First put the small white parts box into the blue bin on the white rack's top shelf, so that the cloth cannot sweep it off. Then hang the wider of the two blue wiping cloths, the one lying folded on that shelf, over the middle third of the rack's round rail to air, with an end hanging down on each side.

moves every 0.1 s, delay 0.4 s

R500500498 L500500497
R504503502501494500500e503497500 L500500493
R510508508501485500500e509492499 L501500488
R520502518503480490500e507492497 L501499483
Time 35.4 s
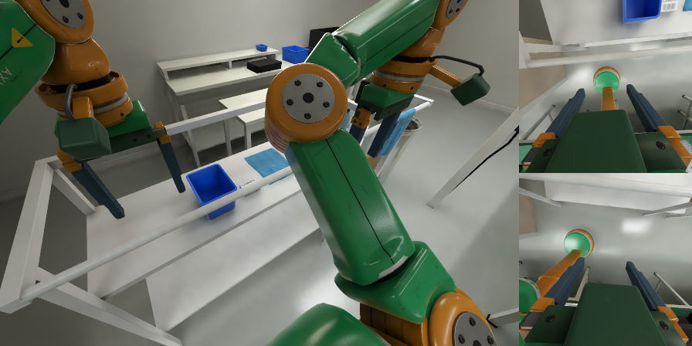C543 R548565323501600500584499555080e510527296 L457565300500600501583500556080e453528253

R532489531508479474500e497500498 L502499480
R536477537506480463500 L502499479
R535472536499481458500 L501499481
R532471535493482457500 L500500487
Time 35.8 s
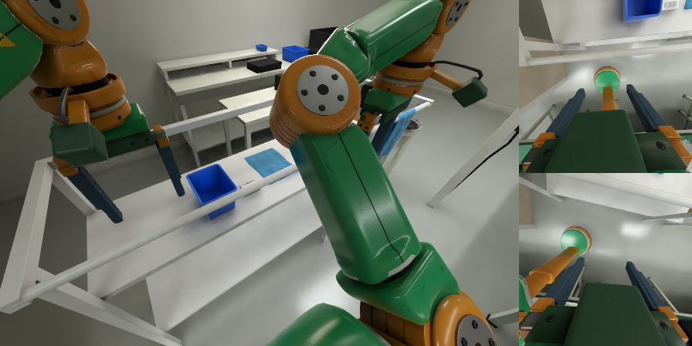C544 R553567327506600502572495569080e513525295 L458565296500600501583500556080e446525250

R529472534490481458500
R526473533488480459500
R523474532486479460500 L501500497
R518475530484479460500
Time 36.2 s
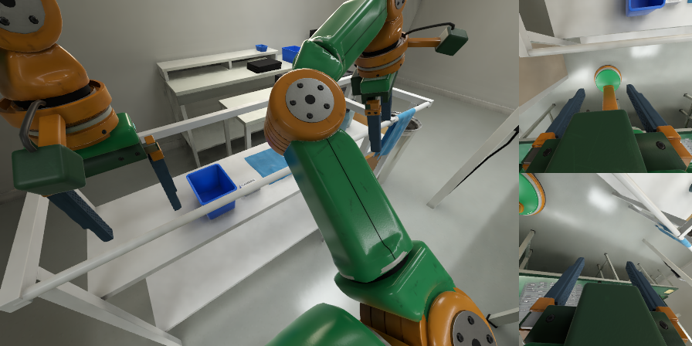C543 R568556344558581509536465586080e511532299 L459565290500600501583499556080e440523245

R513477528483478460500
R509481527481478461500
R505484526479479461500
R502488524478481461500
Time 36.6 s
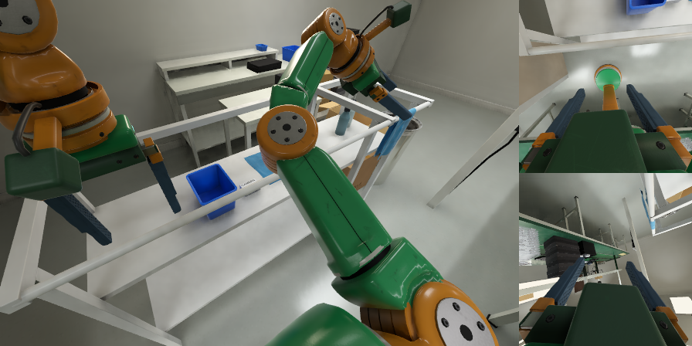C544 R578545357590539518490478597080e508544303 L459565289500600501583500556080e439523244

R498493522478484461500
R495497518477486461500
R492501515476489461500
R488506511476492461500 L500500498
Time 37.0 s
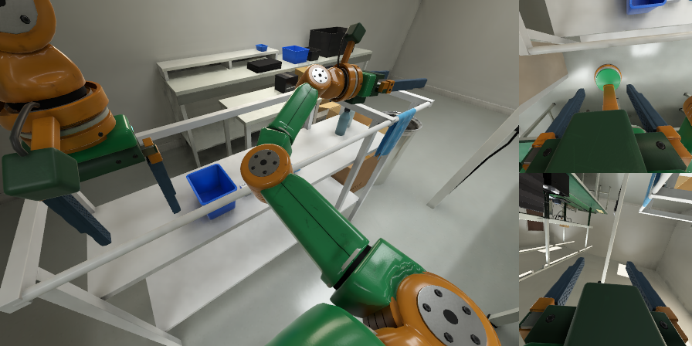C544 R581538371589490544461530587080e503559302 L459565289500600500583500556080e440523244

R485510508475495460500
R483514504475497460500
R481517500476498461500
R478520496476499460500
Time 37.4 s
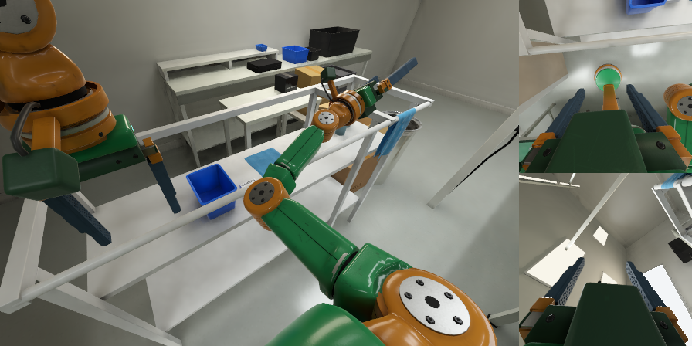C544 R577539378570465563478572565080e506576301 L459565289500600500583500556080e440523245

R475522492476499459500
R473524488477497460500
R470526484478494460500
R468527479479490460500e555527461
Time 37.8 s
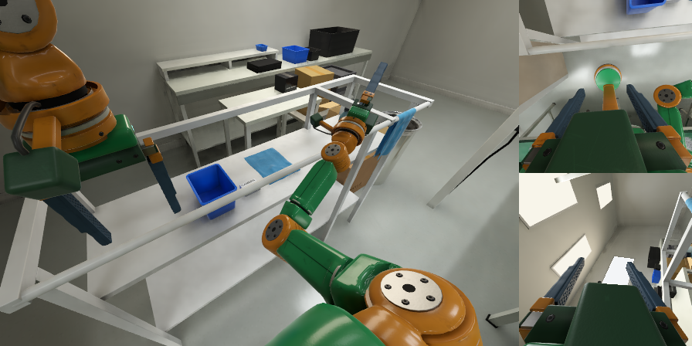C544 R568547379544458580528590533080e515595293 L459565289500600500583500556080e440523245

R466528475480485461500e565517459
R464527470481480465500
R462525465482475470500
R465520467484475477500
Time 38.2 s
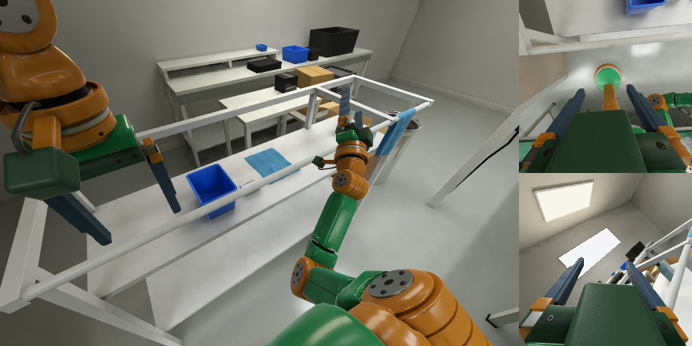C543 R556560372513470595576565510080e533609278 L459565289500600500583500556080e440523245

R473513473488479485500
R483506482493486493500
R492501492497493498500
hold
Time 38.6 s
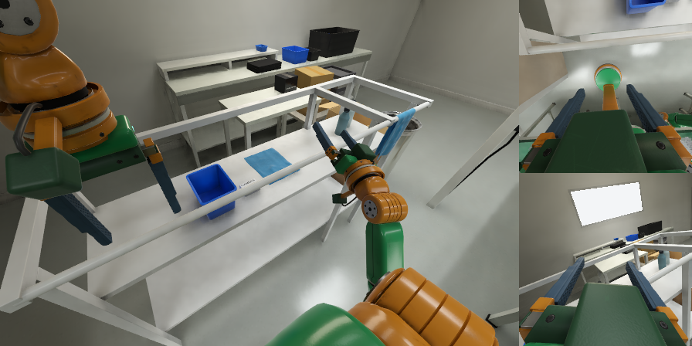C543 R541572359475500597592530524080e560607264 L459565289500600500583500556080e439523245

hold
hold
hold
hold
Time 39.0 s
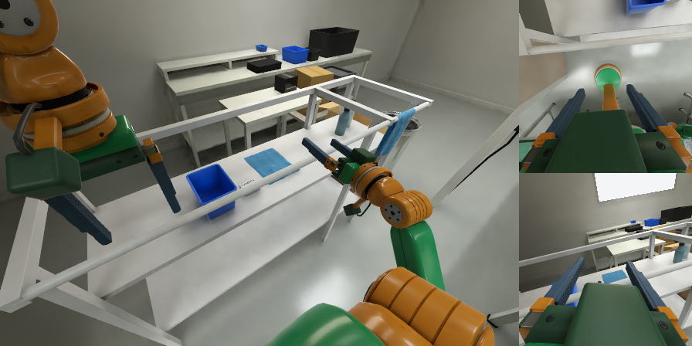C543 R537574355463509593591525534080e567603262 L458565290500600500583500556080e439523245

R500498497 L499500496
R500498497
hold
hold
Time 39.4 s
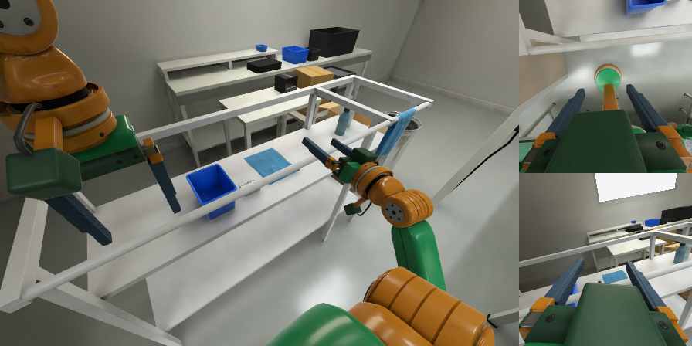C543 R537574355463508592590526534080e567603262 L458565289500600500583500556080e439523245

hold
R500500498
R500503498e500504501 L500504498e501504500
R500508498e500509501 L500509498e501509500
R499513499e501514502 L500513498e501514501
R499517499e501518501 L499517498e501518501
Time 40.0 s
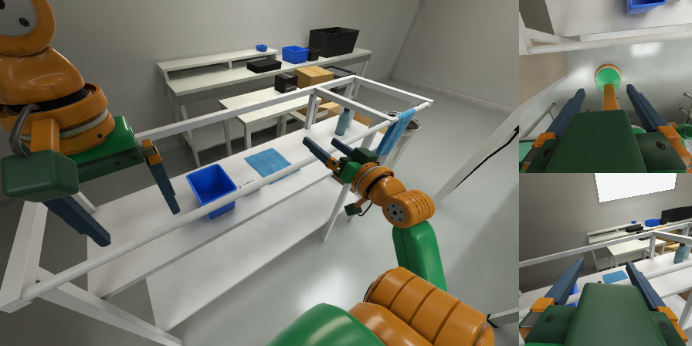C543 R537573354463508593590526534080e567603261 L458565289500600500583500556080e439523245

R500521499e500521500 L499521498e500521500
R500524498e499522498 L500525498e499523500
R500526498e498523497 L500527498e498523501
R500523498e499522499 L500523498e499522501
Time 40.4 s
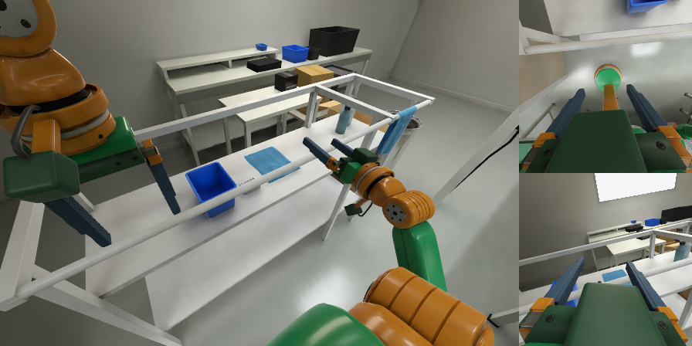C543 R537574354463508593590526534080e567604261 L459565289500600500583500556080e439524245

R500520498e500520501 L500520499e501521501
R500519498e501520501 L500520499e501520501
R500521499e500520501 L500521498e500521500
R499520499e500520501 L499520498e500521500
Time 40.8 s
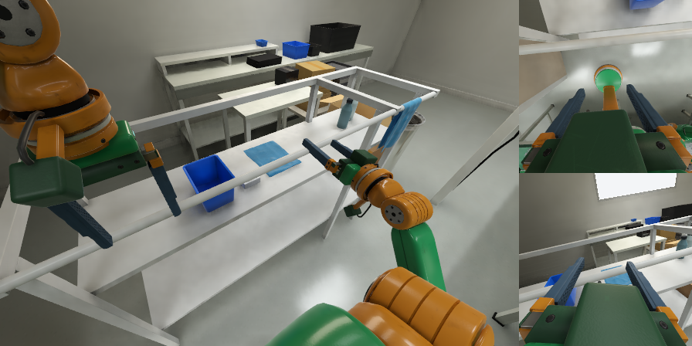C543 R537575354463508592590526534080e567604260 L458567289500600500583500556080e438524245

R499519498e500520501 L499520498e500521501
R500519498e501520501 L500520498e501521501
R500521499e500521501 L500521498e501521501
R500520499e500521501 L500520499e501521501
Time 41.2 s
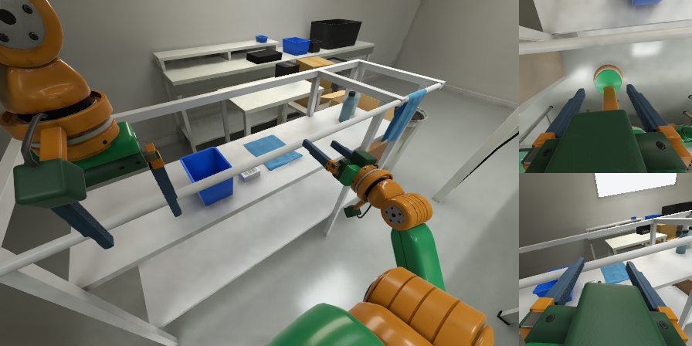C543 R537575354463508592590526534080e567604260 L459567289500600500583500556080e438524245

R500520498e500520500 L500521499e500521501
R500519498e501520501 L500520498e500520500
R499520499e500520501 L499520498e500520500
R499519499e500520501 L499519499e501520500
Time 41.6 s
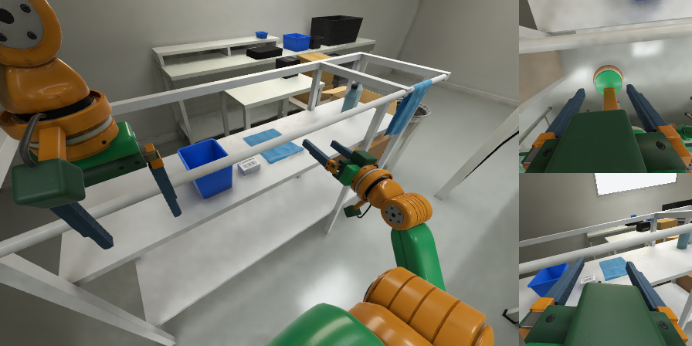C543 R537575354463508592590526534080e567604260 L458567289500600500583500556080e438524245

R500519498e500520501 L500520499e501520501
R500519498e501520501 L500520498e500520500
R500519499e501520501 L500520498e500521500
R500520499e500520501 L500520498e500521501
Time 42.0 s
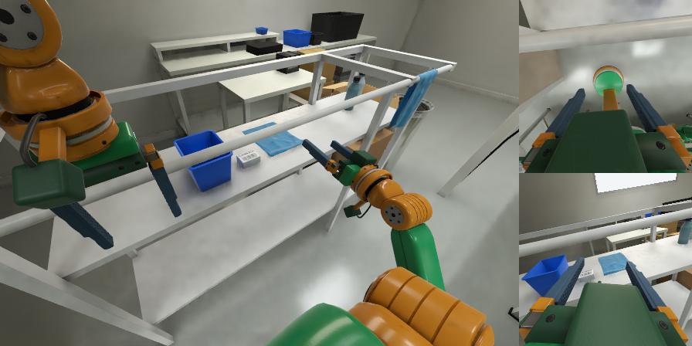C543 R537575354463508592590526534080e567604260 L458567289500600501583500556080e438524245

R500519499e500520501 L500519499e501520501
R500519498e500520501 L499520499e501520500
R500520498e500520501 L499521498e500520500
R499520499e501520501 L500520498e500521500
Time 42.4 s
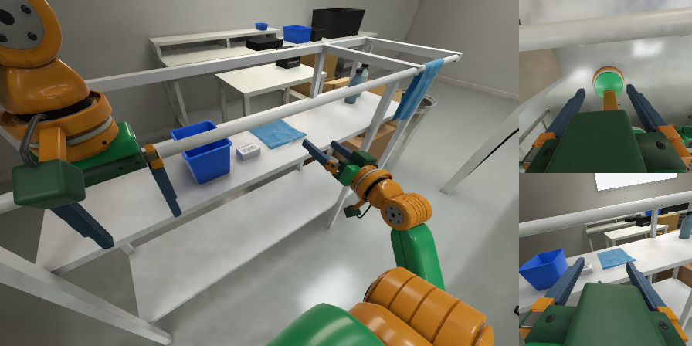C543 R537575354463508592590526534080e567604260 L458567289500600501583500556080e438524245

R499517499e501519503 L500517499e502520501
R500513499e502518505 L500514499e504518501
R500509499e502513504 L500509498e503513500
Re501506502 L500504498e501506500
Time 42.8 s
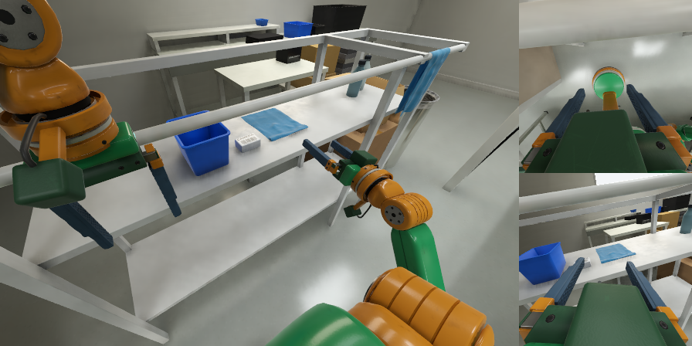C543 R537575354463508593590526534080e567604260 L458567289500600500583500556080e438524245

hold
hold
R500501498 L499501499
hold
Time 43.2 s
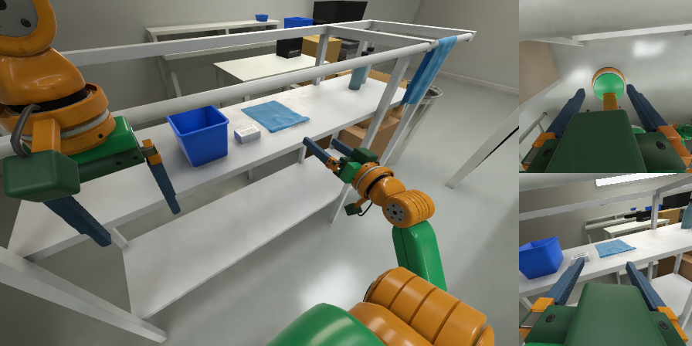C543 R537573354463508593590526534080e568602262 L459564289500600500583500556080e439523245

R499500499
R492502502500499497500
R483504506499498494500
R472507512497497491500
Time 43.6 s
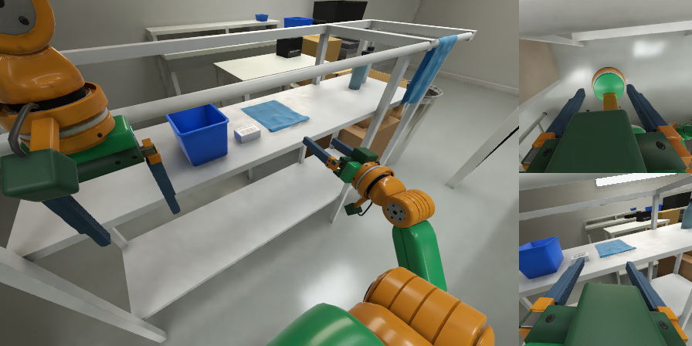C543 R537573354463508593590526534080e567603261 L458565289500600500583500556080e439523245

R463508516495495489500
R459508519493494488500
R458507520493493487500
R459506521493492488500
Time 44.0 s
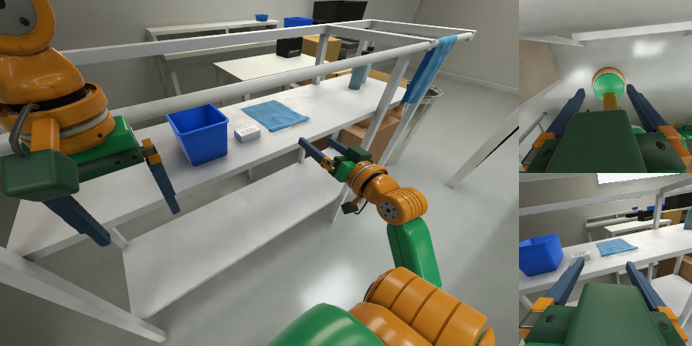C543 R532575357462511592591521536080e567602268 L458565289500600501583500556080e439523245

R462505521492491490500
R469503519493492491500e485476536
R475502517494493493500
R478501514495493495500
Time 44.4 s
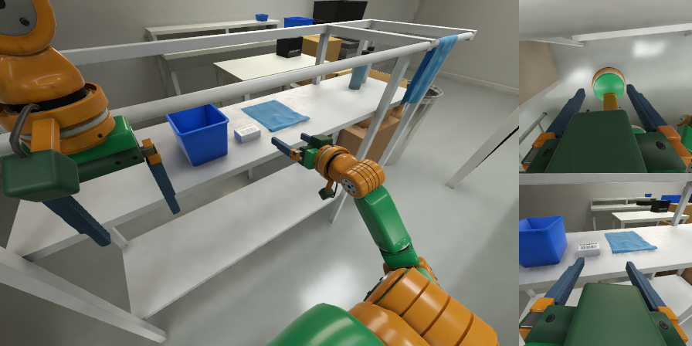C543 R514578366458527586590507542080e566593288 L458565289500600501583500556080e439523245

R482501512496494496500
R489500507
R496499501500499499500
R499499498500499500500
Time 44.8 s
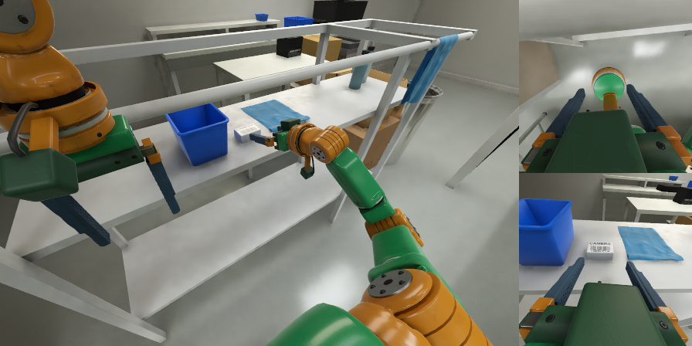C544 R501580375453542578586501551080e559584301 L459565289500600501583500556080e439522244

hold
hold
hold
hold
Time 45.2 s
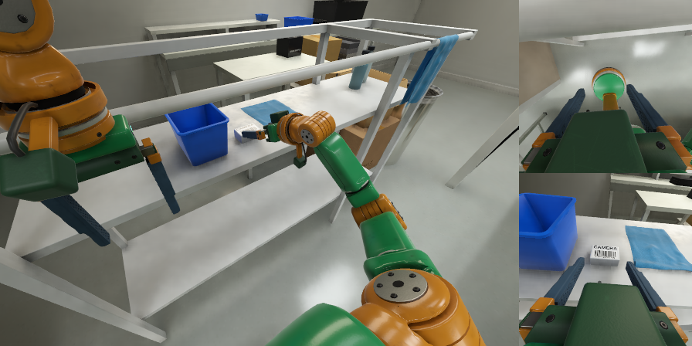C544 R498580378452546575584499554080e556582303 L459565289500600500583500556080e439522244

R499500499
R499501499
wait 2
R496505506501500500500
R491510513502500501500
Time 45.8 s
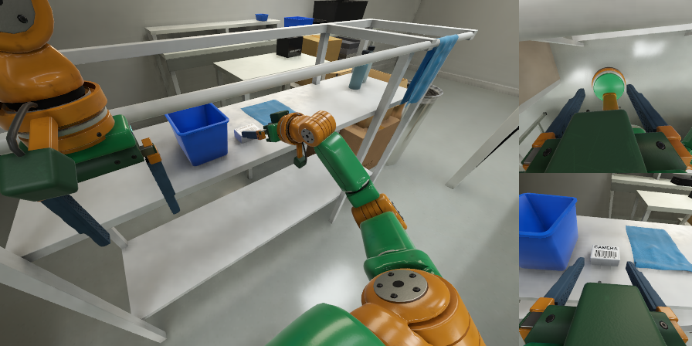C543 R498580378451546575584500555080e556583303 L459565289500600500583500556080e439523245

R488513517
R488512518502501501500
R489510516
R490508514501500501500
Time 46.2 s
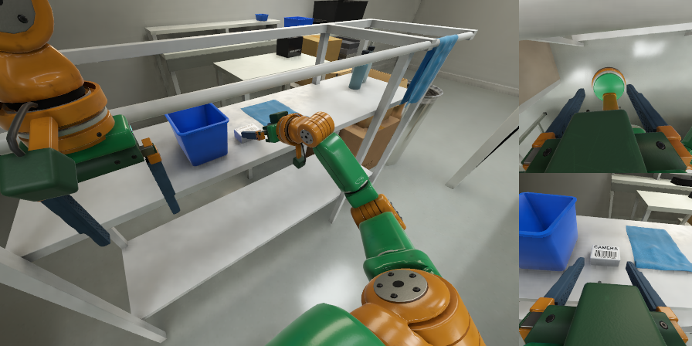C543 R496582380451545575584499555080e553584304 L459565289500600500583500556080e439523245

R491506512
R493505510
R496502505
R498500501
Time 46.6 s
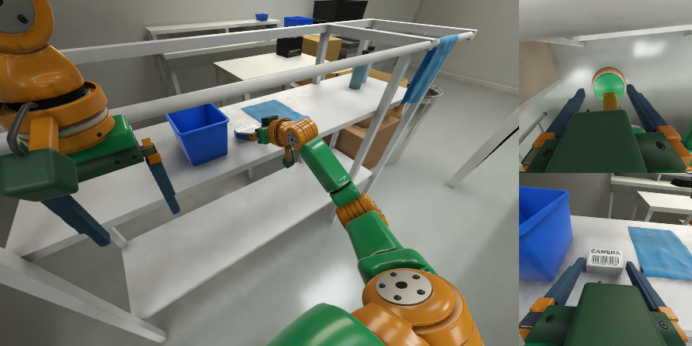C544 R491587388451543576584500555080e547584305 L459565289500600500583500556080e439522244

hold
hold
R500499498500501500496
hold
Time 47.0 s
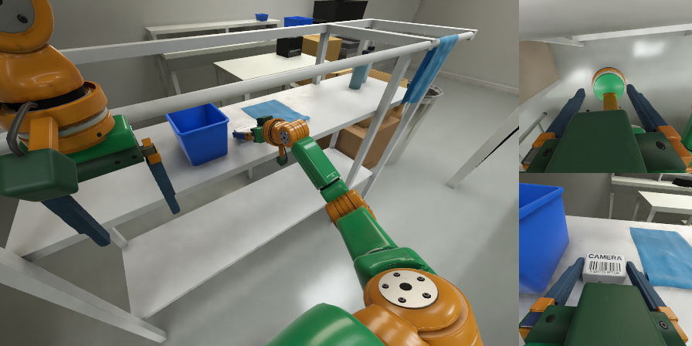C544 R489589392450543576584500555080e544583306 L459565289500600500583500556080e439522244

R500499499500500500496
hold
R500498499501500500500
R497488499503500502500
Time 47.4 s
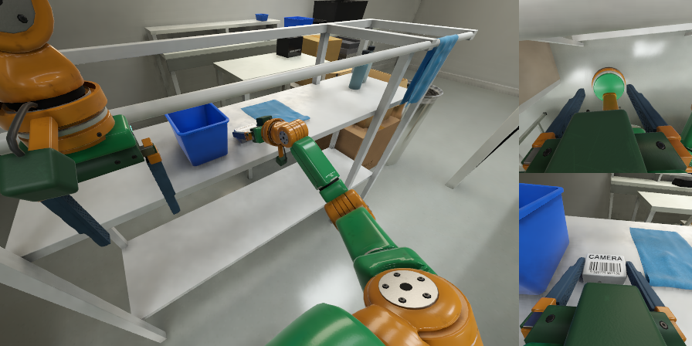C544 R489589392451543576584500554076e543584306 L459565289500600500583500556080e439522244

R494475500506499504496 L500500498
R491462502509499506500
R490454503512500508500
R488450501513500509500
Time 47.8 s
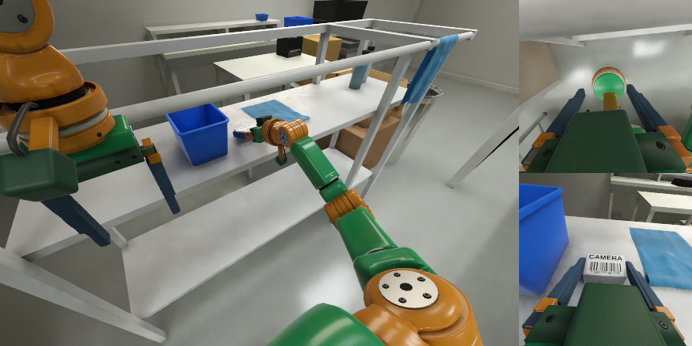C544 R489589392451542576584500554075e543583306 L459565289500600500583500556080e439522244

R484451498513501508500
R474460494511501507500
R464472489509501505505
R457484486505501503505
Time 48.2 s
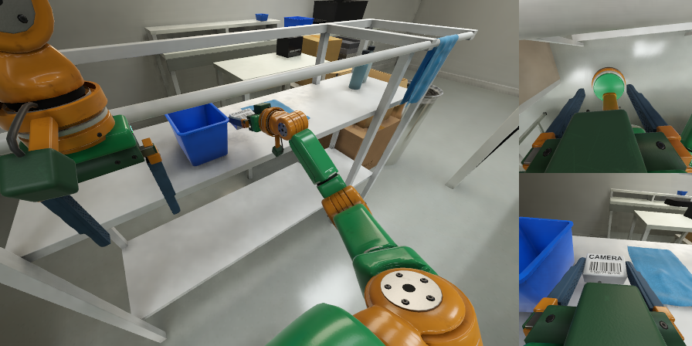C544 R485572393447526581584500555075e541581308 L459565289500600500583500556080e439522244

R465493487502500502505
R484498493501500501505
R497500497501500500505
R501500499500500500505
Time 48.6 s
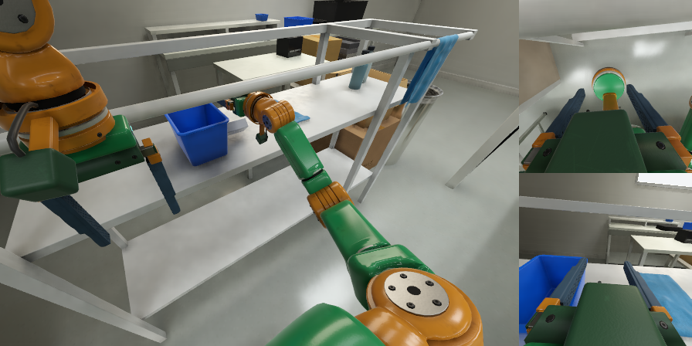C544 R472556391447509584585500553066e529580308 L459565289500600500583500556080e439522244

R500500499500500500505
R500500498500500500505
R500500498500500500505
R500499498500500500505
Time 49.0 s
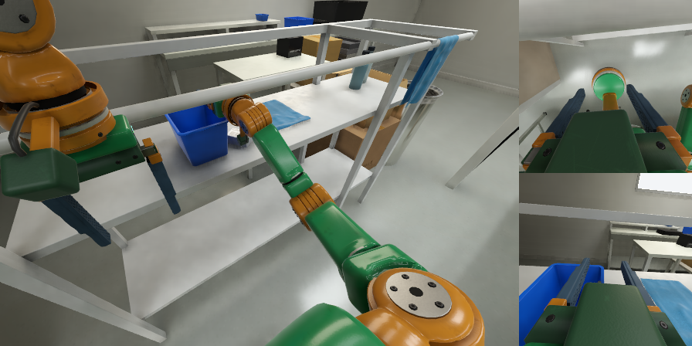C544 R465555389447507585585500553056e526580307 L459565289500600500583500556080e440522244

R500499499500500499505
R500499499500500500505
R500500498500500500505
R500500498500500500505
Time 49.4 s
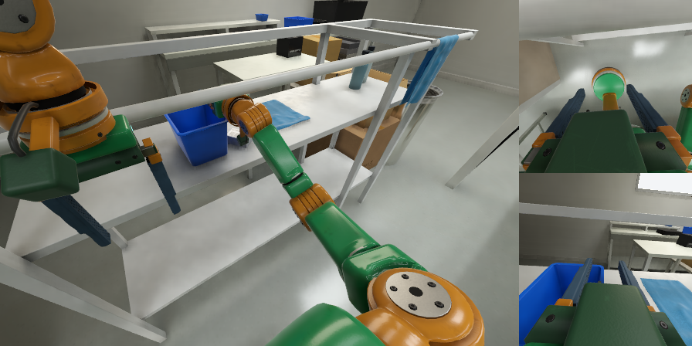C544 R465556389447508585585500553046e526581307 L459565289500600500583500556080e440522244

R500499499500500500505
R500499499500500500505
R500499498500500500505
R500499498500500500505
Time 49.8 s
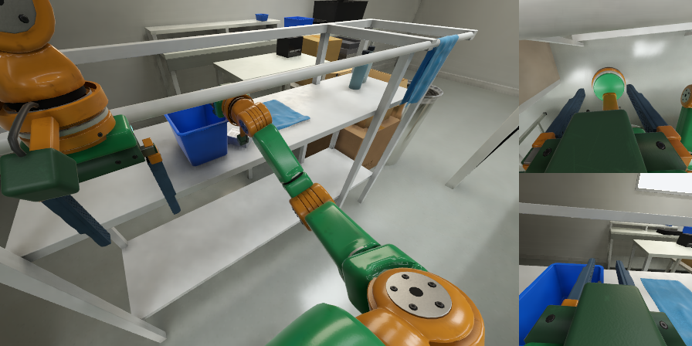C544 R465556389447508585585500553036e526580307 L459565289500600500583500556080e440522244

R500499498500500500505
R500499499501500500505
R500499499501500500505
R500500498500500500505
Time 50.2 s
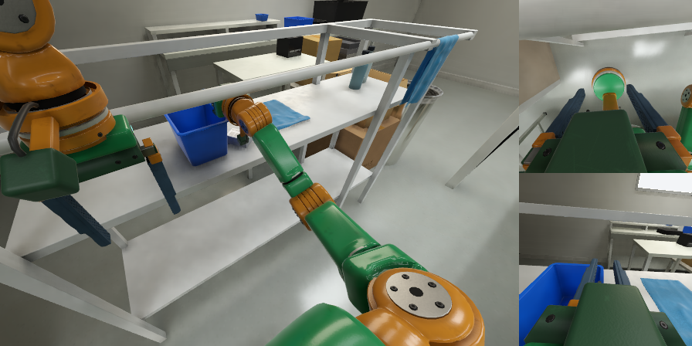C544 R465556389447508585585500553026e526580308 L459565289500600500583500556080e440522244

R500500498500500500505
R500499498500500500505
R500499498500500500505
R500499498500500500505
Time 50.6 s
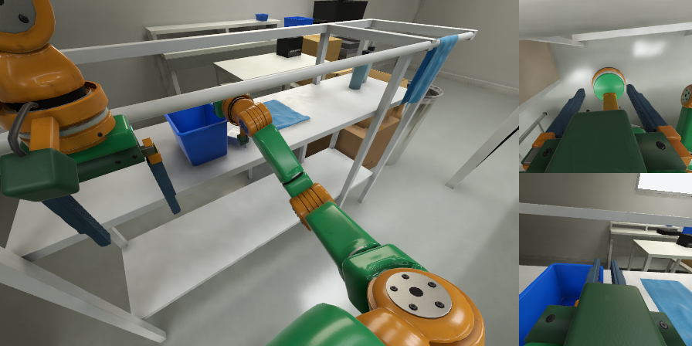C544 R465555389447508585585500553016e526580307 L459565289500600500583500556080e440522244

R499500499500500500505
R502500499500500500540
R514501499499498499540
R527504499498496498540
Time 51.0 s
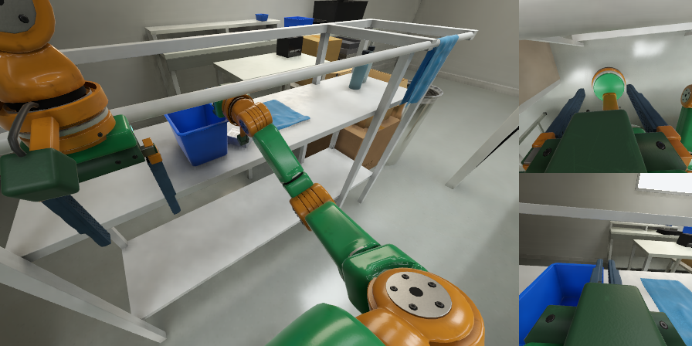C544 R466555389447508585585500553006e526580308 L459565289500600500583500556080e440522244

R538510497495493496540
R543514495493490495527
R539518492493487494500
R531520489493486493500
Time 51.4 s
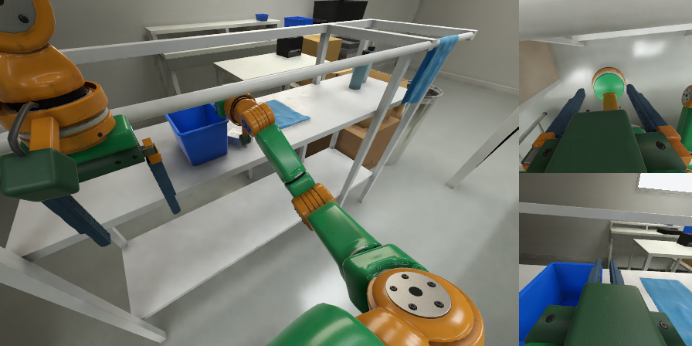C544 R470556389446510583584500555037e532581308 L459565289500600500583500556080e440522244

R524522487492486492500
R519522487493486492500
R514520487494487493500
R510517488495489494500
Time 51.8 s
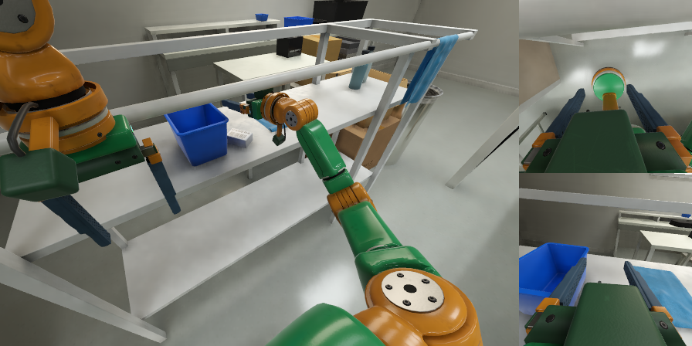C544 R486564387434522572574500567072e549579307 L459565289500600500583500556080e439522244

R508516489496490494500
R506516489497491494500
R505515490497492495500
R504512492497493496500
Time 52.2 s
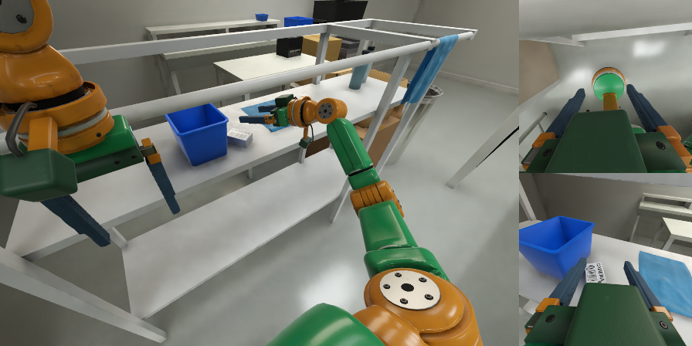C544 R494573382425536556559500580072e555576306 L459565289500600500583500556080e439522244

R502506495
R500501497500499499500
hold
hold
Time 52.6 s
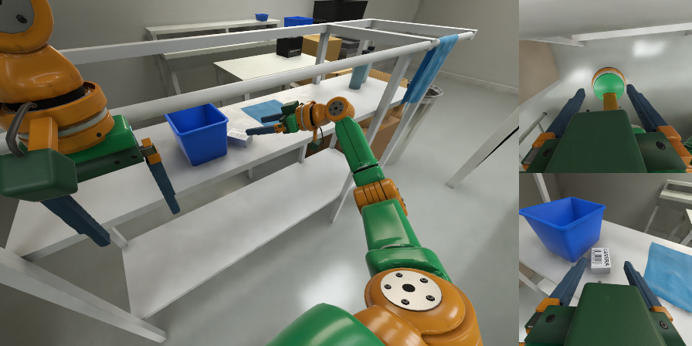C544 R497580378421544544548500588072e555575307 L459565289500600500583500556080e439522244

R491506502500499500496
R481513505500499501500
R475515507501499502496
R474514508
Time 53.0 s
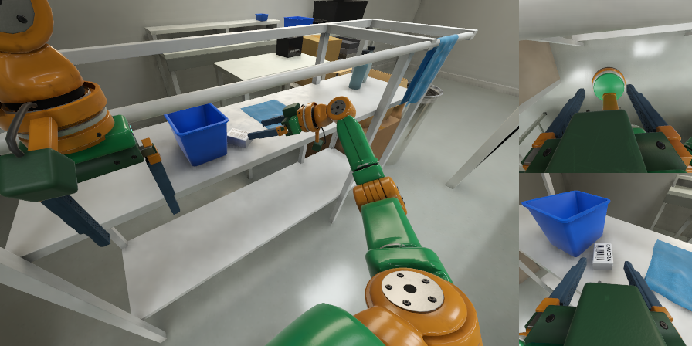C544 R497581378421545541546500589072e555575307 L459565289500600500583500556080e439522244

R476512508500500501500
R480509508500500501500
R483506507
R485505506
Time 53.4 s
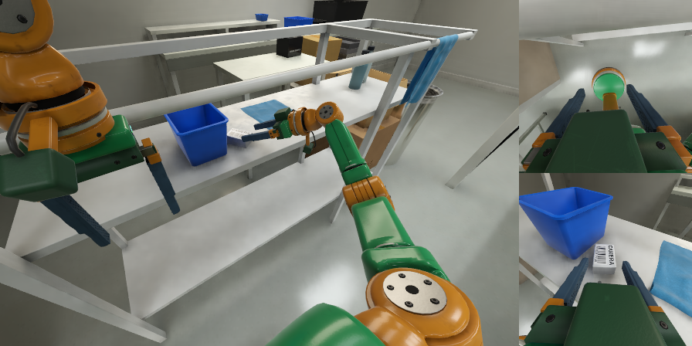C544 R489586380419543540544500590065e547576309 L459565289500600500583500556080e439522244

R490503503
hold
hold
hold
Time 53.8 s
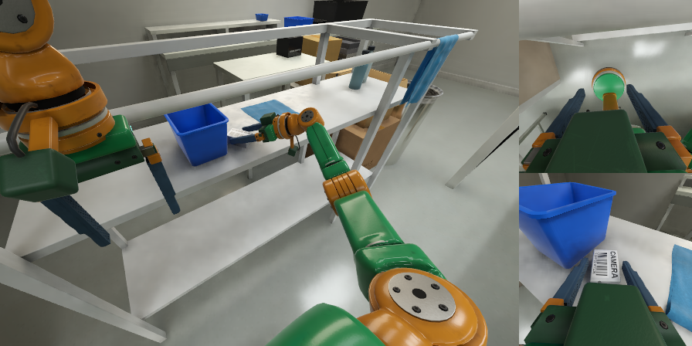C544 R481590384418543539544501590065e538572311 L459565289500600500583500556080e439522244

hold
hold
R500499498500500500494
hold
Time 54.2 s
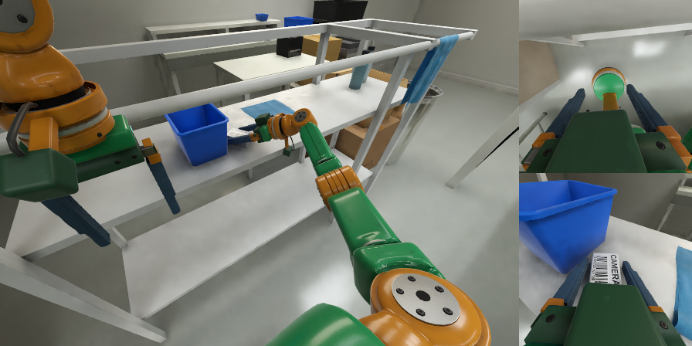C544 R479590385419543540544500590065e537572311 L459565289500600500583500556080e439522244

hold
R500499497501500500494
hold
R500499498500500500494
hold
R499500498500500500494
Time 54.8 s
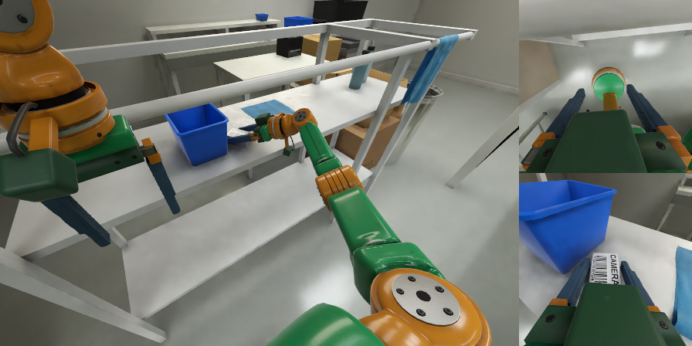C544 R479590385419543540544500590053e537572311 L459565289500600500583500556080e439522244

hold
R500499497500500500494
R500492498501501502500
R500480499503503505500
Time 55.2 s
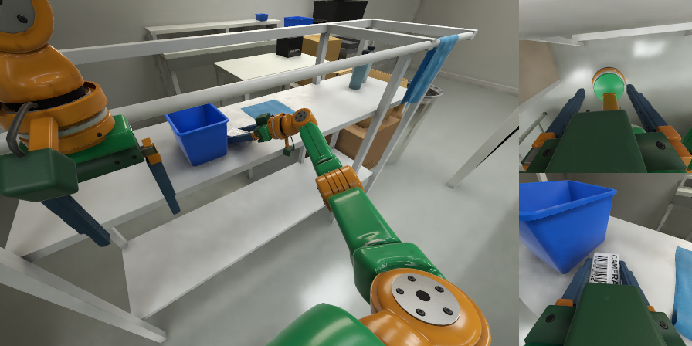C544 R479590385419542540544500590050e537572311 L459565289500600500583500556080e439522244

R501467499505504508500
R502457501506506511500
R500452502507507513500
R499451503508507513500
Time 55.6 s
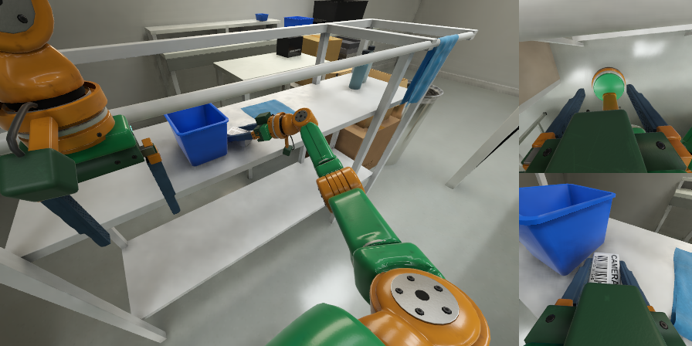C544 R479587385418539542546500589050e539573311 L459565289500600500583500556080e439522244

R492457502508508511500
R481463499507509510500
R470473494505508507500
R461485489503506504500
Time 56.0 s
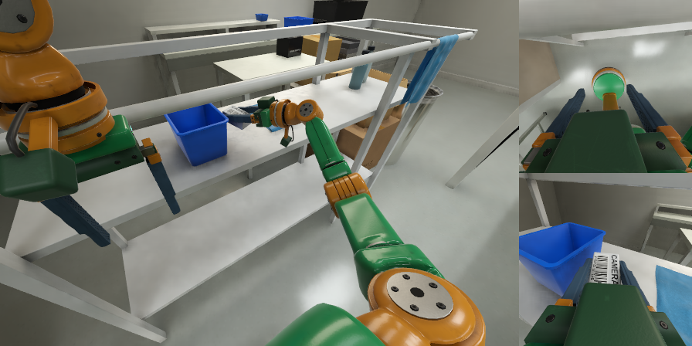C544 R479567387418521553554500584050e542575310 L459565289500600500583500556080e439522244

R457494485501505501500
R458498483499504499500
R464499483499503499500
R472500486499502499500
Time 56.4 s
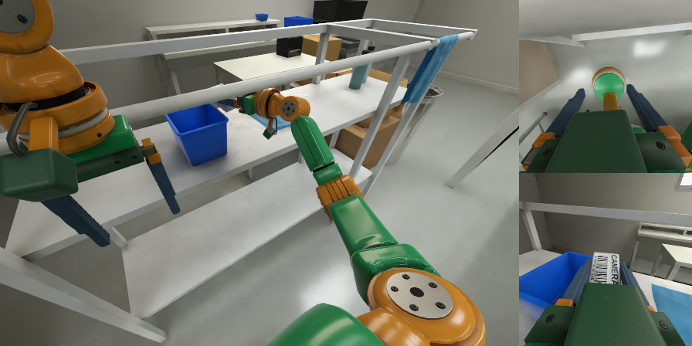C544 R467556386423509564564500577050e536577310 L459565289500600500583500556080e439522244

R482501491
R493500495500501500500
hold
hold
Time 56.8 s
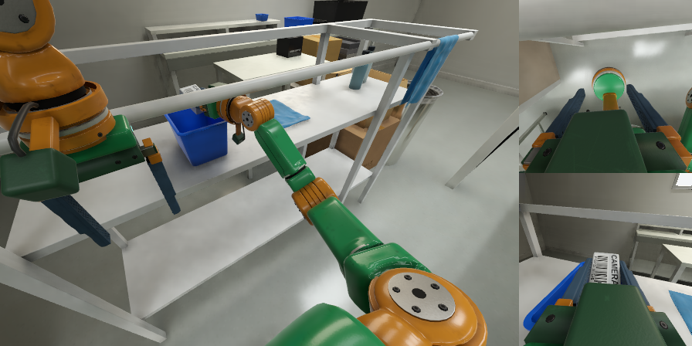C544 R452555380427510568568500573050e525578308 L459565289500600500583500556080e440522244

hold
R499509499498501497500
R499518499495503495500
R498520499494504494500
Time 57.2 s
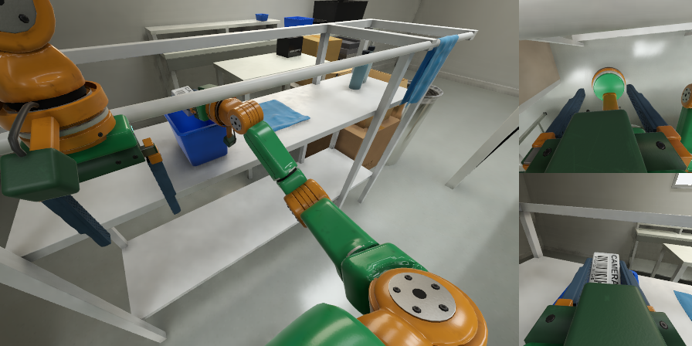C544 R450555379428510568569500573050e523578308 L459565289500600500583500556080e440522244

R498517500494504493500
R498514501493503493500
R498512501493503494500
R499511501493504494500
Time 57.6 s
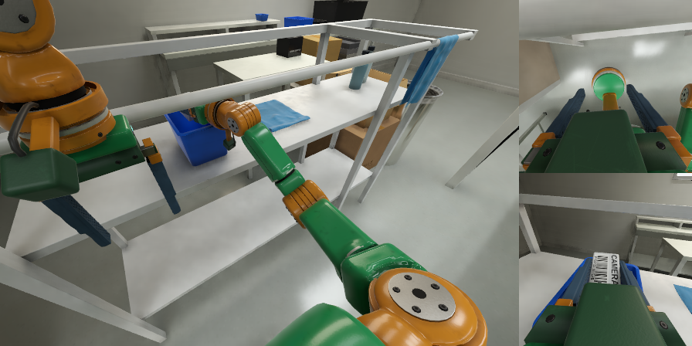C544 R449561379431518570571500570050e522578307 L459565289500600500583500556080e440522244

R499511501493503494500
R499510501493503494500
R499509501493503494500
R499509500493503494500
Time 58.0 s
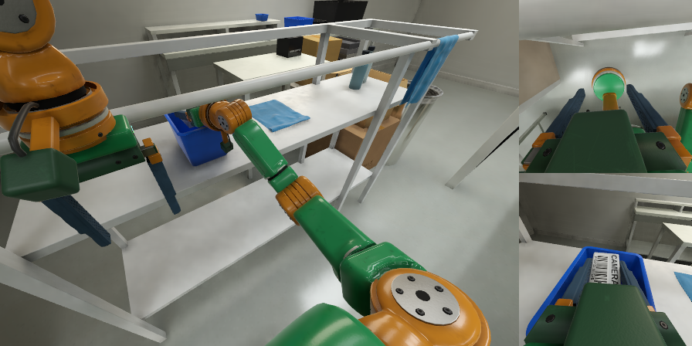C544 R449567380438532571575500566050e518575307 L459565289500600500583500556080e440522244

R500509500493503494500
R501510499493503494500
R501510498493503495500
R501509498494502496500
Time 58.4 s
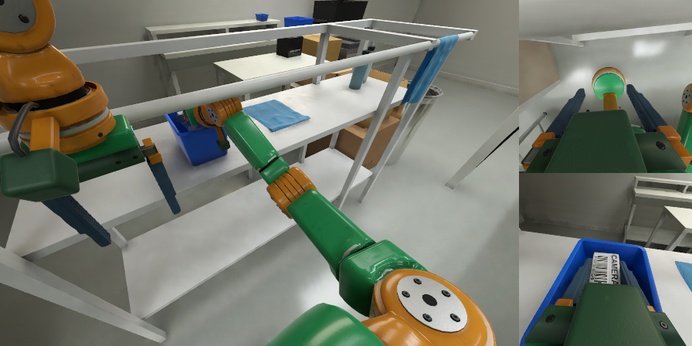C544 R448572382444545570578500562050e514568307 L459565289500600500583500556080e440522244

R501508498495502496500
R502507497496502496500
R503507496496501497500
R503508495496501497500
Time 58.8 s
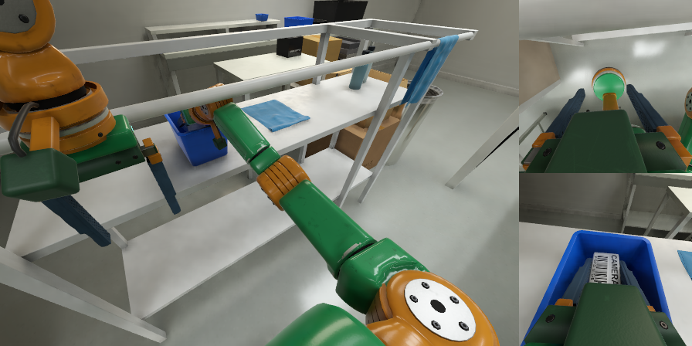C544 R448576382451556567581500559050e510561306 L459565289500600500583500556080e440522244

R503508495496502497500
R503509495496502497500e491480491
R503509494496501497500e492481491
R503505494e495489494
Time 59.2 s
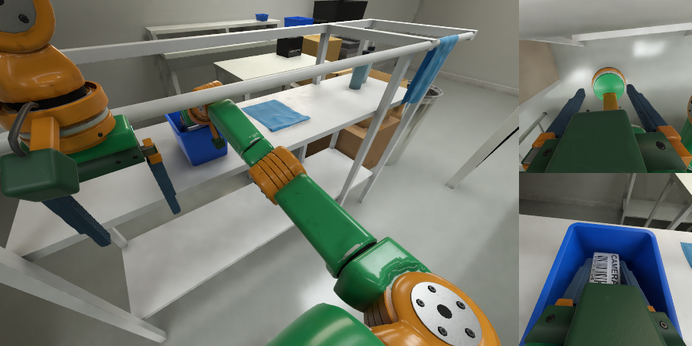C544 R449580382455563564582500557050e507556305 L459565289500600500583500556080e440522244

hold
hold
hold
hold
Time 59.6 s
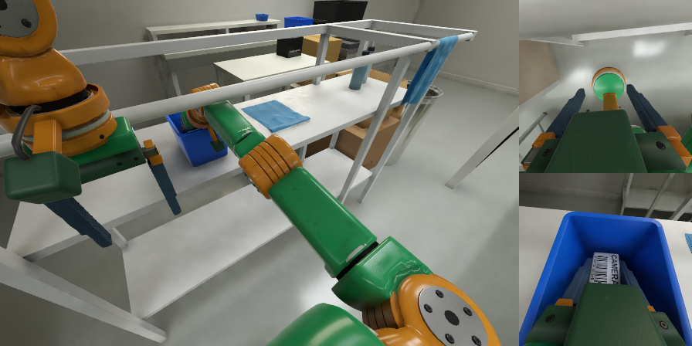C543 R450584381459567562583500556050e504550302 L459565289500600500583500556080e439523244

hold
hold
R502499497
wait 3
R501500497500500500513
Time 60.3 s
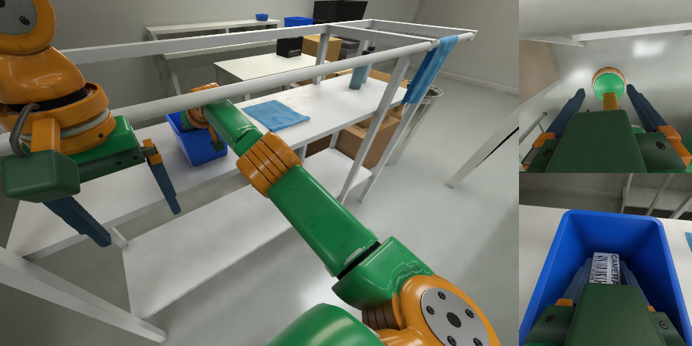C544 R450583381459568561583500556050e504549302 L459565289500600500583500556080e440522244

hold
hold
hold
R500496499502500501500e504511505
R499490501504499503500e511527511
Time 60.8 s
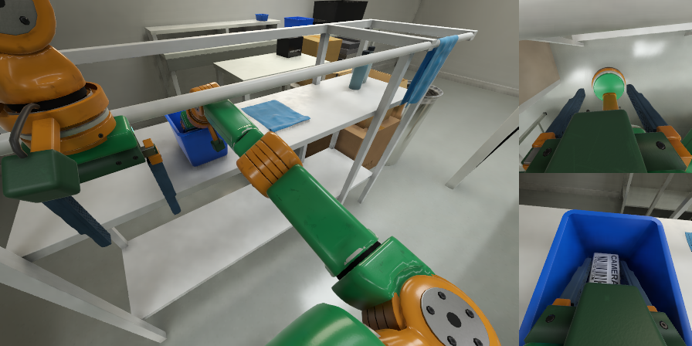C544 R450583381459568561583500556063e504549302 L459565289500600500583500556080e440522244

R499487501506498505500 Le500501501
R501482503510498507500
R498479500513496509500e518531508
R498476497514495511500
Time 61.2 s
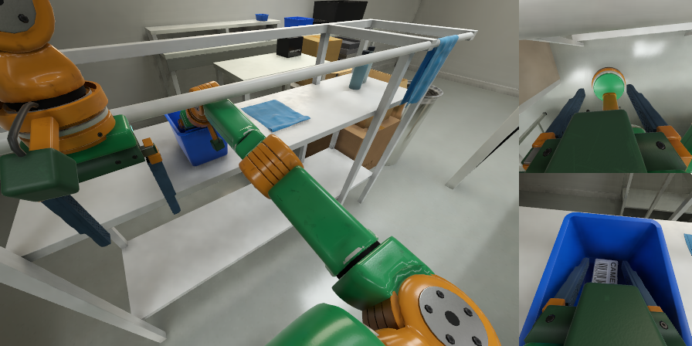C544 R449582381457565563582500557063e506555304 L459566289500600500583500556080e439523244

R500479495514494511500
R501480494514494512500
R502479493514494512500
R502475492513493512500
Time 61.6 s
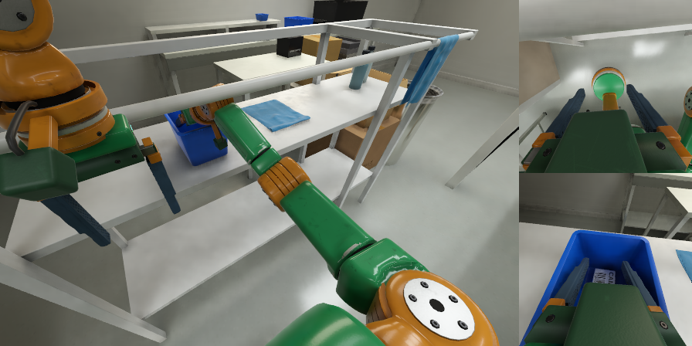C544 R449573382447548570579500561063e513567307 L459564289500600500583500556080e440522244

R505472494512493512500
R516475501509497509500
R529481509505501506500
R540492514501505503500
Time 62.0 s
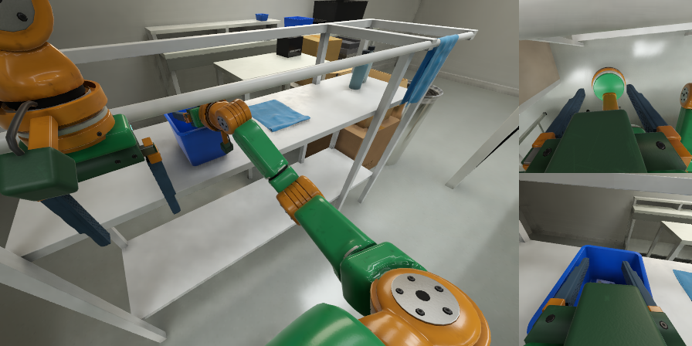C544 R449563379434523571573501568063e521577308 L459564289500600500583500556080e440522244

R548503517498508500478
R550509519495510498500
R550513520493510497500
R549518519491511495500
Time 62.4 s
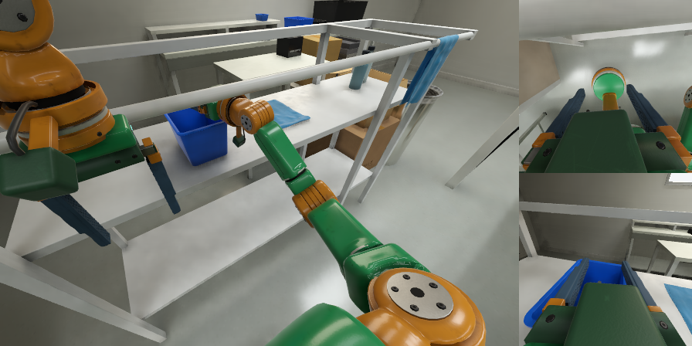C544 R461556382432511573573502568063e530579309 L459564289500600500583500556080e440522245

R548522519490512494500
R547525518490512494500
R547527518490513495500
R547526518491513495500
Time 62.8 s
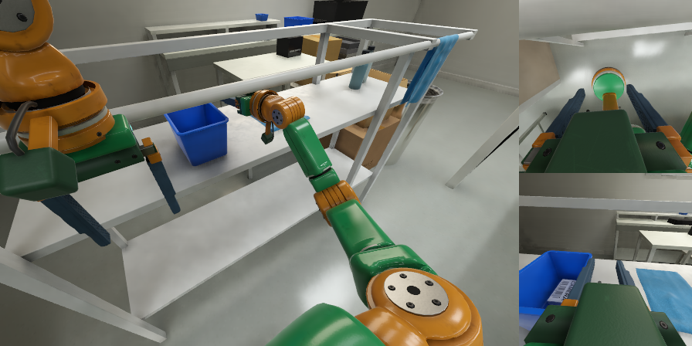C544 R483561391444521580582505557041e540579309 L459564289500600500583500556080e439522244

R546526518492512495500
R543525517494511496500
R540524516496509496500
R533520513497507497500
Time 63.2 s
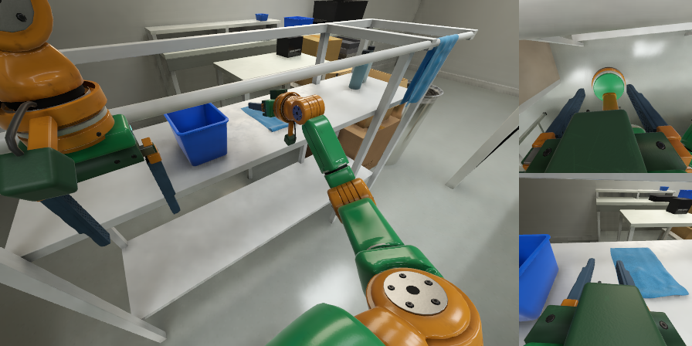C544 R503572400460536584591505541041e545577309 L459564289500600500583500556080e439522244

R526516511498505497500
R521513509498504497500
R516511506
R509507503499502498500
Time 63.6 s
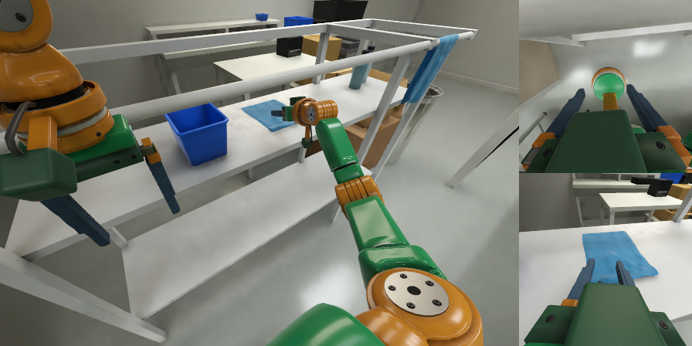C544 R520582407472543586596503529041e547575309 L459564289500600501583500556080e439522244

R503503500
hold
R500499497500500500500
hold
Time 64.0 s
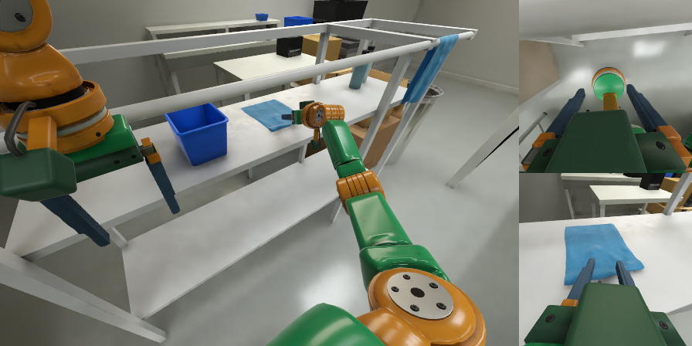C544 R527587411476545586597501526041e546573310 L459564289500600500583500556080e439522244

R500500498
hold
R499500499
R497504504
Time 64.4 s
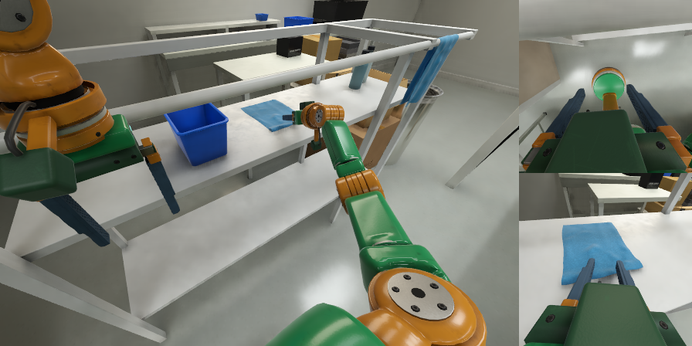C544 R527587411477545586597500526041e546573310 L459564289500600500583500556080e439522244

R494509508
R494511507
R496510505
R498509502
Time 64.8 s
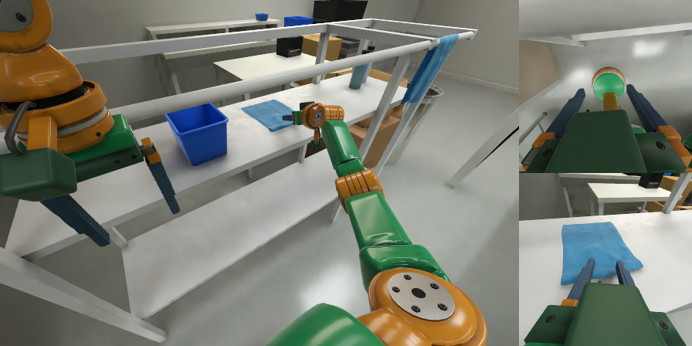C544 R527588412477545586597500526041e545572311 L459564289500600500583500556080e439522244

R498507499e490484502
R498508497e492489502
Re496497500
R499508498498500500497
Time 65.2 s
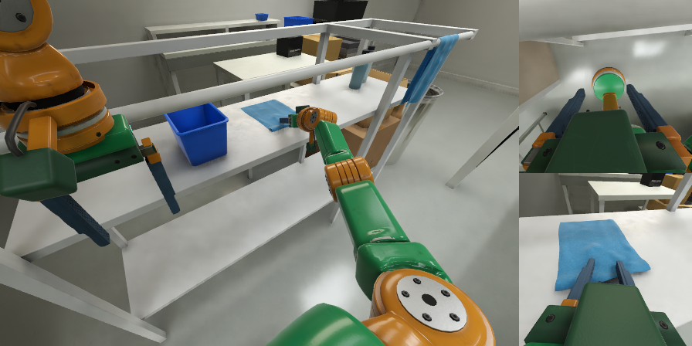C543 R525592416477544586597500526041e539565313 L459564289500600501583500556080e439522245

R499508498497500500509
hold
hold
hold
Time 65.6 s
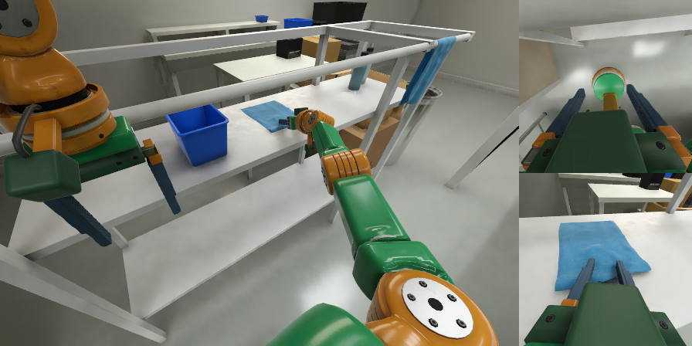C543 R525592417477543587597499526038e537563314 L459565289500600501583500556080e439523246

R501505498498500501490e505511500
R501503497498500501490e509519497
R501503495498500500490
R501503494498500500490
R501502494498500501490
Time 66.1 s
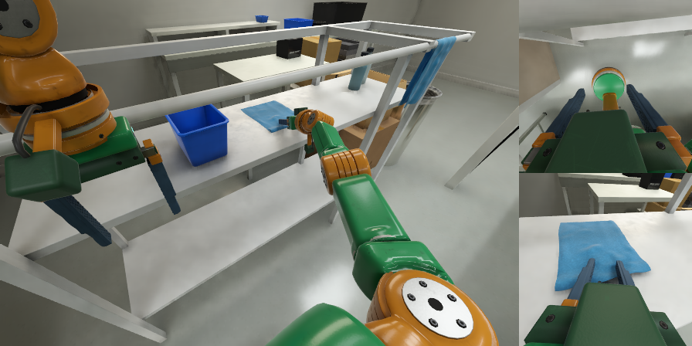C543 R525592417477544587597499526038e538565314 L459565289500600501583500556080e439523246

R500502494499500500490
R500502495499500500495
R501502494499499500495
R501502494
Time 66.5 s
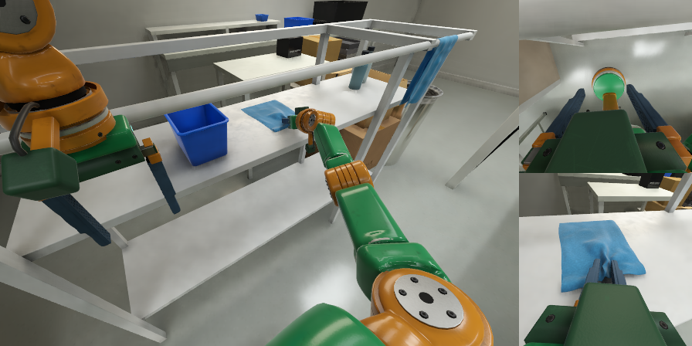C543 R525592415478545587597500525011e541570312 L459565289500600500583500556080e439523245

R501502495499500500500
hold
hold
hold
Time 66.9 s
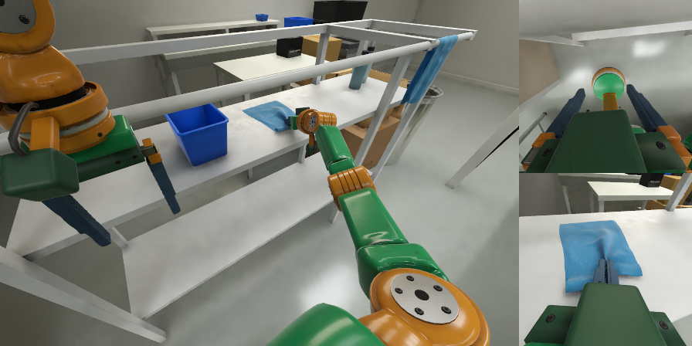C543 R526592413477545586597500526003e544573311 L459565289500600500583500556080e439523245

R506496495503499501500
R513489492506498502500
R519478486510497503500
R521469479513496504500
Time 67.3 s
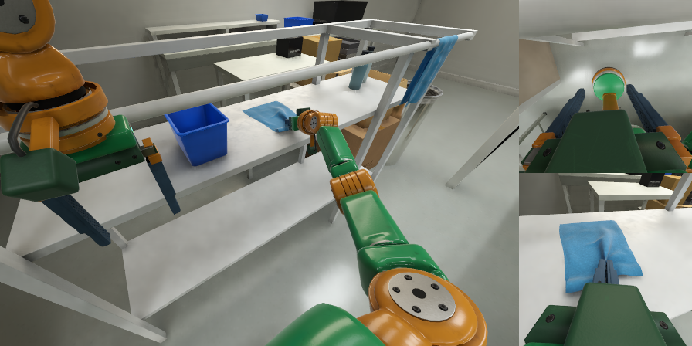C543 R526592413477545586597500526003e544573311 L459565289500600500583500556080e439523245

R520465472513496504500
R517465469511496503500
R514466467509497502500
R512468466507497502500
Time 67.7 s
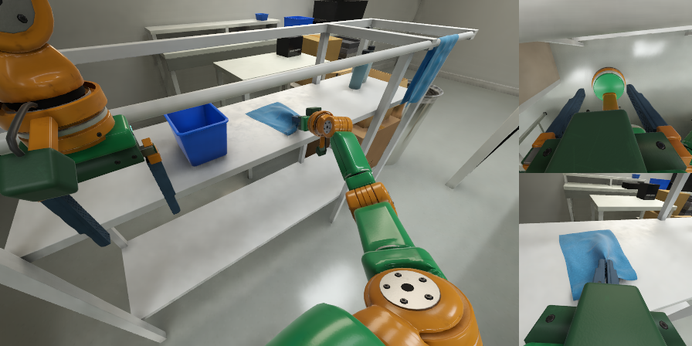C544 R533584407472532591595500530003e556580304 L459565289500600500583500556080e439522244

R512469465506498502500
R514470464505498502500
R515471464503499501500
R515472464502500501500
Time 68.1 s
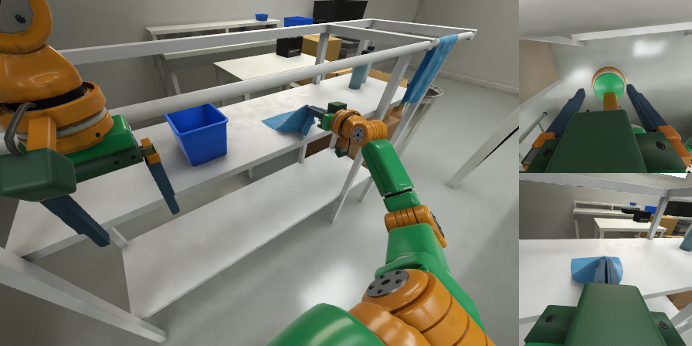C544 R540570394467518592594500534003e570581294 L458565289500600500583500556080e439523244

R516474464501500500500
R518476464
R519477465498501499500
R518479467497501499500
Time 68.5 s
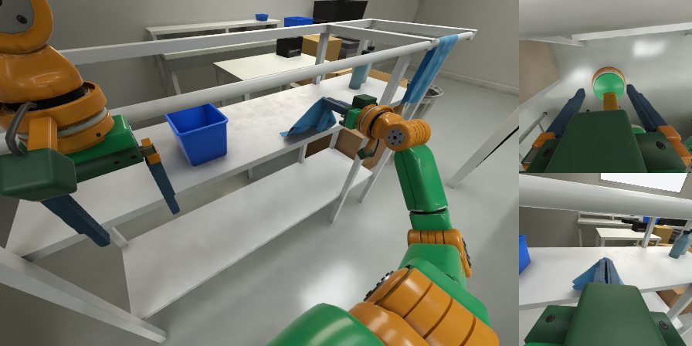C543 R546557379465513593594500535003e575584286 L458565289500600500583500556080e439523245

R515483473497501499500
R512489480497501499500
R507494489
R502498496
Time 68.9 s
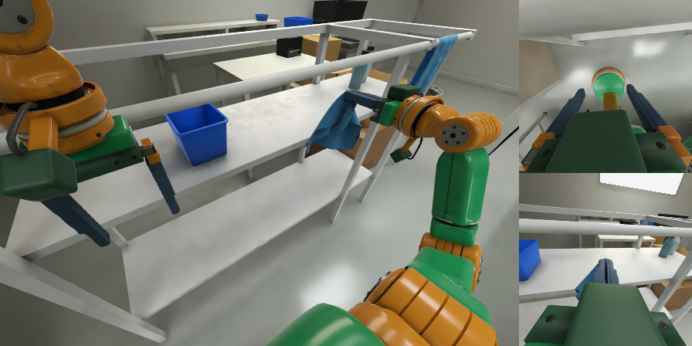C543 R555548364466515593594500534003e577583284 L458565289500600500583500556080e439523245

hold
hold
hold
hold
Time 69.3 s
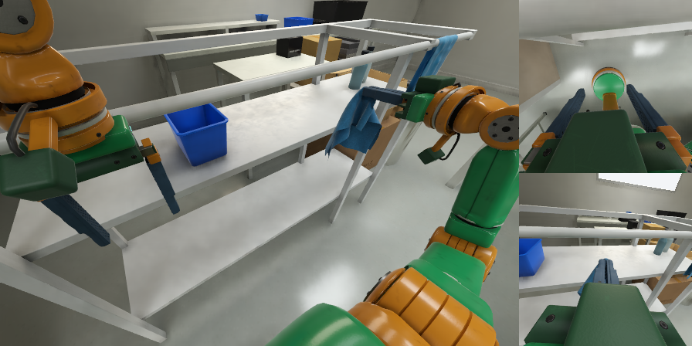C543 R558545359467518593594500533003e578581284 L458565289500600500583500556080e439523245

hold
R499499499
hold
hold
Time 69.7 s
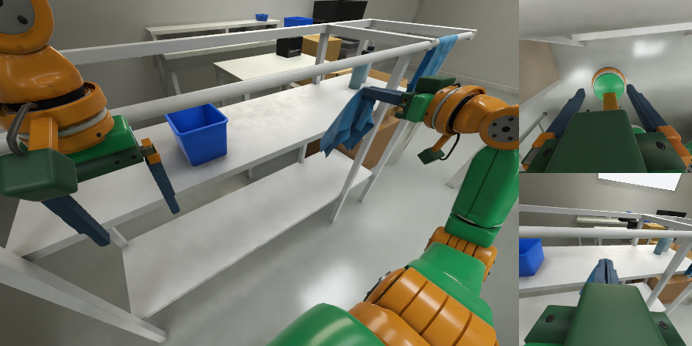C543 R558545359467518593594500533003e578581284 L458565289500600500583500556080e439523245

hold
hold
hold
hold
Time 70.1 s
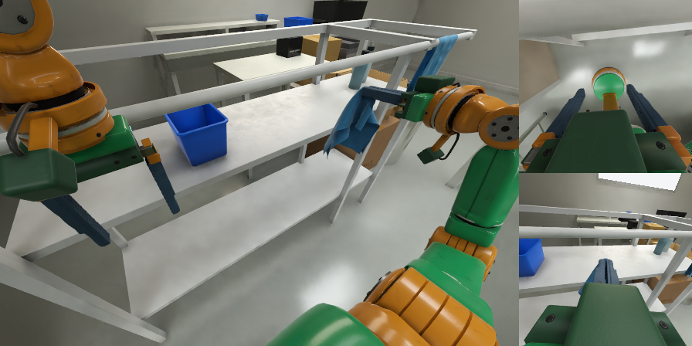C543 R558545359467518593594500533003e578581284 L458565289500600500583500556080e439523245

hold
hold
hold
hold
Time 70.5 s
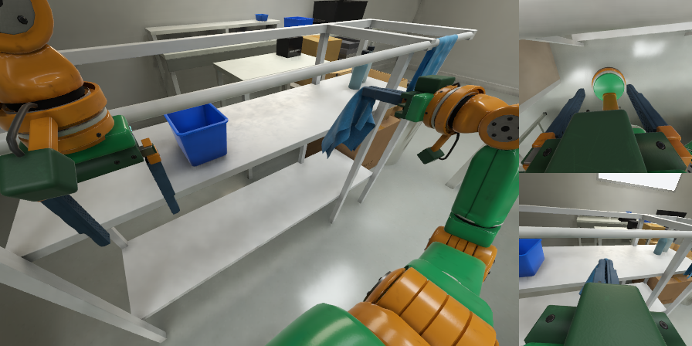C543 R558545359467518593594500533003e578581284 L458565289500600500583500556080e439523245

hold
hold
hold
hold
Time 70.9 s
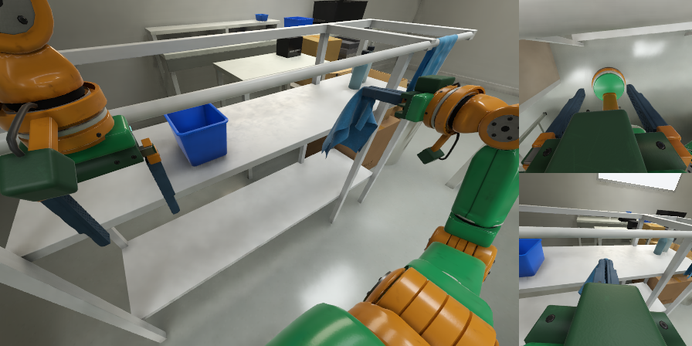C543 R558545359467518593594500533003e578581284 L458565289500600500583500556080e439523245

hold
hold
hold
hold
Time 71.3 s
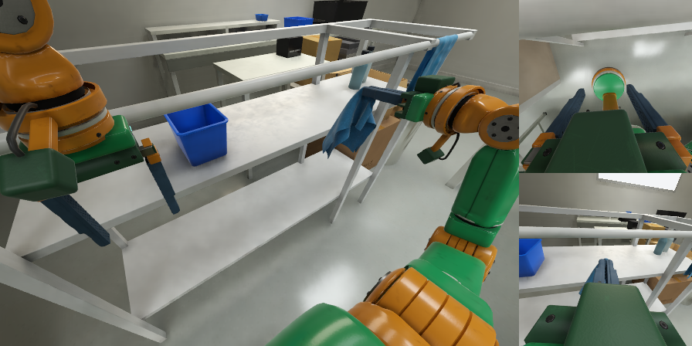C543 R558545359467518593594500533003e578581284 L458565289500600500583500556080e439523245

hold
hold
hold
hold
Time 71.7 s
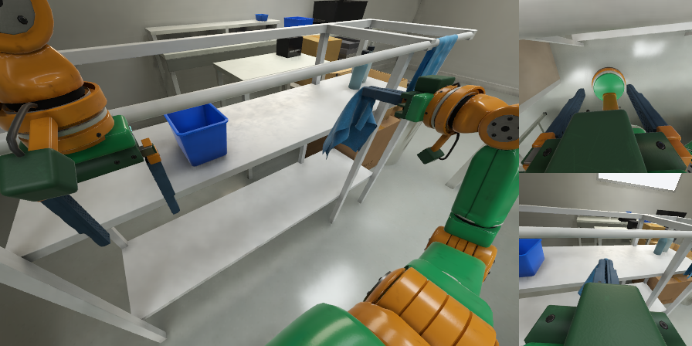C543 R558545359467518593594500533003e578581284 L458565289500600500583500556080e439523245

hold
hold
hold
hold
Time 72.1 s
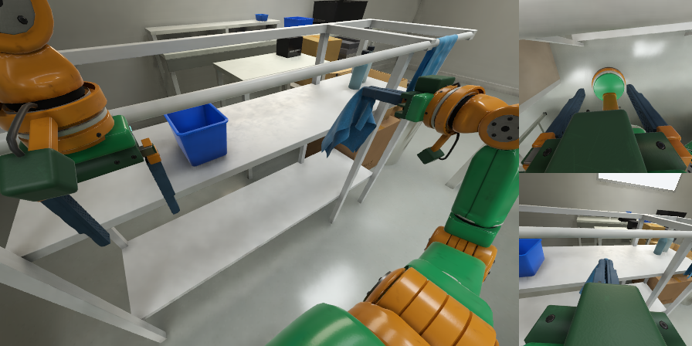C543 R558545359467518593594500533003e578581284 L458565289500600500583500556080e439523245

hold
hold
hold
hold
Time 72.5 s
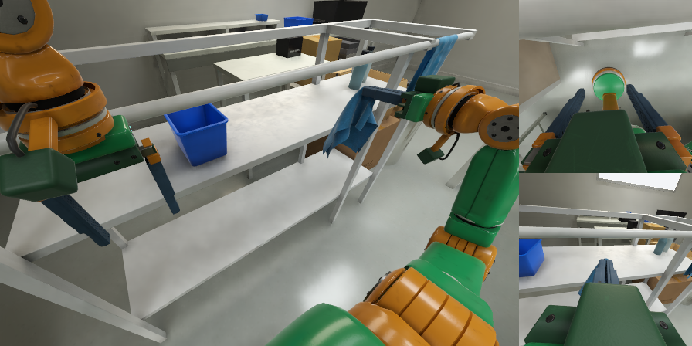C543 R558545359467518593594500533003e578581284 L458565289500600500583500556080e439523245

hold
hold
hold
R496488496500499500500
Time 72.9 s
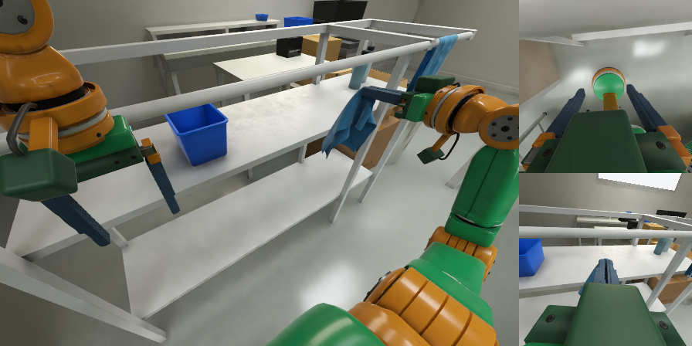C543 R558545359467518593594500533003e578581284 L458565289500600500583500556080e439523245

R492474493500498500500
R488462491501498500500
R487455489501498500500
R488451487501498500500
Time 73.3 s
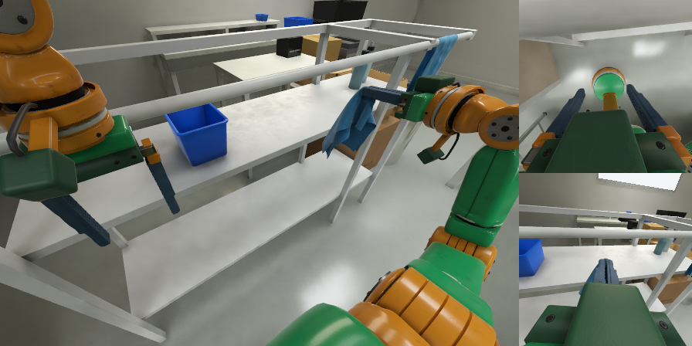C543 R557543359467518593594500534003e578579285 L458565289500600500583500556080e439523245

R489450487502498501500
R490450487
R490450488
R489449491
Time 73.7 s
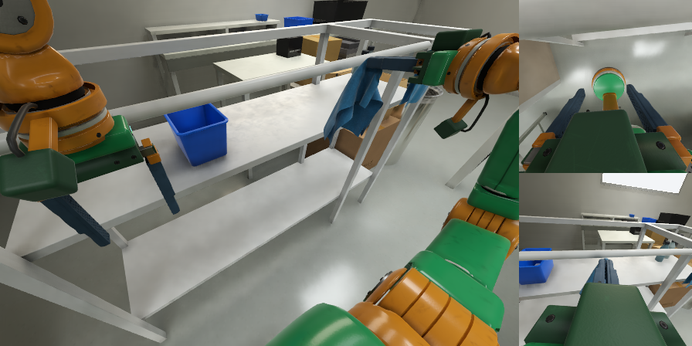C543 R553525355465519592593500536003e581563289 L458565289500600500583500556080e439523245

R486450495502499501500
R479453502503497501500
R472460511503495501500
R466471520503494501500
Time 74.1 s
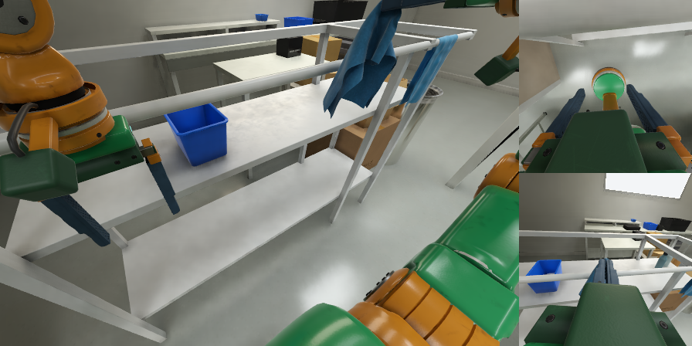C543 R548503351464518591593500537003e578542288 L458565289500600500583500556080e439523245

R462482526503492501500e473483511
R463491528503492501500e474490514
R468497526502493501500
R474500522502494501500
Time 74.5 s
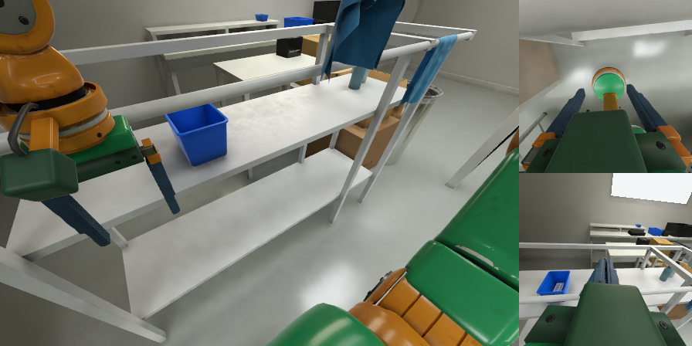C543 R537487356457517589590500543003e568525287 L458565289500600500583500556080e439523245

R479502517502494501500
R490512505499493499500
R502522491496493497500
R511527482495493496500
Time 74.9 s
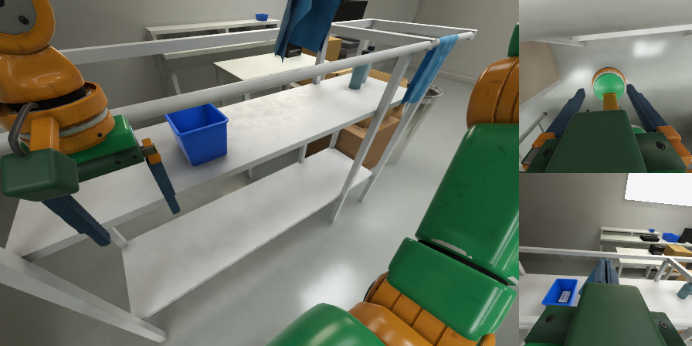C544 R523485367447515584585500553003e557520292 L459565289500600500583500556080e439523245

R514529477495494496500
R513530477495495495500
R511532480495496495500
R509534484495498496500
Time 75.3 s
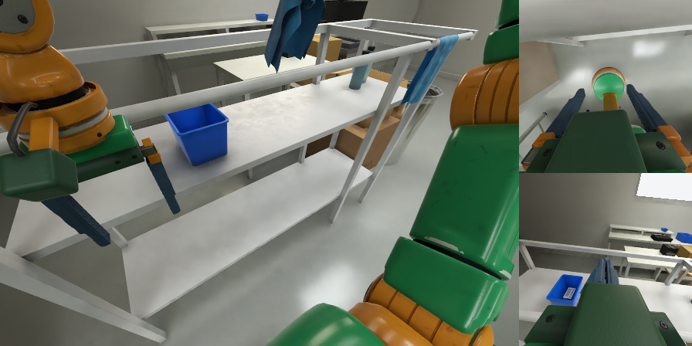C544 R522493366440521577579500562003e561525293 L459565289500600500583500556080e439523245

R507535488496499497500
R506534490497500497500
R506533490497500497500
R506531490496500497500
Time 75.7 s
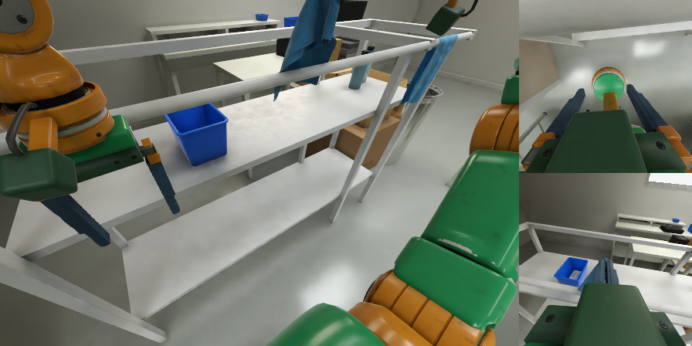C543 R527507358438529573576500565003e571535293 L458565289500600500583500556080e439523245

R505530491496500497500
R503528493497500498500
R502526496497500498500
R500524498497500498500
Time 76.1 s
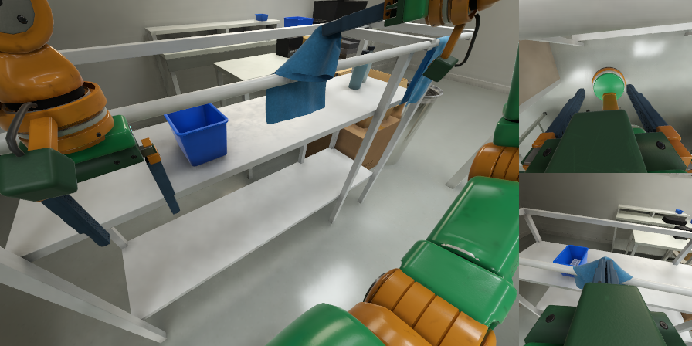C543 R529521354439534572576500565003e577546292 L458565289500600500583500556080e439523245

R499523499498500498500
R499522499498500498500
R499522500498500498500
R499521500498501498500
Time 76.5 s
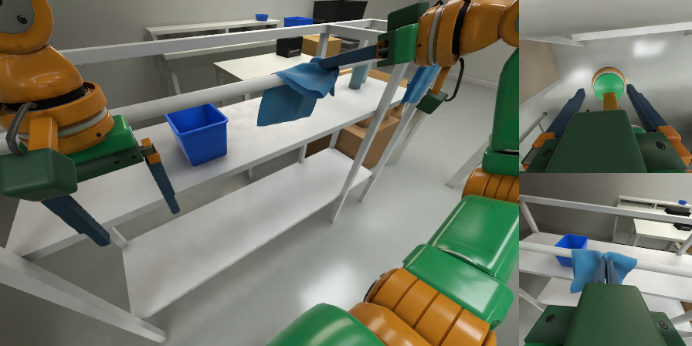C543 R530532353441538571577500564003e580555290 L458565289500600500583500556080e439523245

R499518499498501498500
R499510499
hold
R500500498
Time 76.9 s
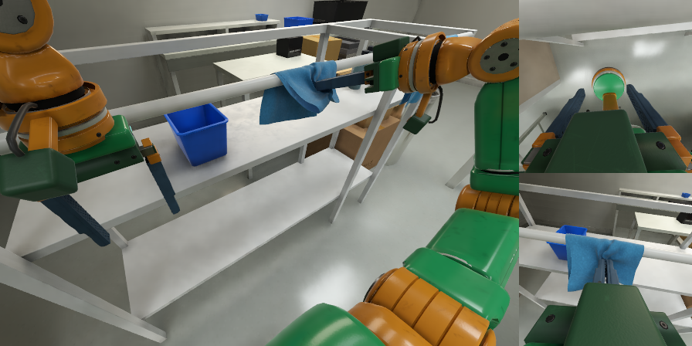C543 R530542353442540571577500563003e581561289 L458565289500600500583500556080e439523245

hold
hold
hold
R499499499500500500538
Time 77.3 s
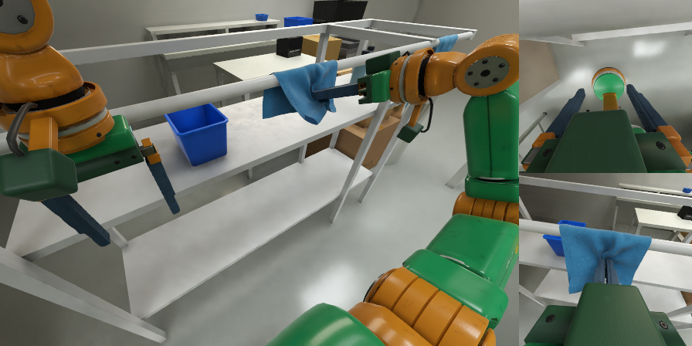C543 R530545353443542570578500563003e581562289 L458565289500600500583500556080e439523245

hold
hold
hold
hold
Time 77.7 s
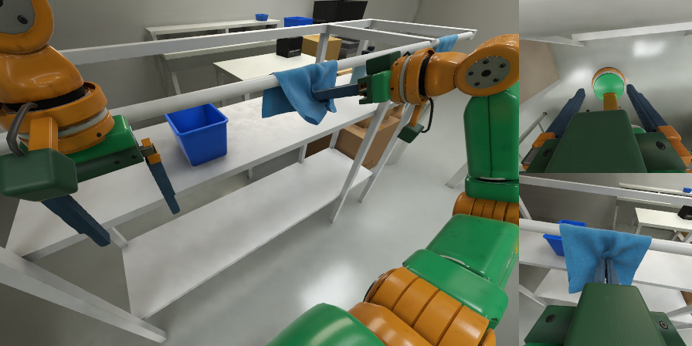C543 R530545353443542570577500563003e581562289 L458565289500600500583500556080e439523245

hold
hold
hold
R500499498
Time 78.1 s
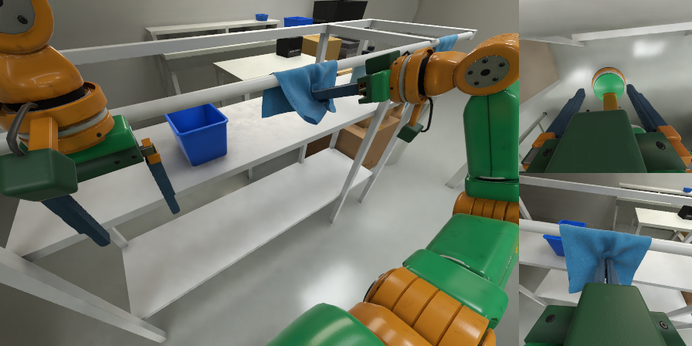C543 R530545353443542570577500563015e581562289 L458565289500600500583500556080e439523245

R504494493
R509488487
R513482482
R516478478
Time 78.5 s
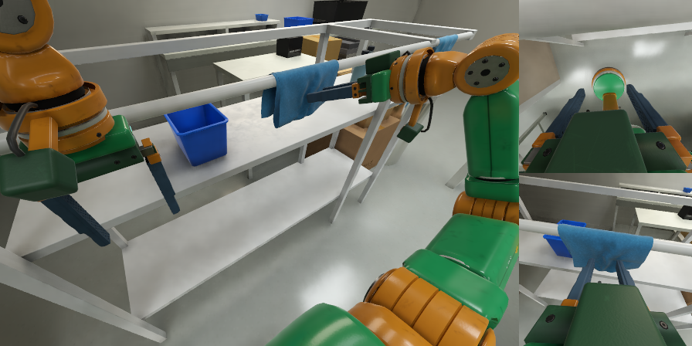C543 R530545353443542570577500563041e581562289 L458565289500600500583500556080e439523245

R517477476500499500500
R516477477
R513481481
R510486485
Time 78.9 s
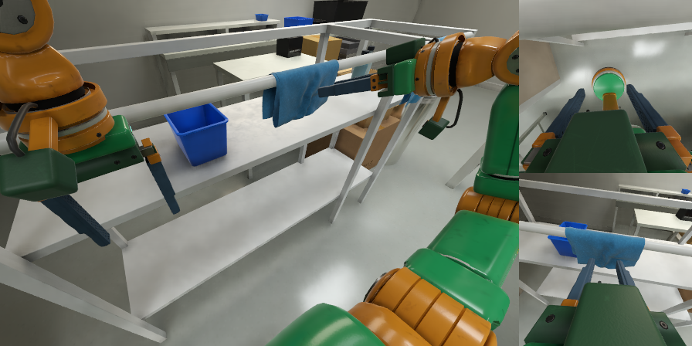C543 R535538346443542570578500563041e581560289 L458565289500600500583500556080e439523245

R506491491
hold
hold
hold
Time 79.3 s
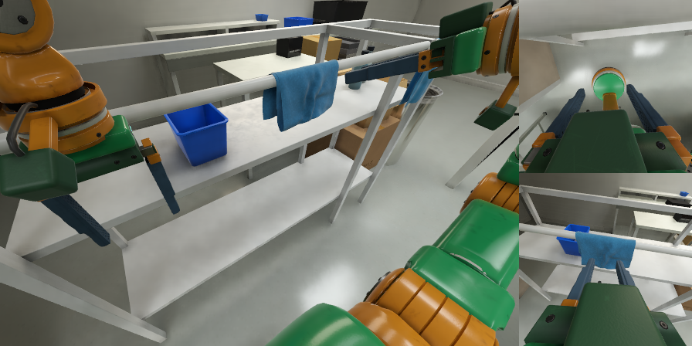C543 R541530338442542570577500564041e581555289 L458565289500600500583500556080e439523245

hold
hold
hold
hold
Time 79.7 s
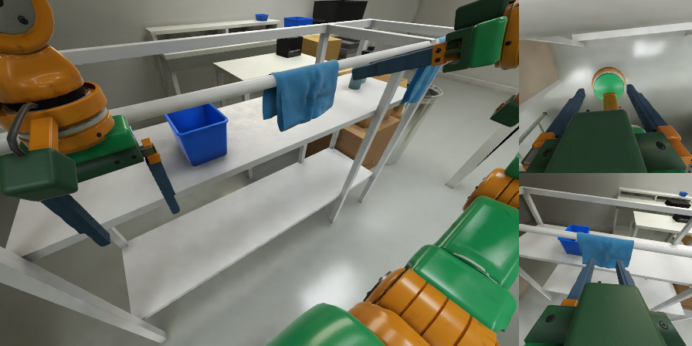C543 R542529338442542570577500564041e581554289 L458565289500600500583500556080e439523245

hold
hold
hold
hold
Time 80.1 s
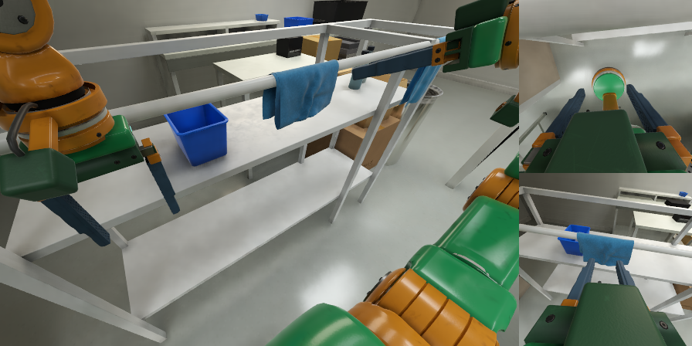C543 R542529338442542570577500564041e581554289 L458565289500600500583500556080e439523245

hold
hold
hold
hold
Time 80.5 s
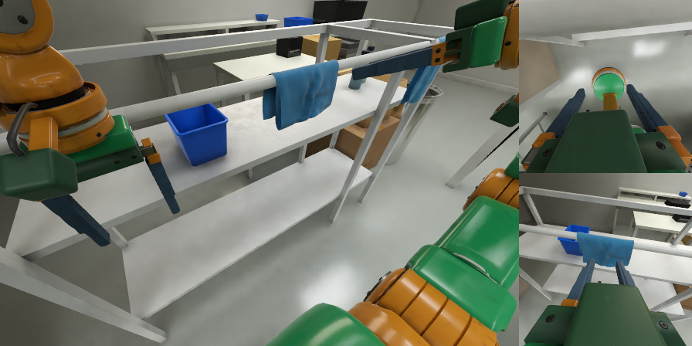C543 R542529338442542570577500564041e581554289 L458565289500600500583500556080e439523245

hold
hold
hold
hold
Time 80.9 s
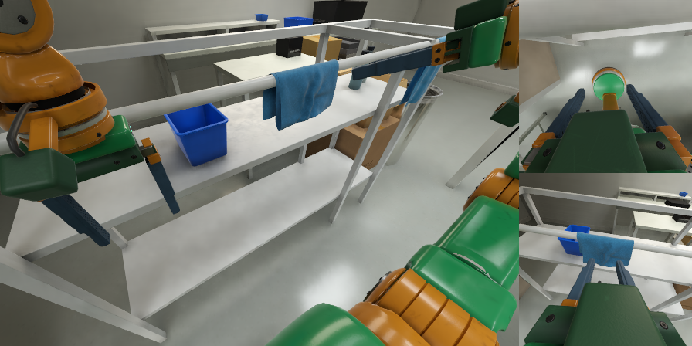C543 R542529338442542570577500564041e581554289 L458565289500600500583500556080e439523245

done
